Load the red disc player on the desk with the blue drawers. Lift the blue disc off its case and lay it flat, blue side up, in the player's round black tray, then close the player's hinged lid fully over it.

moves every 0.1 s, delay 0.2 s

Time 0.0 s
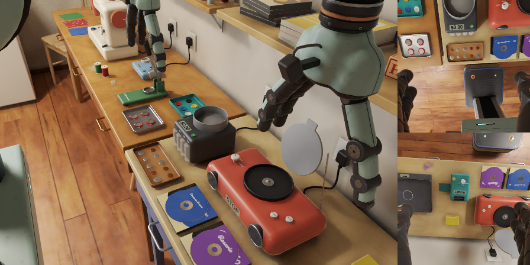C536 R538577344500600500454500589152t500408677i515590678m485590678e461509299 L464588460500600500546500411152t500592677i515409678m485409678e378503442

hold
R498503502500498500500t500504500i500497500m500497500
R496507506500494500500t500507500i500493500m500493500
R494511509500492500500t500510500i500490500m500490500
R493513510500491500500t500510500i500490500m500490500
R492515511500489500500t500509500i500490500m500490500
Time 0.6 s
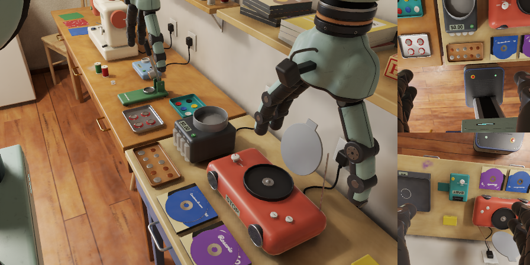C536 R537578346500600500449500586148t500414677i515585679m485585679e461509299 L464588460500600500546500411152t500592677i515409678m485409678e378503442

R492516512500488500500t500507499i500490499m500490499
R491517513500488500500t500506499i500490499m500490499
R490518514500487500500t500506500i500490500m500490500
R489519515501486500500t500507500i500490500m500490500
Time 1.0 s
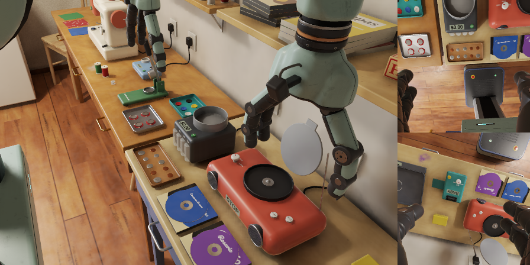C536 R533585351500600499437500577123t500425677i515571678m485571678e461509299 L464588460500600500546500411152t500592677i515409678m485409678e378503442

R489520516501486500500t500508500i500489500m500489500
R489521516500485500500t500508500i500488500m500488500
R489521517500484500500t500508500i500488500m500488500
R488522517500484500500t500508500i500495500m500495500
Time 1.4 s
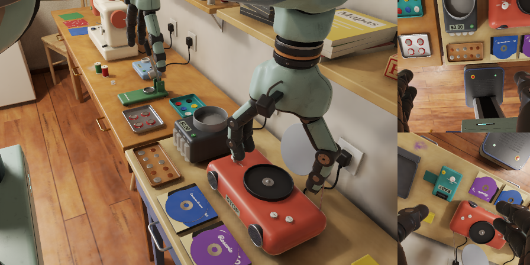C536 R529593357500600500422500563102t500434677i515558678m485558678e461509300 L464588460500600500546500411152t500592677i515409678m485409678e378503442

R488522517501484500500t500509500i500495500m500495500
R488523518501483500500t500509500
R488524519500483500500t500498500i500499500m500499500
R487525520500483500500t500507500i500492500m500492500
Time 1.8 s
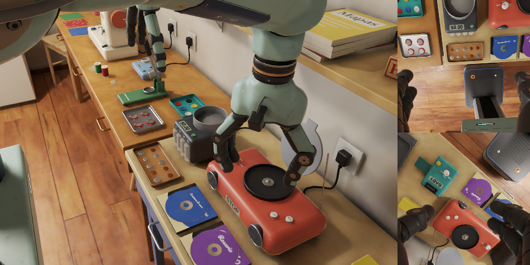C536 R524603364500600500410500543084t500444677i515550678m485550678e463510303 L464588460500600500546500411152t500592677i515409678m485409678e378503442

R487524519501483500500t500502500i500499500m500499500
R486524519501482500500t500505500
R486525519500482500500t500502500
R487526519500482500500
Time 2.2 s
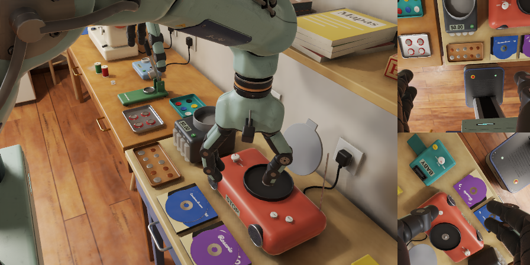C536 R518613372500600500402500519075t500448677i515546678m485546678e467512306 L464588460500600500546500411152t500592677i515409678m485409678e378503442

R487525519501481500500
R487524519501481500500
R487524519500482500500
R487524520500482499500
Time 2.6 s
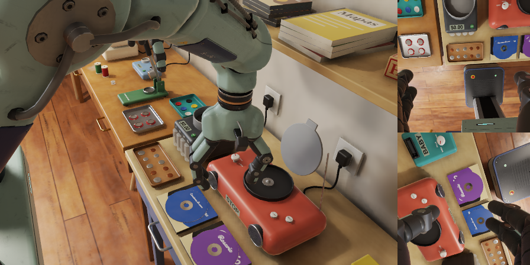C536 R512624380500600500400500491075t500450677i515548678m485548678e471515311 L464588460500600500546500411152t500592677i515409678m485409678e378503442

R487525519501482500500
R487524518501482500500
R488523518501483500500
R487523520500483500500
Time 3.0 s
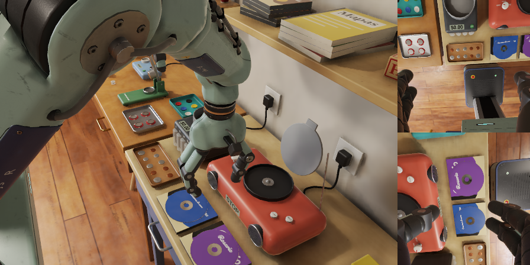C536 R507634388500600500406500465075t500450677i515548678m485548678e475520317 L464588460500600500546500411152t500592677i515409678m485409678e378503442

R487524519500483500500
R488523518500483500500
R488522517501484500500
R488522516501485499500
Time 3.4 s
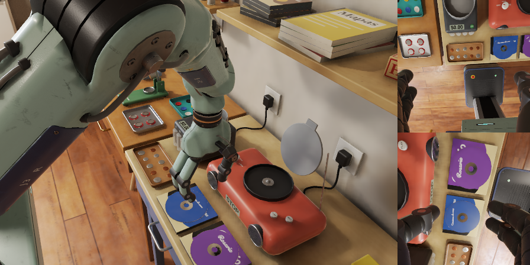C536 R501644396500600499418500443075t500450677i515548678m485548678e479525325 L464588460500600500546500411152t500592677i515409678m485409678e378503442

R488522516501485500500
R489520515500485500500
R491518514500486500500
R491517513500487500500
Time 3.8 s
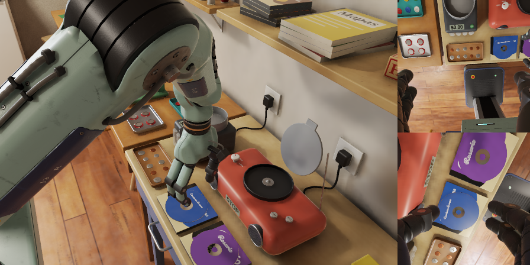C536 R496653403500600500433500426075t500450677i515548678m485548678e482531332 L464588460500600500546500411152t500592677i515409678m485409678e378503442

R490517513501488500500
R491516512501489499500
R492515511500489500500
R493514510500490500500
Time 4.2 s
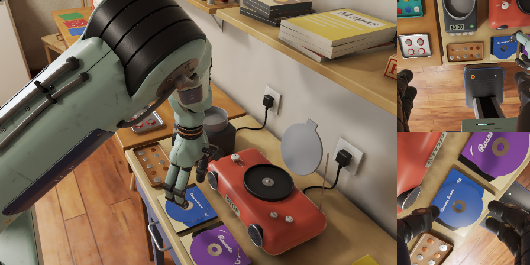C536 R492661409500600500448500415075t500450677i515548678m485548678e484536338 L464588460500600500546500411152t500592677i515409678m485409678e378503442

R494513510500491500500
R495509507500494500500
hold
hold
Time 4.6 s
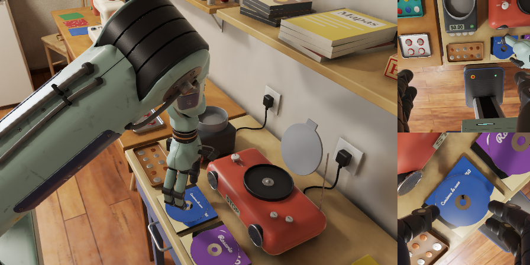C536 R489667413500600500460499408075t500450677i515548678m485548678e485541343 L464588460500600500546500411152t500592677i515409678m485409678e378503442

R500500499501500500500
hold
hold
hold
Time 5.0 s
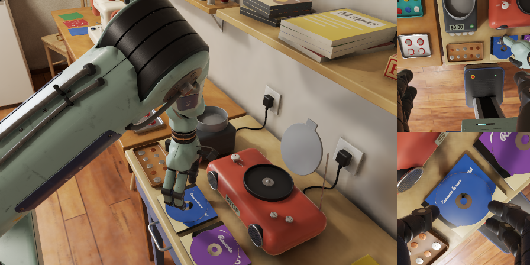C536 R489667413500600500461500408075t500450677i515548678m485548678e485541344 L464588460500600500546500411152t500592677i515409678m485409678e378503442

R500502500
R500505500
R501506500
R501506499
R501506499
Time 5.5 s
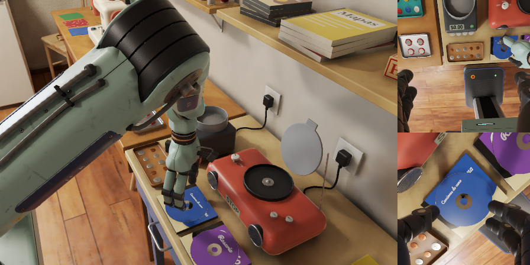C536 R489668413500600500461500408075t500450677i515548678m485548678e485542344 L464588460500600500546500411152t500592677i515409678m485409678e378503442

R500506499
R500505500
R500505500
R500506500
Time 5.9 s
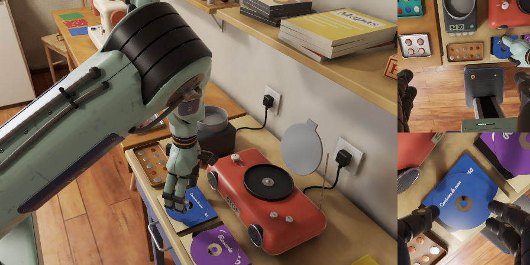C536 R489671413500600500461500408075t500450677i515548678m485548678e486543345 L464588460500600500546500411152t500592677i515409678m485409678e378503442

R500506499
R500506499
R500506499
R500505500
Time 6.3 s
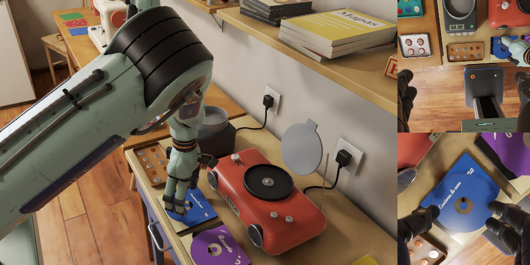C536 R489673413500600500461500408075t500450677i515548678m485548678e486545346 L464588460500600500546500411152t500592677i515409678m485409678e378503442

R500504500
R500503500
R500503500
hold
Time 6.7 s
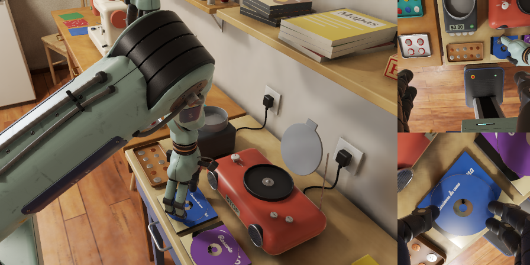C536 R489675412500600500461500408075t500450677i515548678m485548678e487546346 L464588460500600500546500411152t500592677i515409678m485409678e378503442

R500501500
R500501500
hold
R500501500
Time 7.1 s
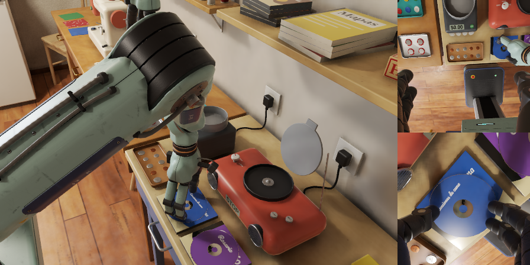C536 R489676412500600500461500408075t500450677i515548678m485548678e487546347 L464588460500600500546500411152t500592677i515409678m485409678e378503442

R500501500
hold
R500501500
R500501499
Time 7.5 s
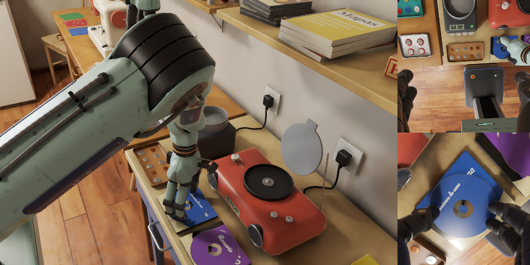C536 R489677413500600500461500408075t500450677i515548678m485548678e487547347 L464588460500600500546500411152t500592677i515409678m485409678e378503442

R500501499
R500500500
Ri500501500
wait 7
R500501500
R499501500
R498501500
R497501501
R496501501m500501500
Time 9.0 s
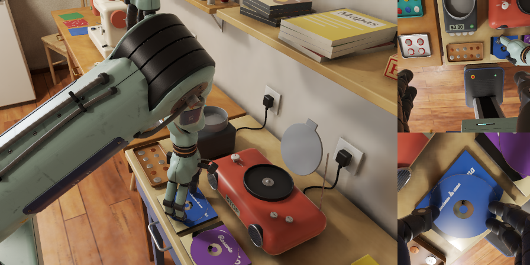C536 R489677413500600500461500408075t500450677i515548678m485548678e487547347 L464588460500600500546500411152t500592677i515409678m485409678e378503442

R496501502
R496501502
R496500502
R496500501
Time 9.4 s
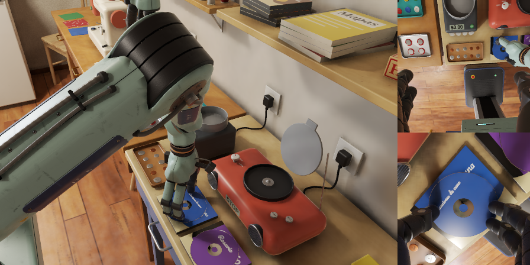C536 R488677413500600500461500408076t500450677i515548678m485548678e486547348 L464588460500600500546500411152t500592677i515409678m485409678e378503442

R496501502
R496501502
R497500502i500500501
hold
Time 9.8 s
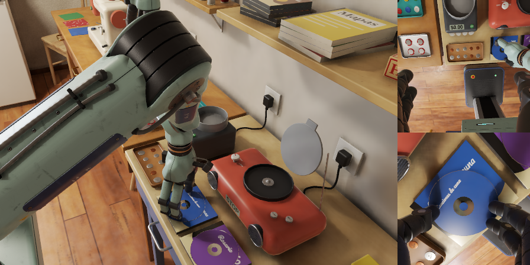C536 R486677414500600500461500408076t500450677i515548678m485548678e486547349 L464588460500600500546500411152t500592677i515409678m485409678e378503442

hold
Ri500499500
R500501500
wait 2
R499501500
R498501501500500500500
hold
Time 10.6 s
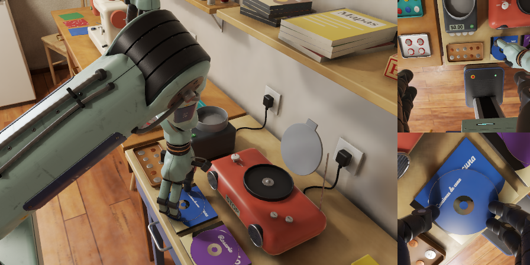C536 R486677414500600500461500408076t500450677i515548678m485548678e486546349 L464588460500600500546500411152t500592677i515409678m485409678e378503442

R498500501
R497500501500500500500
R496501502
R496501502
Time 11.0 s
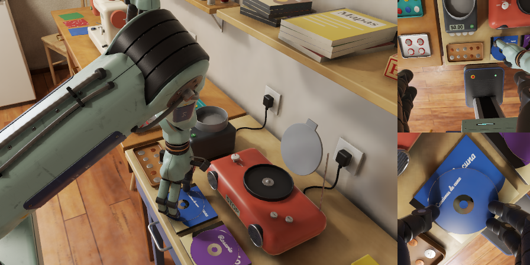C536 R485677414500600500461499408075t500450677i515548678m485548678e485546350 L464588460500600500546500411152t500592677i515409678m485409678e378503442

R496501502
R496501502
R496501502
R496501502
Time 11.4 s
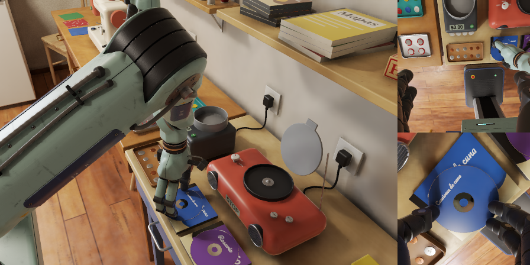C536 R483677415500600499461499408075t500450677i515548678m485548678e485546351 L464588460500600500546500411152t500592677i515409678m485409678e378503442

R496501502i500501500
R496501502
R496501501
R495501501
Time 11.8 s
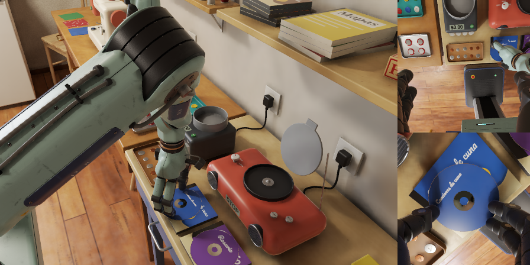C536 R482677416500600499461499408075t500450677i515548678m485548678e484546352 L464588460500600500546500411152t500592677i515409678m485409678e378503442

R495500502
R496501502
R496501502
R496501501
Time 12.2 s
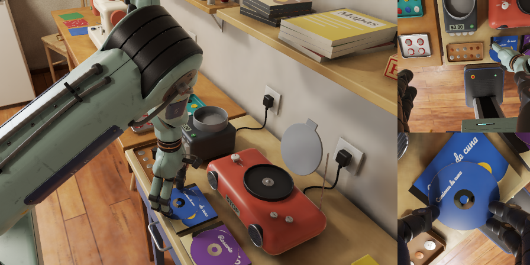C536 R480677417500600499461499408076t500450677i515548678m485548678e483546353 L464588460500600500546500411152t500592677i515409678m485409678e378503442

R496501501
R496501502
R496501502
R496501502m500499500
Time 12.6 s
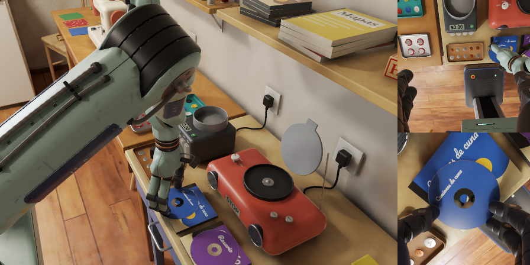C536 R478677417500600499461499408076t500450677i515548678m485548678e483546353 L464588460500600500546500411152t500592677i515409678m485409678e378503442

R496501501
R497501501i500499500
hold
R499501500
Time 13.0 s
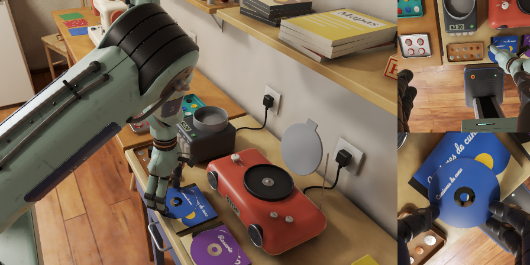C536 R477677418500600499461499408075t500450677i515548678m485548678e482546354 L464588460500600500546500411152t500592677i515409678m485409678e378503442

hold
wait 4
R500501500499500500500
Rt500504500i500496500m500496500
Rt500507500i500493500m500493500
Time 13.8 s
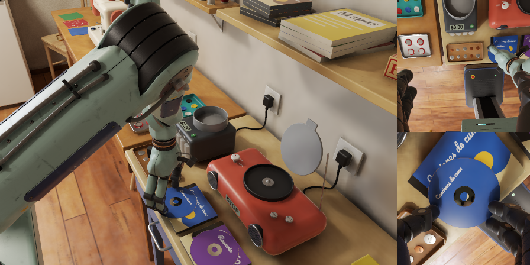C536 R476677418500600499461499408075t500450677i515548678m485548678e482546355 L464588460500600500546500411152t500592677i515409678m485409678e378503442

Rt500510500i500490500m500490500
Rt500501500i500499500m500499500
R500501499t500514497i500490498m500490498
Rt500526493i500480496m500480496
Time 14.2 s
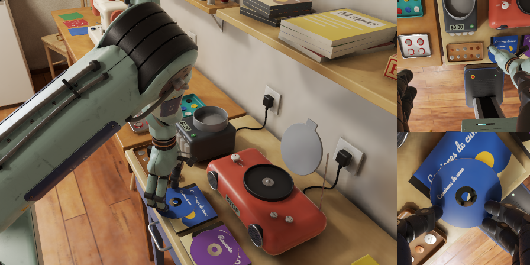C536 R476677418500600499461499408061t500457677i515541678m485541678e482546355 L464588460500600500546500411152t500592677i515409678m485409678e378503442

Rt500533490i500474494m500474494
Rt500526492i500478495m500478495
Rt500483506i500512504m500512504
hold
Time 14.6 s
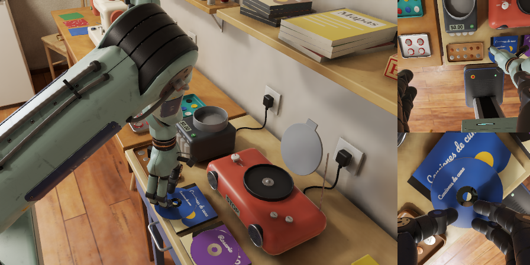C536 R476677418500600499461499408013t500484669i515520674m485520673e482546355 L464588460500600500546500411152t500592677i515409678m485409678e378503442

Rt500477507
Rt500491502i500507501m500507501
Rt500495501m500503500
hold
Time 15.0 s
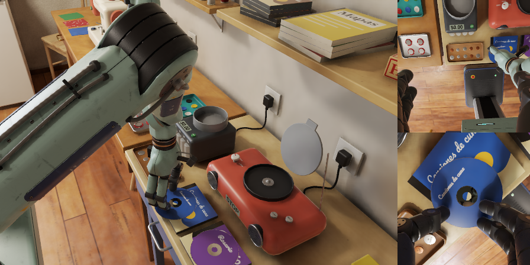C536 R476677418500600499461499408046t500466676i515534678m485534678e482546355 L464588460500600500546500411152t500592677i515409678m485409678e378503442

Rt500496501
R499501500
hold
R498501501
R498501501
R497501501
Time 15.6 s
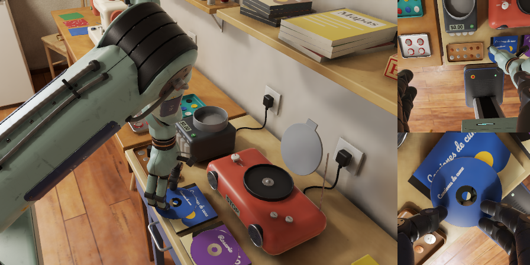C536 R476677418500600499461499408050t500463677i515535678m485536678e482546355 L464588460500600500546500411152t500592677i515409678m485409678e378503442

R497501501t500499500
R497501501
R497501502
R497501502t500501500
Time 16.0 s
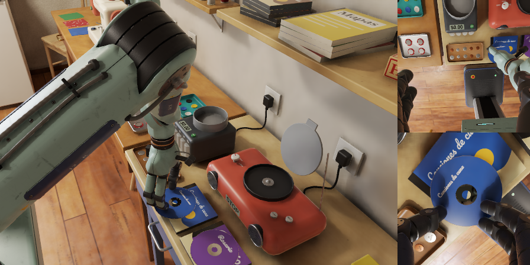C536 R475677419500600499461499408051t500462677i515535678m485536678e481546356 L464588460500600500546500411152t500592677i515409678m485409678e378503442

R497501501
R497501501
R497501501t500501500
R497501502
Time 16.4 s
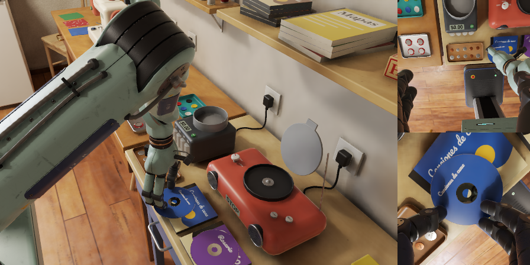C536 R474677420500600499461499408051t500462677i515535678m485536678e481546356 L464588460500600500546500411152t500592677i515409678m485409678e378503442

R497501502t500501500
R496501501
R496501501
R497501501
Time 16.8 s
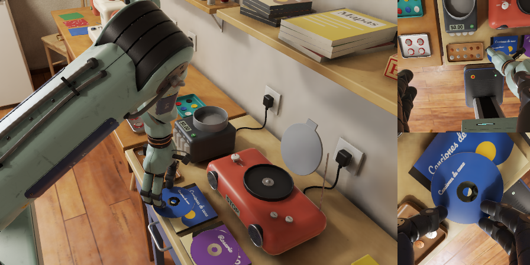C536 R473677420500600499461499408050t500463677i515535678m485536678e480546357 L464588460500600500546500411152t500592677i515409678m485409678e378503442

R498501502
R497501502
hold
R498501501
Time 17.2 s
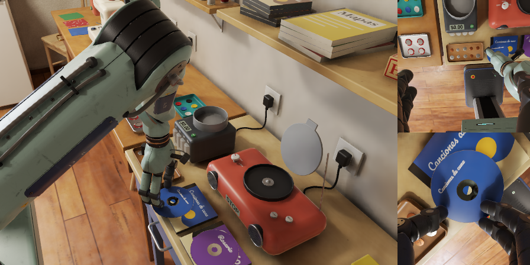C536 R472677421500600499461499408049t500464677i515535678m485536678e480546358 L464588460500600500546500411152t500592677i515409678m485409678e378503442

R498501501
Ri500500499
hold
R499501500m500499500
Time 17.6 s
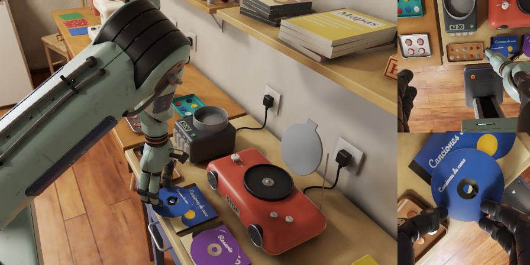C536 R471677421500600499461499408049t500464677i515535678m485536678e479546358 L464588460500600500546500411152t500592677i515409678m485409678e378503442

hold
Ri500500501
Rt500499500
R500499500t500496500i500503501m500503500
R501498499t500492500i500507500m500507500
R501496499t500488500i500510500m500510500
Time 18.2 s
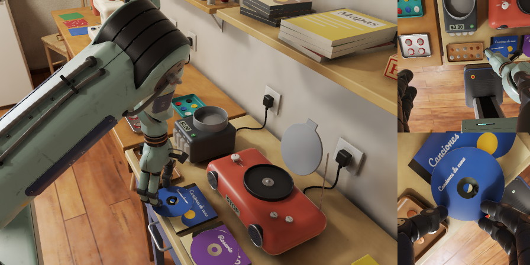C536 R471677421500600499461499408049t500464677i515535678m485535678e479546358 L464588460500600500546500411152t500592677i515409678m485409678e378503442

R501496499t500489500i500511500m500511500
R501496499t500490500i500511500m500511500
R502497499t500491500i500511500m500511500
R502498499t500490500i500511500m500511500
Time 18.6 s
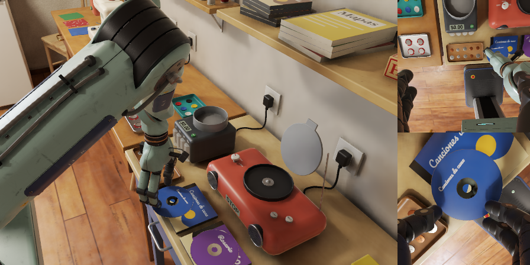C536 R471676421500600499461499408069t500452677i515544678m485544678e479545358 L464588460500600500546500411152t500592677i515409678m485409678e378503442

R502499499500499500500t500489500i500512500m500512500
R502500498t500489500i500512500m500512500
R503500498t500489500i500512500m500512500
R503500498501500500500t500489500i500511500m500511500
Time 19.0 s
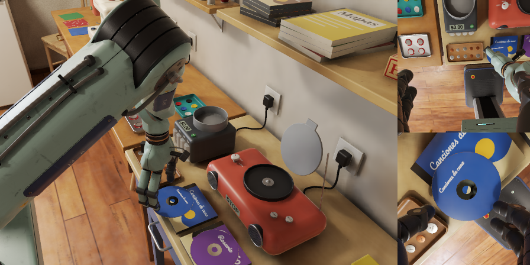C536 R472675421500600499462499408095t500441677i515558678m485558678e480545357 L464588460500600500546500411152t500592677i515409678m485409678e378503442

R503500499t500488500i500511500m500511500
R502500498t500489500i500510500m500510500
R503499498
R503500498500499500500i500503499
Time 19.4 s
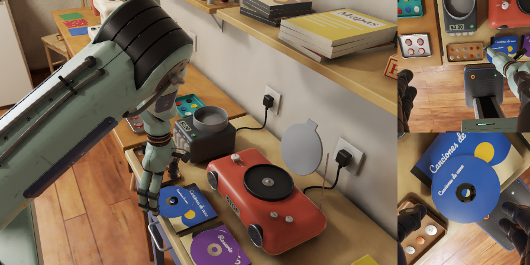C536 R473675420500600499462499407123t500427677i515572679m485572679e480545356 L464588460500600500546500411152t500592677i515409678m485409678e378503442

R503500498t500500499
R503500498t500501500
R503500498
R503500498
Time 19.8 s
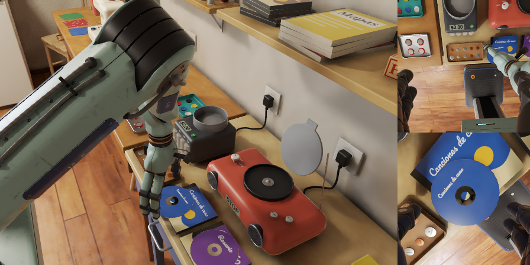C536 R474675419500600499463499407136t500420677i515578678m485578679e481545355 L464588460500600500546500411152t500592677i515409678m485409678e378503442

R503500498
R503500499500499500500
R502500499
R502500498
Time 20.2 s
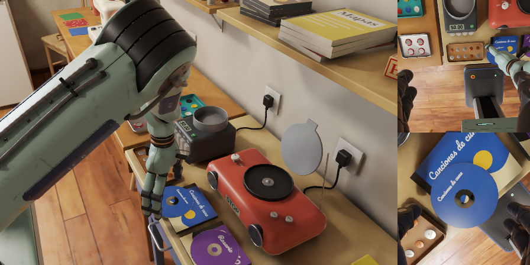C536 R476675418500600499463499407135t500420677i515578678m485578679e481544354 L464588460500600500546500411152t500592677i515409678m485409678e378503442

R502500498
R502500498
R502500499
R502500499
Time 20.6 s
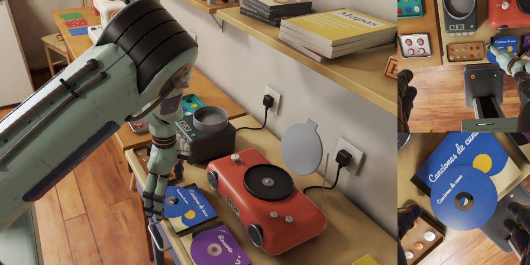C536 R477675418500600499464499407135t500420677i515578678m485578679e482545353 L464588460500600500546500411152t500592677i515409678m485409678e378503442

R502500499501499500500
R502500498
R502501498
R502501499
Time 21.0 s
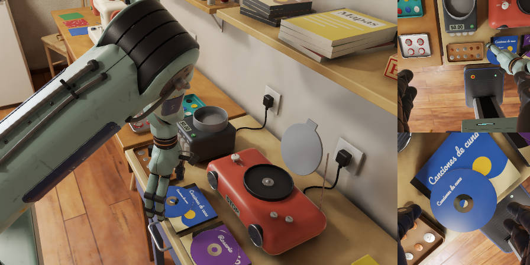C536 R477675417500600500464500407135t500420677i515578678m485578679e482545353 L464588460500600500546500411152t500592677i515409678m485409678e378503442

R502501499
hold
hold
hold
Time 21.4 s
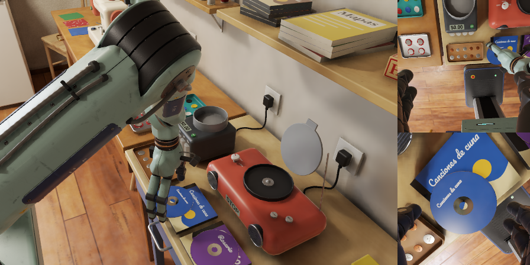C536 R478675417500600500465500406135t500420677i515578678m485578679e483545352 L464588460500600500546500411152t500592677i515409678m485409678e378503442

hold
R500502500
R500504500
R500505500
R500505500
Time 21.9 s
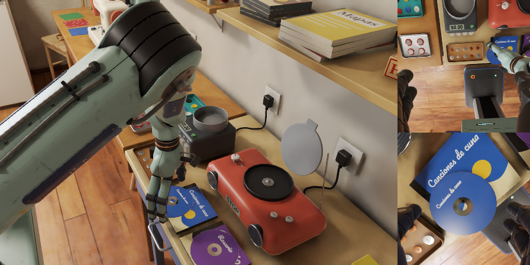C536 R478676417500600500465500406135t500420677i515578678m485578679e483545352 L464588460500600500546500411152t500592677i515409678m485409678e378503442

R500504499
R500504499
R500503500
R500503500
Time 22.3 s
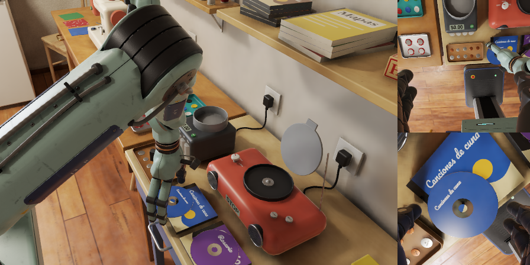C536 R478678417500600500465500406135t500420677i515578678m485578679e483546353 L464588460500600500546500411152t500592677i515409678m485409678e378503442

hold
R500501500
R500501500
hold
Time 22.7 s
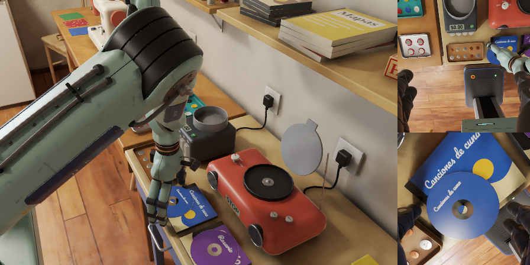C536 R478679417500600500465500406135t500420677i515578678m485578679e483547353 L464588460500600500546500411152t500592677i515409678m485409678e378503442

R500501500
R500501500
R500501500
R500501500
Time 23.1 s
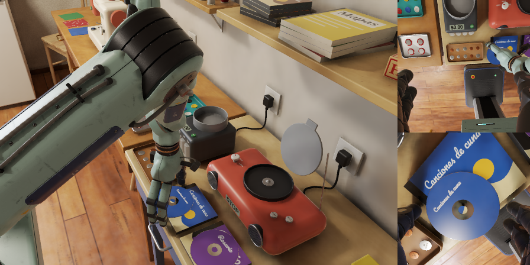C536 R478679417500600500465500406135t500420677i515578678m485578679e483547353 L464588460500600500546500411152t500592677i515409678m485409678e378503442

hold
R500501500
hold
hold
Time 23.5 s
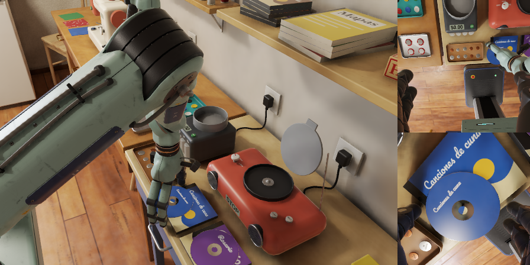C536 R478680417500600500465500406135t500420677i515578678m485578679e483547354 L464588460500600500546500411152t500592677i515409678m485409678e378503442

R500501499
hold
hold
hold
Rt500502500i500497500m500499499
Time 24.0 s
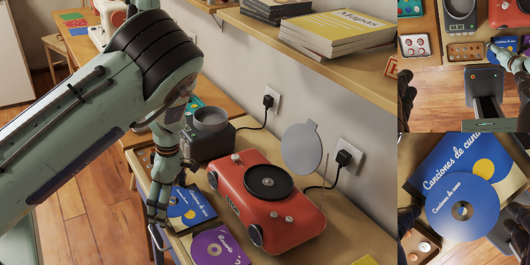C536 R478680416500600500465500406135t500420677i515578678m485578679e484548354 L464588460500600500546500411152t500592677i515409678m485409678e378503442

R500499501t500505500i500494500m500496499
hold
Ri500494500m500495500
Rt500502500i500494500m500494500
Ri500494500m500494500
Rt500502499i500494500m500494500
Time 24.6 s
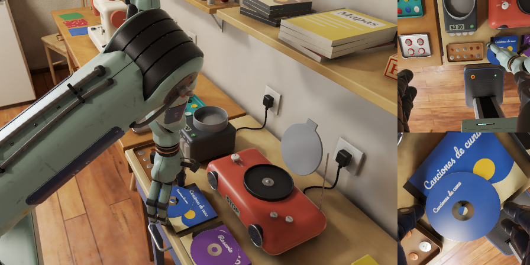C536 R478680417500600500465500406124t500425677i515571678m485573678e484547354 L464588460500600500546500411152t500592677i515409678m485409678e378503442

Rt500503499i500494500m500494500
Rt500504500i500499500m500494500
Rt500499500m500494500
Rm500494501
Rt500504501i500496501m500498501
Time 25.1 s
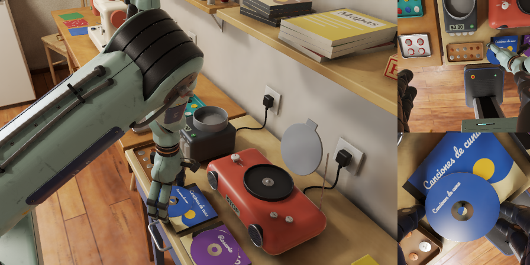C536 R478680417500600500465500406115t500428676i515566678m485564678e484548354 L464588460500600500546500411152t500592677i515409678m485409678e378503442

Rt500509502i500494501m500497501
Rt500509501m500498500
Rm500496500
Ri500494500m500495500
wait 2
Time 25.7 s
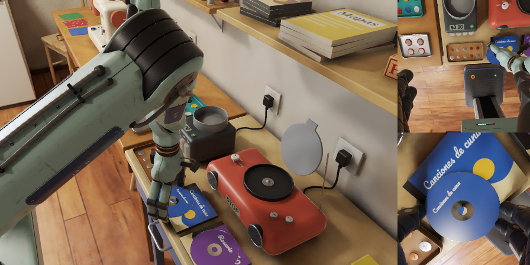C536 R478680417500600500465500406113t500429676i515565678m485563678e483547354 L464588460500600500546500411152t500592677i515409678m485409678e378503442

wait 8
R500499500
R500498500
R500497500
R500495500
R500494500
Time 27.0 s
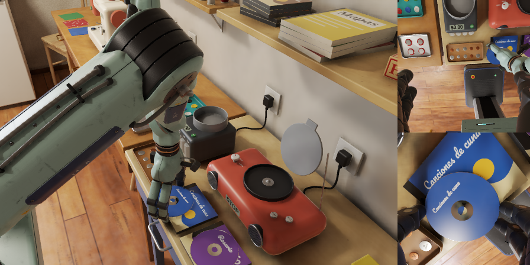C536 R479679417500600500465500406113t500429676i515565678m485563678e483547353 L464588460500600500546500411152t500592677i515409678m485409678e378503442

R500493499
R500492499
R500492500
R500492500
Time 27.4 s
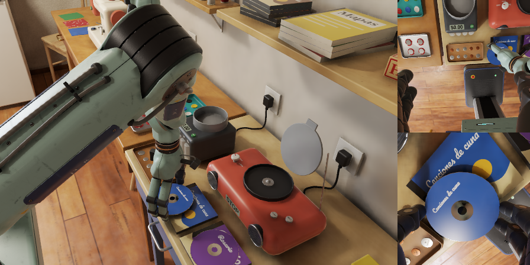C536 R478677416500600500465500406113t500429676i515565678m485563678e483546353 L464588460500600500546500411152t500592677i515409678m485409678e378503442

R500492500
R500492500
R500492500
hold
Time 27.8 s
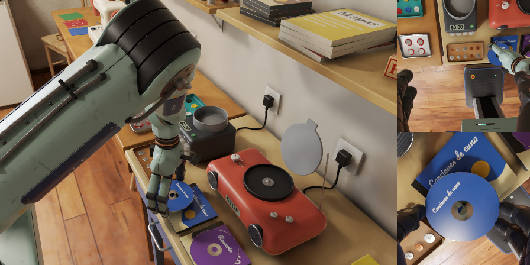C536 R479674416500600500465500406113t500429676i515565678m485563678e483544351 L464588460500600500546500411152t500592677i515409678m485409678e378503442

R500498500
hold
hold
R500497499500503500500
R500494498500506500500
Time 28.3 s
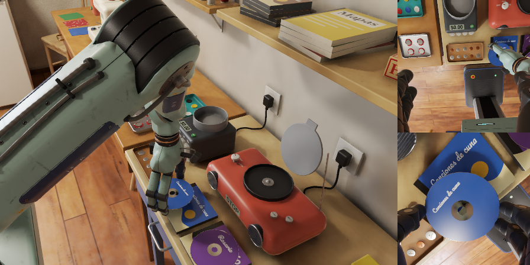C536 R479672416500600500465500406113t500429676i515565678m485563678e482543350 L464588460500600500546500411152t500592677i515409678m485409678e378503442

R501491498500509500500
R501490498500509500500
R502490497500510500500
R503490497500511500500
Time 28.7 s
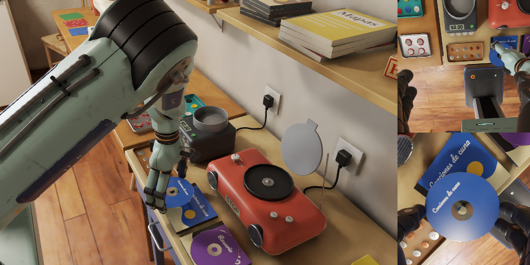C536 R479669416500600500456500410113t500429676i515565678m485563678e482541349 L464588460500600500546500411152t500592677i515409678m485409678e378503442

R504489497500512500500
R505489497499512500500
R506489497499512500500
R506489497500513500500
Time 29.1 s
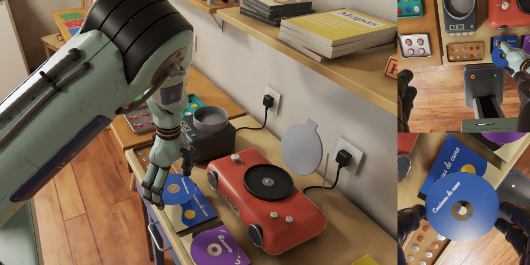C536 R480665415500600501442501419113t500429676i515565678m485563678e480538347 L464588460500600500546500411152t500592677i515409678m485409678e378503442

R508488497500514500500
R509488497500514500500
R510489497500515500500
R512490497500515500500
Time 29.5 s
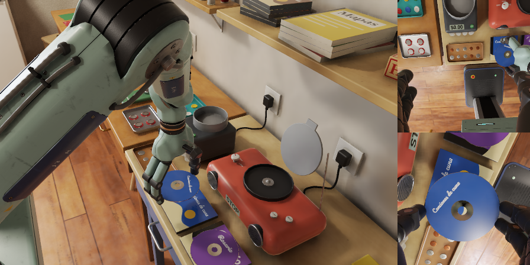C536 R483660414500600500427500431113t500429676i515565678m485563678e479534345 L464588460500600500546500411152t500592677i515409678m485409678e378503442

R514489497500515500500
R515489497500516500500
R515490497500517499500
R516492497501517498500
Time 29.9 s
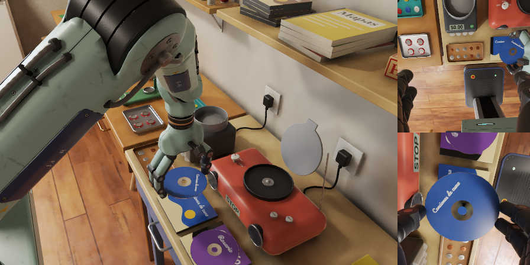C536 R489655412500600500414500449113t500429676i515565678m485563678e479532342 L464588460500600500546500411152t500592677i515409678m485409678e378503442

R517492498501516498500
R517492498501516498500
R518493498502517498500
R519494499502517497500
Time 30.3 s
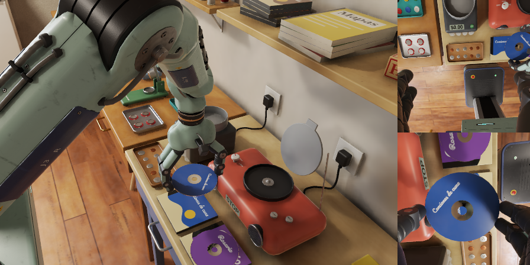C536 R495652411502600501404503471113t500429676i515565678m485563678e478530340 L464588460500600500546500411152t500592677i515409678m485409678e378503442

R520494499502517498500
R521495499502518498500
R521496500503518498500
R521497500503517498500
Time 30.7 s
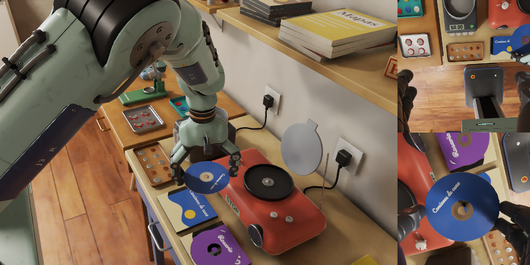C536 R504649411506600503400506496113t500429676i515565678m485563678e477529340 L464588460500600500546500411152t500592677i515409678m485409678e378503442

R521498501503517498500
R521498502503517498500
R520499502503517498500
R520499502503517498500
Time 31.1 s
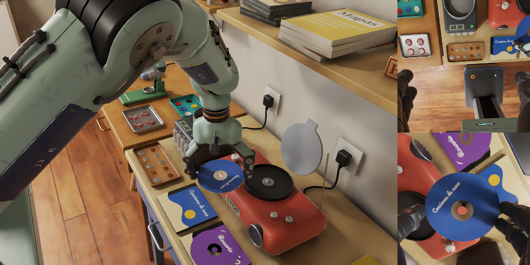C536 R513648411509599505403508522113t500429676i515565678m485563678e478529339 L464588460500600500546500411152t500592677i515409678m485409678e378503442

R520500501503517498500
R520501502503516498500
R519502503503516499500
R519501504504516499500
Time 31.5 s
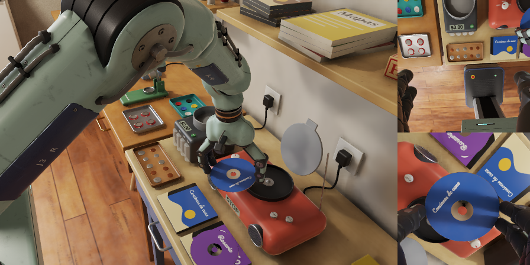C536 R521648412513599507412509546113t500429676i515565678m485563678e478531341 L464588460500600500546500411152t500592677i515409678m485409678e378503442

R519502504504516499500
R518503503503515499500
R517503504503514499500
R516503504504514499500
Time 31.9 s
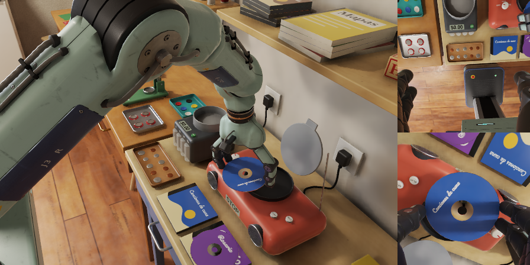C536 R530649414516598508425507566113t500429676i515565678m485563678e479533343 L464588460500600500546500411152t500592677i515409678m485409678e378503442

R516503504504514499500
R516503504503513500500
R514503505503512500500
R513503504502512500500
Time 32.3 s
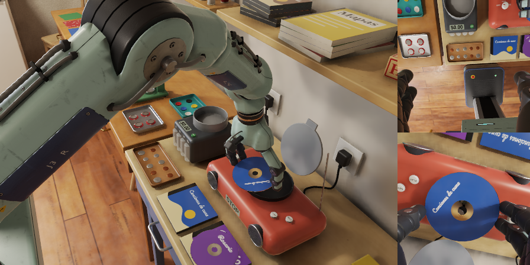C536 R536650416518598509440503580113t500429676i515565678m485563678e480536346 L464588460500600500546500411152t500592677i515409678m485409678e378503442

R512503504502509500500
R512503505501506501500
R511503504
R510502504
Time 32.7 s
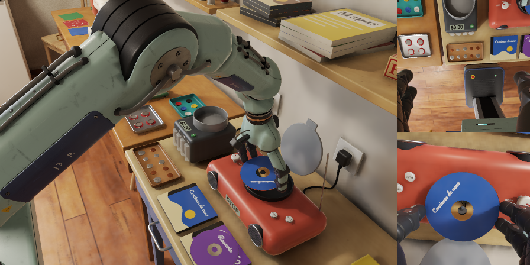C536 R542652418519598510453501588113t500429676i515565678m485563678e482540348 L464588460500600500546500411152t500592677i515409678m485409678e378503442

R508502504
R507503504501500499500
R505502503
hold
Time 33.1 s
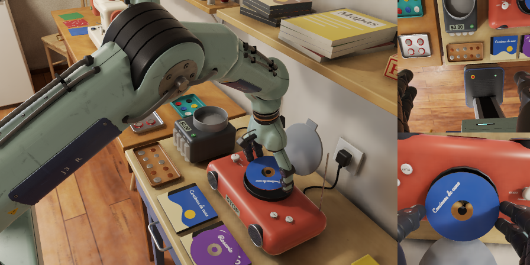C536 R546653420518598509454500589113t500429676i515565678m485563678e484545350 L464588460500600500546500411152t500592677i515409678m485409678e378503442

R500499500500500500500
hold
hold
R500501500
R500502500499500501500
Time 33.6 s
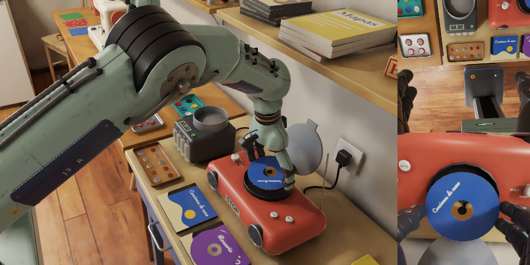C536 R547653420519598510454500589113t500429676i515565678m485563678e484546351 L464588460500600500546500411152t500592677i515409678m485409678e378503442

R500503501499500502500
R499504501499500502500
R500503500499500502500
R500503500
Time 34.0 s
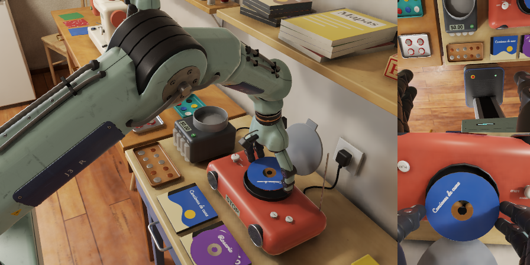C536 R547654420517598509454500589113t500429676i515565678m485563678e485547351 L464588460500600500546500411152t500592677i515409678m485409678e378503442

R500504500499500502500
R500504500
R500503500499500502500
hold
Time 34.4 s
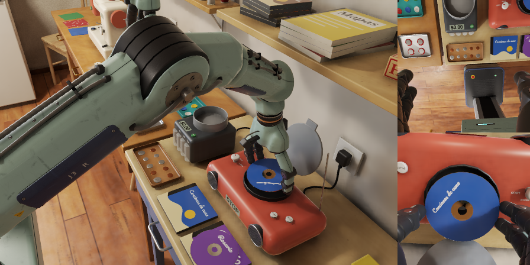C536 R546656420514599507454500589113t500429676i515565678m485563678e485549352 L464588460500600500546500411152t500592677i515409678m485409678e378503442

R500501500500500501500
R500502499
hold
R500501500
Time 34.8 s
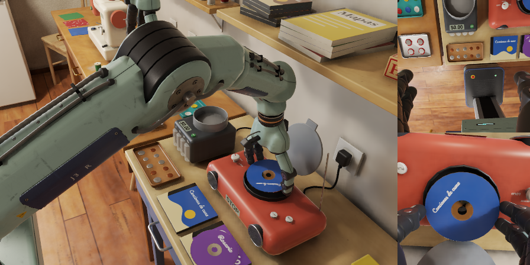C536 R546657420513599507454500589113t500429676i515565678m485563678e486551353 L464588460500600500546500411152t500592677i515409678m485409678e378503442

hold
R500501500
hold
R500501500
hold
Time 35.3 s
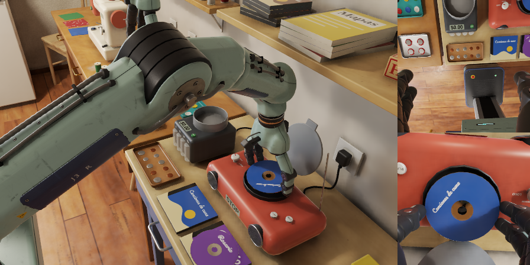C536 R547657420513599507454500589113t500429676i515565678m485563678e486551353 L464588460500600500546500411152t500592677i515409678m485409678e378503442

R500501500
hold
R500501500
R500501500
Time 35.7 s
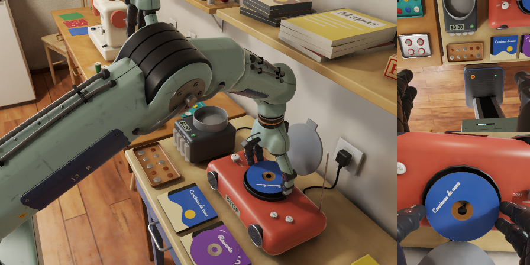C536 R547658420513599507454500589113t500429676i515565678m485563678e486552353 L464588460500600500546500411152t500592677i515409678m485409678e378503442

hold
R500501500
hold
R500501500
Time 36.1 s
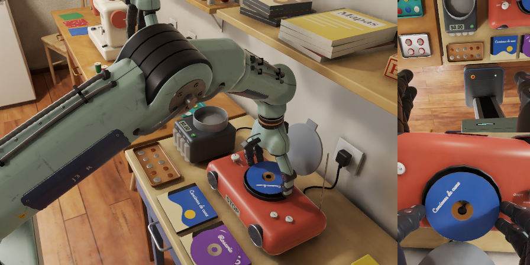C536 R547658420513599507454500589113t500429676i515565678m485563678e486552353 L464588460500600500546500411152t500592677i515409678m485409678e378503442

hold
R500501500
hold
hold
hold
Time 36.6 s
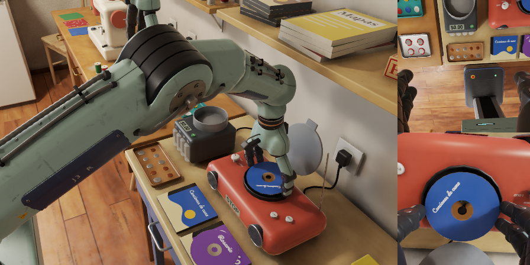C536 R547658420513599507454500589113t500429676i515565678m485563678e486552353 L464588460500600500546500411152t500592677i515409678m485409678e378503442

Rt500503500i500497500m500498500
Rt500501500i500500501m500500501
Rt500499500i500501500m500501500
Ri500501500m500501500
Rt500499500i500501500m500501500
Rt500499500
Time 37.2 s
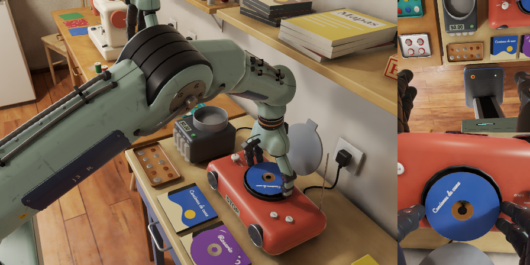C536 R547659420513599507454500589116t500427676i515567678m485564678e487552353 L464588460500600500546500411152t500592677i515409678m485409678e378503442

Rt500495500i500505500m500505500
Rt500494500i500508500m500510500
Rt500497500
Rt500501500
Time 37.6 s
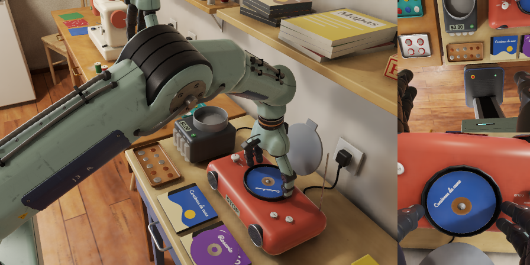C536 R547659420513599507454500589122t500424676i515570678m485567678e487552353 L464588460500600500546500411152t500592677i515409678m485409678e378503442

Ri500501500
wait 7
R499498499500500499500t500504500i500496500m500498499
R498495498501500498500t500508500i500493500m500494499
R497492498502500497500t500510500i500490500m500491500
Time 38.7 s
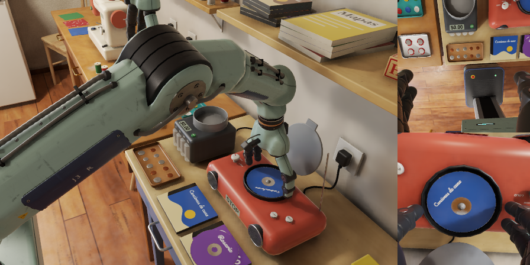C536 R547659420513599507454500589128t500424676i515575678m485574678e487552353 L464588460500600500546500411152t500592677i515409678m485409678e378503442

R497491498502499496500t500510500i500489500m500490500
R498490499501496496500i500489500m500489500
R498490499500493495500t500505500i500489500m500489500
R498489499500490494500t500505500i500489500m500489500
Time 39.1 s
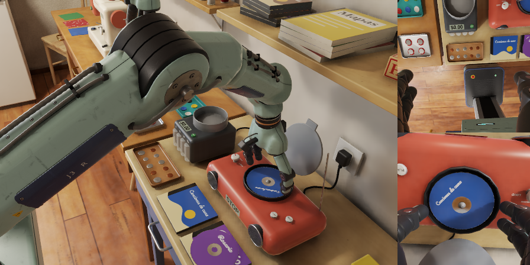C536 R546656420517598509453500589109t500434676i515565678m485566678e485547351 L464588460500600500546500411152t500592677i515409678m485409678e378503442

R497489499500489494500t500507500i500488500m500488500
R498487499499488494500t500508500i500488500m500488500
R498487499499487493500t500508500i500489500m500488500
R498487498499486493500t500508500i500495500m500495500
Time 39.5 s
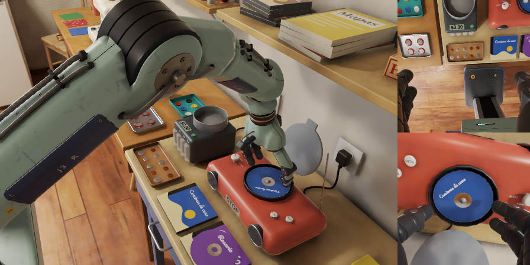C536 R545651419523597512443504582089t500440676i515551678m485552678e482541349 L464588460500600500546500411152t500592677i515409678m485409678e379503442

R499486499499486492500t500509500i500496500m500496500
R499486499498486492500t500510500m500498500
R500486500498486492500t500502500i500497500m500497500
R500485500498486491500t500500501i500499500m500499500
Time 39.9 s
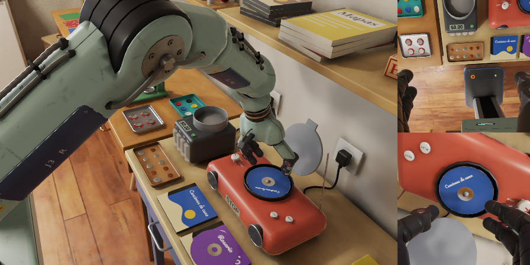C536 R545646419530594516428512569069t500451676i515542678m485543678e480535345 L464588460500600500546500411152t500592677i515409678m485409678e379503442

R501485499497486491500t500502500
R501485499496485490500t500503500i500499500m500499500
R502486500496485490500t500506499i500496499m500496499
R503486501496486490500t500502500i500501500m500499500
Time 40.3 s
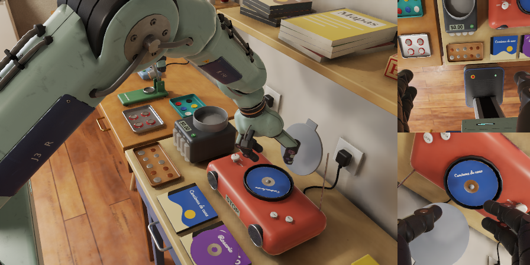C536 R545640419538590520418523552064t500454677i515540678m485541678e476530343 L464588460500600500546500411152t500592677i515409678m485409678e379503442

R504486501496486490500i500501500m500501500
R504486502496486490500
R504486502495486489500
R505487502494487489500
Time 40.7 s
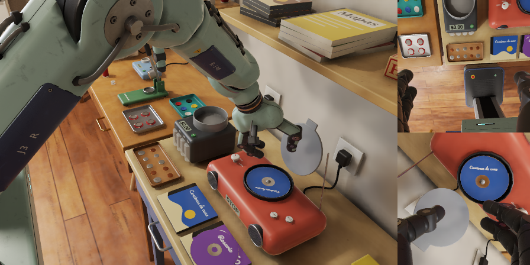C536 R546634419547585524413538532059t500458676i515540678m485539678e472525341 L464588460500600500546500411152t500592677i515409678m485409678e378503442

R505488503494487489500
R507489503495487489500
R508490503494488489500
R508491504494488489500
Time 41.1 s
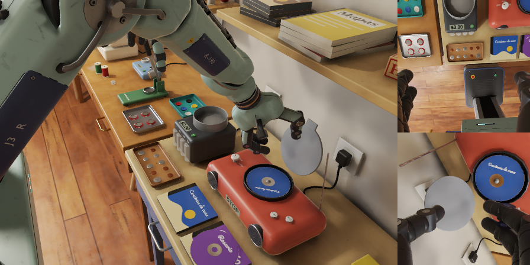C536 R548628421554579528416553511060t500458676i515540678m485540678e468522342 L464588460500600500546500411152t500592677i515409678m485409678e378503442

R509492505494488489500
R509493505493489491500
R510494505492490493500
R511495505492490494500
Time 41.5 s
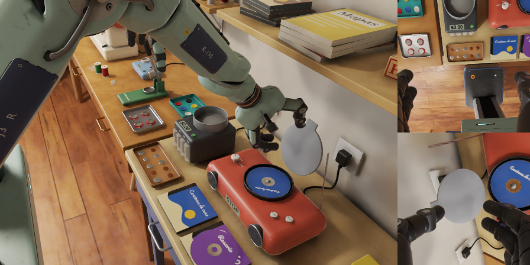C536 R552624422561573532425566492060t500458676i515540678m485540678e464521345 L464588460500600500546500411152t500592677i515409678m485409678e378503442

R511497505492491495500
R510498506494493496500
R510499506496495498500
R511500505498497499500
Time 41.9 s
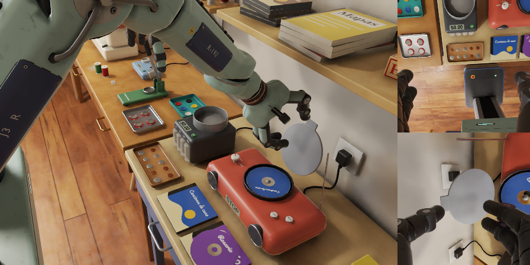C536 R556622424563571533434570474060t500458676i515540678m485540678e466522346 L464588460500600500546500411152t500592677i515409678m485409678e378503442

R511501505
R511502505
R510502505
R510503504
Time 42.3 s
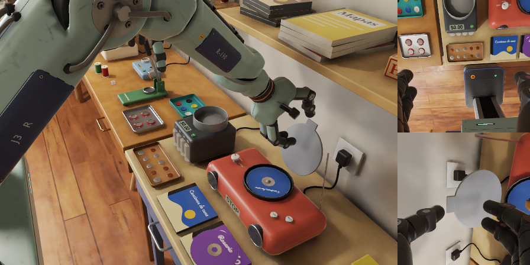C536 R561622427562571533437571467060t500458676i515540678m485540678e470525346 L464588460500600500546500411152t500592677i515409678m485409678e378503442

R509503503
R505502503
hold
hold
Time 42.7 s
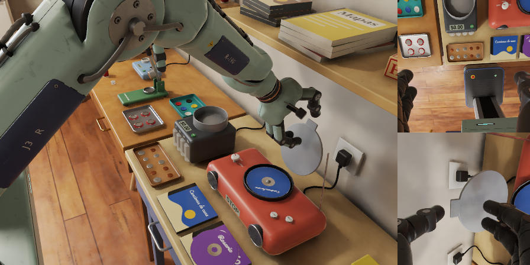C536 R565624429562571533437571468060t500458676i515540678m485540678e473529347 L464588460500600500546500411152t500592677i515409678m485409678e378503442

hold
hold
R501501500
R503502501
R504504502
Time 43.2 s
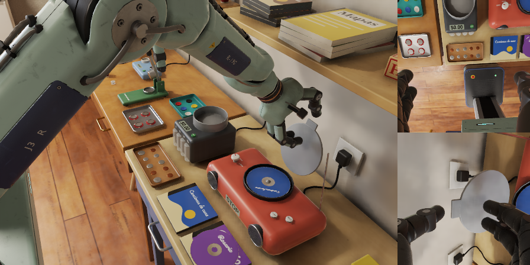C536 R565624429563571533437571468060t500458676i515540678m485540678e473529347 L464588460500600500546500411152t500592677i515409678m485409678e378503442

R504505502
R503505502
R503504502
R504504502
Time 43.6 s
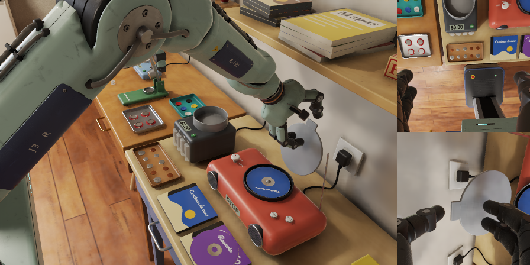C536 R567625430562571533437571468060t500458676i515540678m485540678e474531348 L464588460500600500546500411152t500592677i515409678m485409678e378503442

R504504502
R504504502
R503504502
R503504501
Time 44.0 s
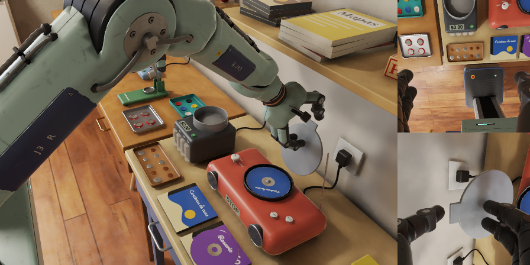C536 R568627431562571533437571468060t500458676i515540678m485540678e475533349 L464588460500600500546500411152t500592677i515409678m485409678e378503442

R503504501
R501504500
R498504499
R496503499
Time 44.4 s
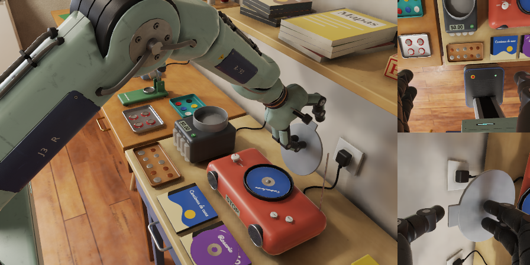C536 R569629431562571533437571468060t500458676i515540678m485540678e476535350 L464588460500600500546500411152t500592677i515409678m485409678e378503442

R495500498
R495499498
R495498497
R495498497
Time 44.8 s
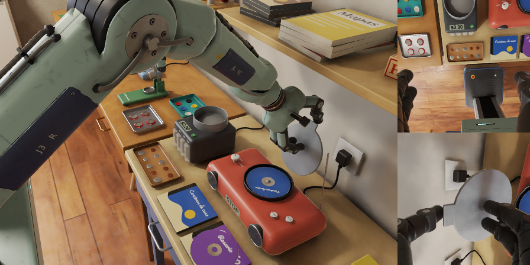C536 R568630431563571533437571468060t500458676i515540678m485540678e475534350 L464588460500600500546500411152t500592677i515409678m485409678e378503442

R495499497
R495499497
R495499497
R494499497
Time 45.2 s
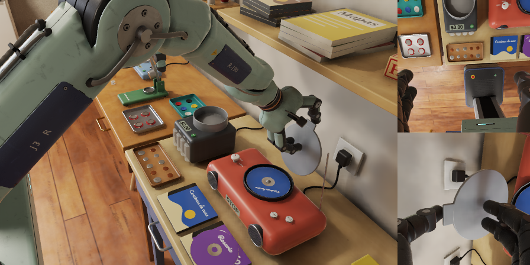C536 R566629430563571533437571468060t500458677i515540678m485540678e474532350 L464588460500600500546500411152t500592677i515409678m485409678e378503442

R494499497
R495499497t500501500
R495499498
R496499498
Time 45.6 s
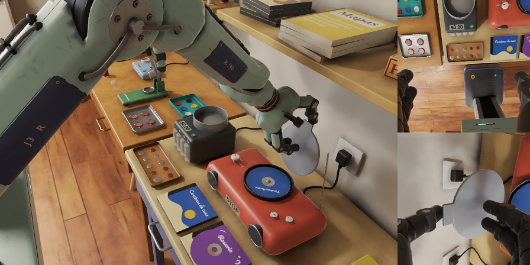C536 R564629428563571533437571468060t500458677i515540678m485540678e472530350 L464588460500600500546500411152t500592677i515409678m485409678e378503442

hold
hold
hold
R498499499t500504500i500497500m500497500
R495498498t500507500i500494500m500494500
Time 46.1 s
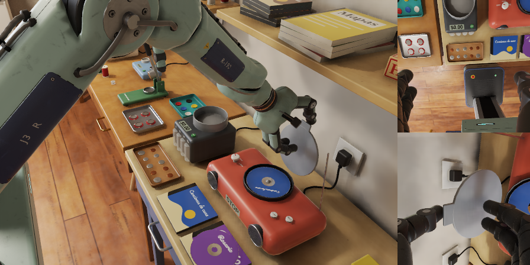C536 R563628428563571533437571468060t500458677i515540678m485540678e471529350 L464588460500600500546500411152t500592677i515409678m485409678e378503442

R493497497t500499500i500490500m500490500
R492498496t500498500i500489500m500489500
R492498496i500489500m500489500
R491499495t500499500i500490500m500489500
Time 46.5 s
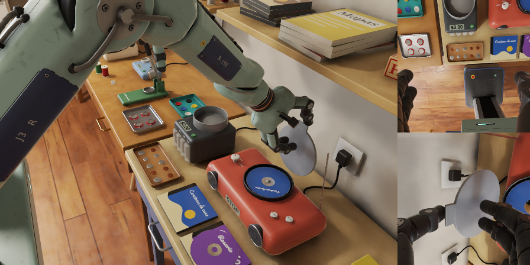C536 R561628427563571533437571468050t500460677i515533678m485533678e469527350 L464588460500600500546500411152t500592677i515409678m485409678e378503442

R491499495t500504500i500501500m500501500
R490500495t500506499i500502499m500503499
R491500495t500506499
R490500495t500507499i500498500m500498500
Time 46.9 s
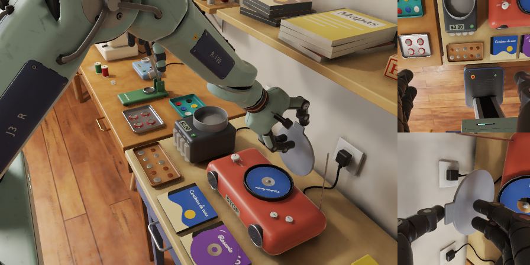C536 R557627425563571533437571468043t500460677i515525678m485525678e466525349 L464588460500600500546500411152t500592677i515409678m485409678e378503442

R490501496m500497500
R490501496i500498500
R491502495t500503500i500497500m500497500
R491502495t500503500
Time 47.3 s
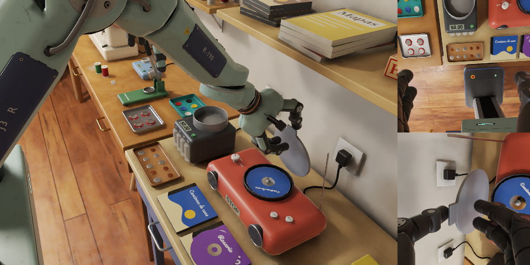C536 R553627423563571533437571468036t500467676i515525677m485525677e463522349 L464588460500600500546500411152t500592677i515409678m485409678e379503442

R490503495t500503500i500497500m500498500
R490504495t500503500i500497500m500497500
R489506494t500503500
R489506494i500497500m500497500
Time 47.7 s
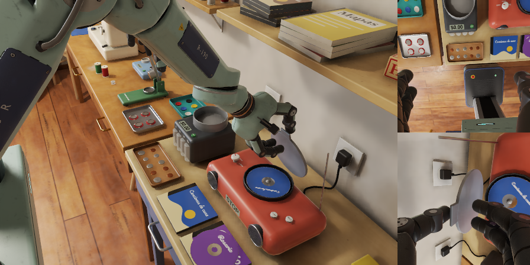C536 R549628421563571533437571468030t500470676i515522677m485523677e461520348 L464588460500600500546500411152t500592677i515409678m485409678e378503442

R489506494t500503500m500497500
R490506495i500497500
R490507495t500503500m500497500
R491507496t500503500
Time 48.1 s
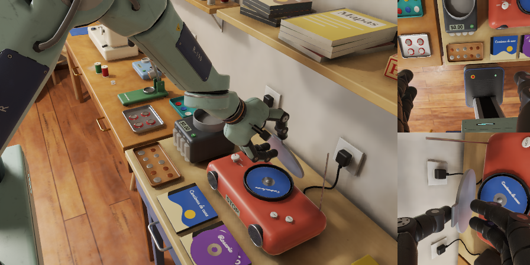C536 R544631418563571533437571468024t500473676i515519677m485520677e461519346 L464588460500600500546500411152t500592677i515409678m485409678e378503442

R492506496
R493506497t500503500
R494506497t500503499
R494505497
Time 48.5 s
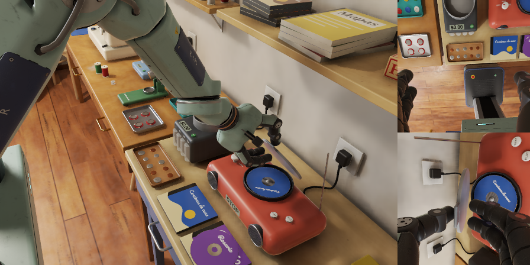C536 R541634417563571533437571468019t500476676i515517677m485517677e462519345 L464588460500600500546500411152t500592677i515409678m485409678e378503442

R496503498t500501501i500503501m500503501
R499501499
Rm500503501
hold
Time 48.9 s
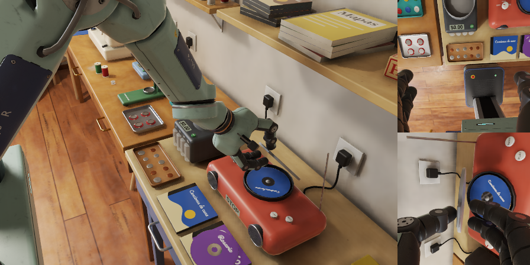C536 R539635416563571533437571468018t500478676i515518678m485518678e463519344 L464588460500600500546500411152t500592677i515409678m485409678e378503442

hold
R498502499
R496504497
R494506496
R493507496
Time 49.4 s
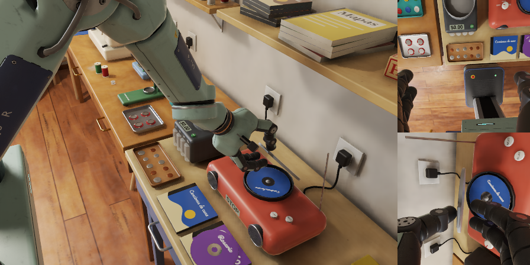C536 R538636415563571533437571468020t500478677i515520678m485520678e463519344 L464588460500600500546500411152t500592677i515409678m485409678e378503442

R492508497
R492508497499500501500
R493508496
R493508496499500502500
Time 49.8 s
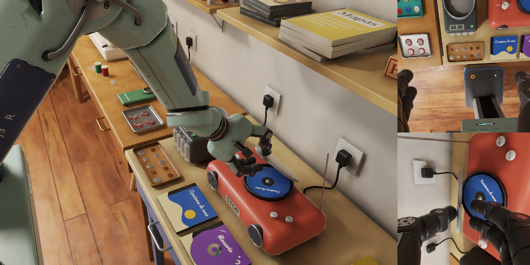C536 R536639414562571533437571468020t500478677i515520678m485520678e464520343 L464588460500600500546500411152t500592677i515409678m485409678e378503442

R493509496499500503500
R493509497498500503500
R494509496498500504500
R494508496498500504500
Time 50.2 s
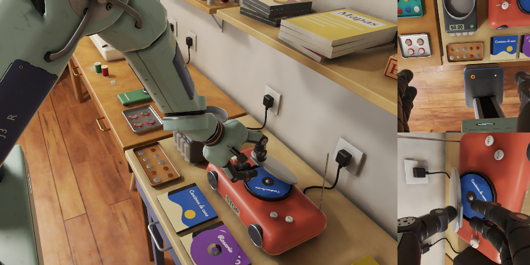C536 R533643412560573532435568467020t500478677i515520678m485520678e465520344 L464588460500600500546500411152t500592677i515409678m485409678e378503442

R495508496497500505500
R494508497497500506500
R495508498496500507500e488499515
R496507498496500507500e486500517
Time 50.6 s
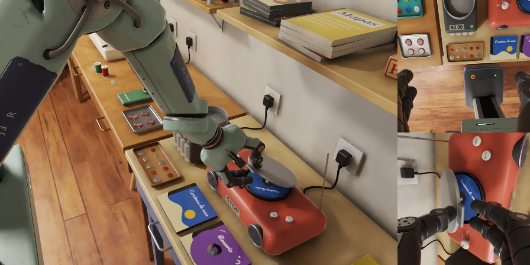C536 R530646411555578529431562464020t500478677i515520678m485520678e464520345 L464588460500600500546500411152t500592677i515409678m485409678e378503442

R496506499497500506500e492501512
R497506499498500505500e499502504
R498507498497500505500e508504497
R498507498497500506500e516506490
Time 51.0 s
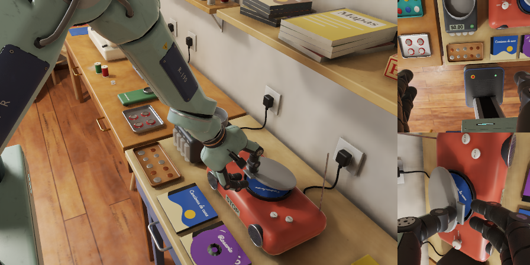C536 R528649410548584525425554461020t500478677i515520678m485520678e460520351 L464588460500600500546500411152t500592677i515409678m485409678e378503442

R497506499497500507500e519506486
R497507499497500506500e520508486
R498506500497500505500e518508488
R499506499498500505500e516508491
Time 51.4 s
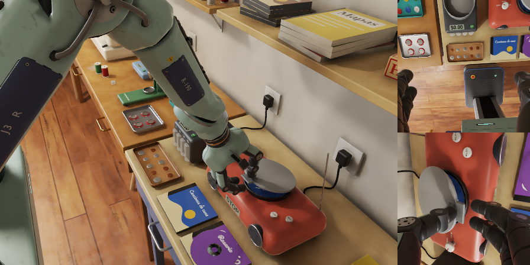C536 R527652409541589521421546459020t500478677i515520678m485520678e465522348 L464588460500600500546500411152t500592677i515409678m485409678e378503442

R499505500498500505500
R499505500498500504500
R499504500499500503500
hold
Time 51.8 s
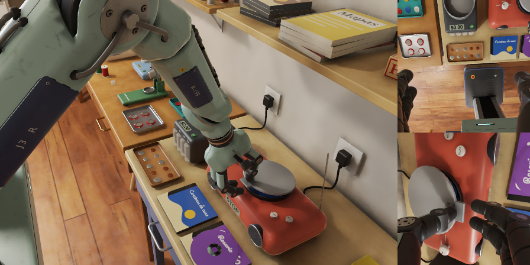C536 R526655409535592518418539458020t500478677i515520678m485520678e471525344 L464588460500600500546500411152t500592677i515409678m485409678e378503442

hold
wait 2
R500501500
hold
R500502500
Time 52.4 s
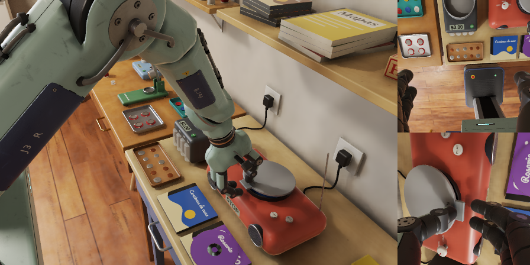C536 R526656409533593517418537458020t500478677i515520678m485520678e473527343 L464588460500600500546500411152t500592677i515409678m485409678e378503442

R500502500
R500502499
hold
R499501500
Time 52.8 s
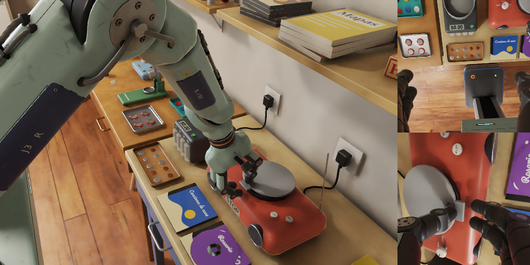C536 R526656409533593517418537458020t500478677i515520678m485520678e473527344 L464588460500600500546500411152t500592677i515409678m485409678e378503442

R499501500
R500502500
hold
R500501500
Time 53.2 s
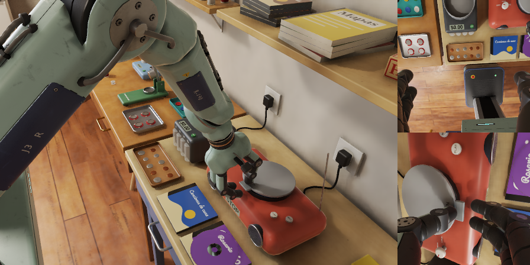C536 R526657409533593517418538458020t500478677i515520678m485520678e473527344 L464588460500600500546500411152t500592677i515409678m485409678e378503442

R499501500
R499502500
hold
R500502500
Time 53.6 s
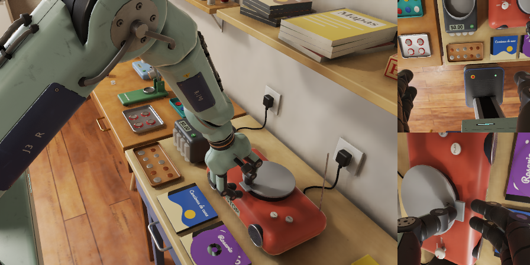C536 R526657409533593517418538458020t500478677i515520678m485520678e473528344 L464588460500600500546500411152t500592677i515409678m485409678e378503442

hold
R500501500
R500501500
R500502499
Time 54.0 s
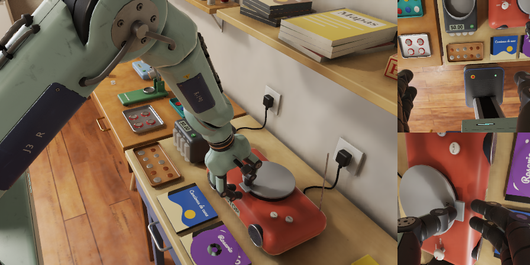C536 R526658409533593517418537458020t500478677i515520678m485520678e473528345 L464588460500600500546500411152t500592677i515409678m485409678e378503442

hold
R499501500
R499501500
R500502500
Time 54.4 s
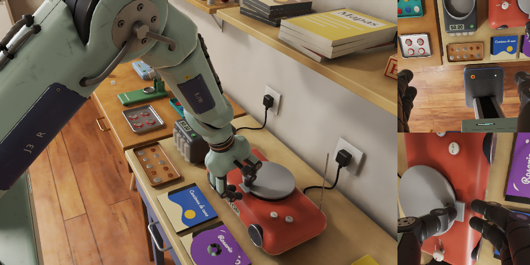C536 R526659409533593517418537458020t500478677i515520678m485520678e473528345 L464588460500600500546500411152t500592677i515409678m485409678e378503442

hold
R500501500
R500502499
hold
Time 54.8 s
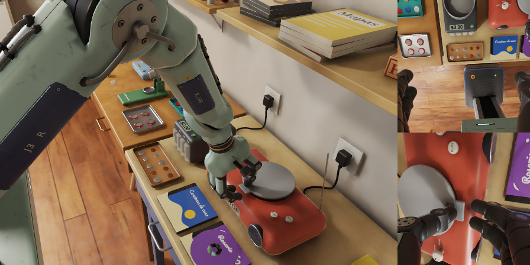C536 R526659409533593517418538458020t500478677i515520678m485520678e473528345 L464588460500600500546500411152t500592677i515409678m485409678e378503442

R500500500
hold
hold
hold
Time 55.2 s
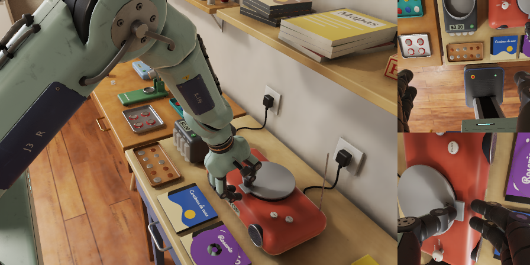C536 R526659409533593518418538458020t500478677i515520678m485520678e473528345 L464588460500600500546500411152t500592677i515409678m485409678e378503442

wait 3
R499497499t500497500i500504500m500504500
R499494499t500492499i500507500m500507500
R499492500t500490500i500510500m500510500
R499492500t500489500i500511500m500511500
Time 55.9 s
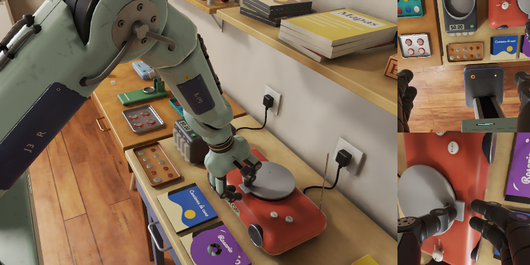C536 R526659409533593517418538458021t500477677i515521678m485521678e473528345 L464588460500600500546500411152t500592677i515409678m485409678e378503442

R498491499t500489500i500512500m500512500
R498490499t500489500i500512500m500512500
R498490499t500489500i500512500m500512500
R499490499t500489500i500512500m500511500
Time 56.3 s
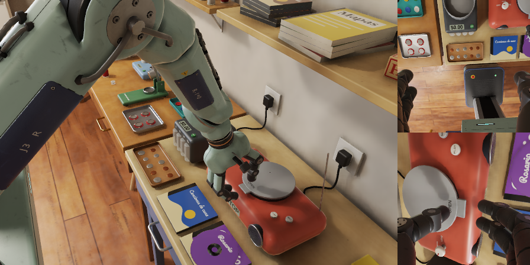C536 R525656408533593517418538458046t500465677i515533678m485533678e472526343 L464588460500600500546500411152t500592677i515409678m485409678e378503442

R498489498t500489500i500512500m500511500
R497489498t500489500i500512500m500512500
R496489497t500489500i500511500m500512500
R497488497t500488500i500511500m500512500
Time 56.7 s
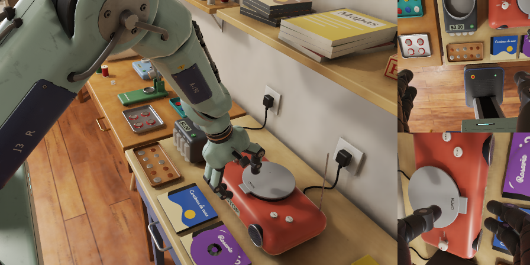C536 R524651408533593517418538458073t500451677i515547678m485547678e471524340 L464588460500600500546500411152t500592677i515409678m485409678e379503442

R496488497t500488500i500511500m500512500
R496488496t500488500i500512500m500511500
R496488496t500489500i500512500m500511500
R496488495t500489500i500512500m500511500
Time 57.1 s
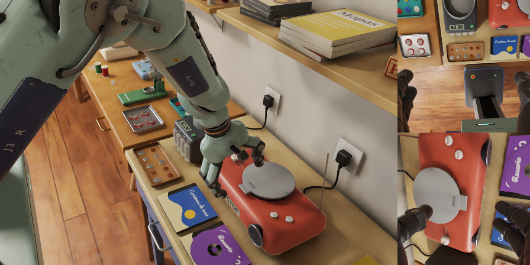C536 R523646407533593517418538458102t500437677i515561679m485562679e470521337 L464588460500600500546500411152t500592677i515409678m485409678e379503442

R495488495t500488499i500511499m500512499
R494487495t500489500i500511499m500512499
R494488494t500491500i500511499m500511499
R494488494t500489500i500511500m500511500
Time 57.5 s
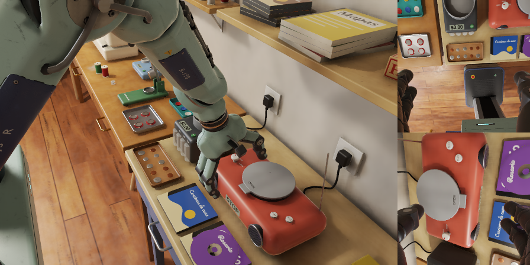C536 R521641405533593517418538458130t500423677i515576679m485575679e467518333 L464588460500600500546500411152t500592677i515409678m485409678e379503442

R493489493t500493500i500508500
R493488493t500495500
R493488493t500499500
R493489492
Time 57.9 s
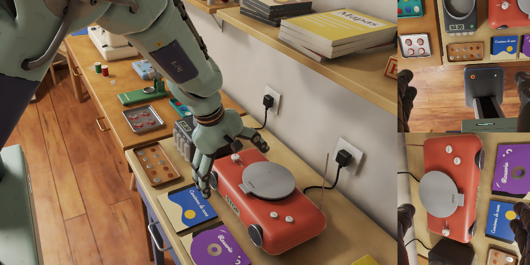C536 R518636402533593518418538458152t500409676i515590678m485590678e465514329 L464588460500600500546500411152t500592677i515409678m485409678e379503442

R493490492
R493489492
R492490491
R492490491
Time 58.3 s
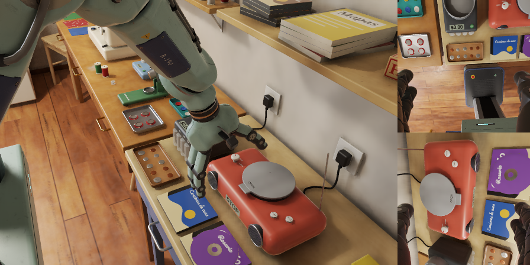C536 R516631399533593518418538458152t500408677i515591678m485590678e462511325 L464588460500600500546500411152t500592677i515409678m485409678e379503442

R492491491
R493491491
R493491491
R492492491
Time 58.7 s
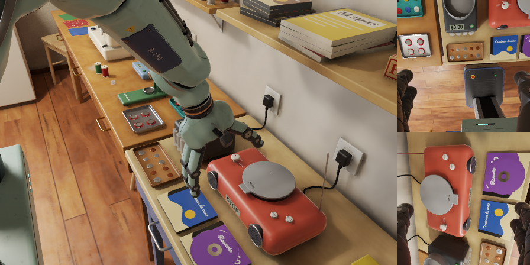C536 R512627395533593518418538458152t500408677i515591678m485590678e459508320 L464588460500600500546500411152t500592677i515409678m485409678e379503442

R492493491
R493493491
R493493491
R493493492
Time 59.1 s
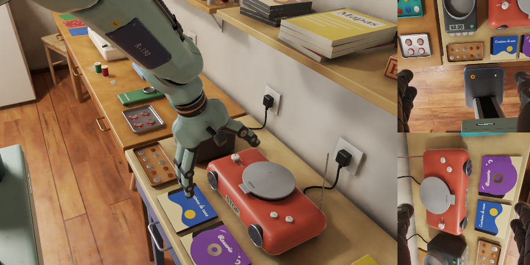C536 R509624391533593518418538458152t500408677i515591678m485590678e455506315 L464588460500600500546500411152t500592677i515409678m485409678e379503442

R493494493
R494495493
R495496493
R495496494
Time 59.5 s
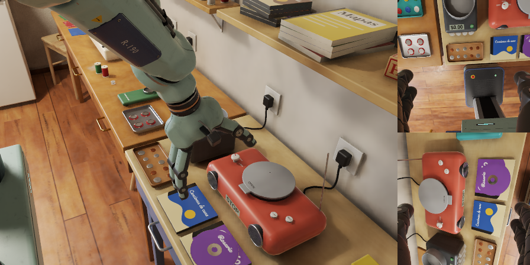C536 R506621388533593518418538458152t500408677i515591678m485590678e453504311 L464588460500600500546500411152t500592677i515409678m485409678e379503442

R497497496
hold
hold
hold
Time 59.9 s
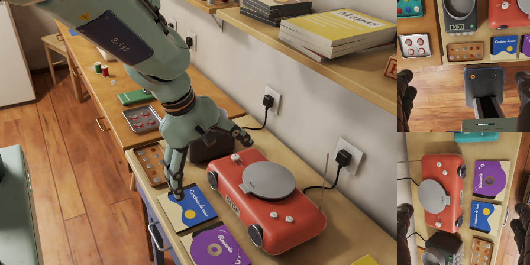C536 R504619385533593518418538458152t500408677i515591678m485590678e451503308 L464588460500600500546500411152t500592677i515409678m485409678e379503442

hold
hold
hold
hold
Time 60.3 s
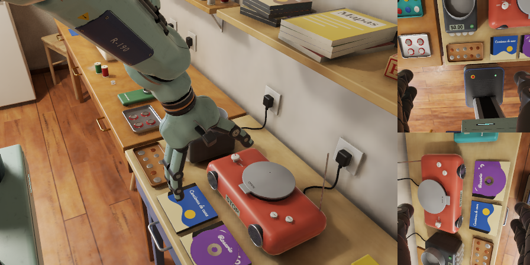C536 R505619385533593517418538458152t500408677i515591678m485590678e451503308 L464588460500600500546500411152t500592677i515409678m485409678e378503442

hold
hold
hold
hold
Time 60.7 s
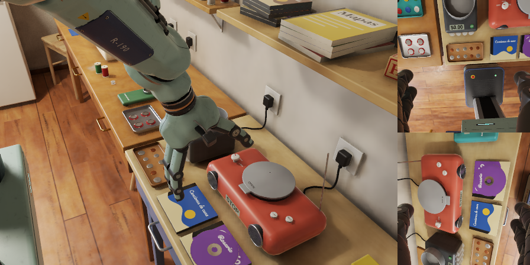C536 R505619385533593517418537458152t500408677i515591678m485590678e451503308 L464588460500600500546500411152t500592677i515409678m485409678e378503442

hold
hold
hold
hold
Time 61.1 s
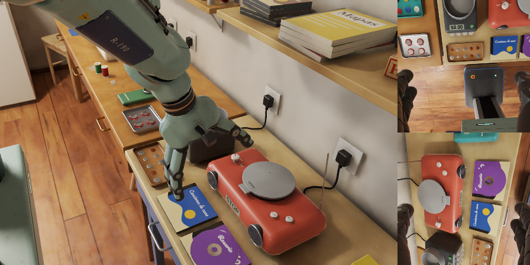C536 R505619385533593517418537458152t500408677i515591678m485590678e451503308 L464588460500600500546500411152t500592677i515409678m485409678e378503442

done
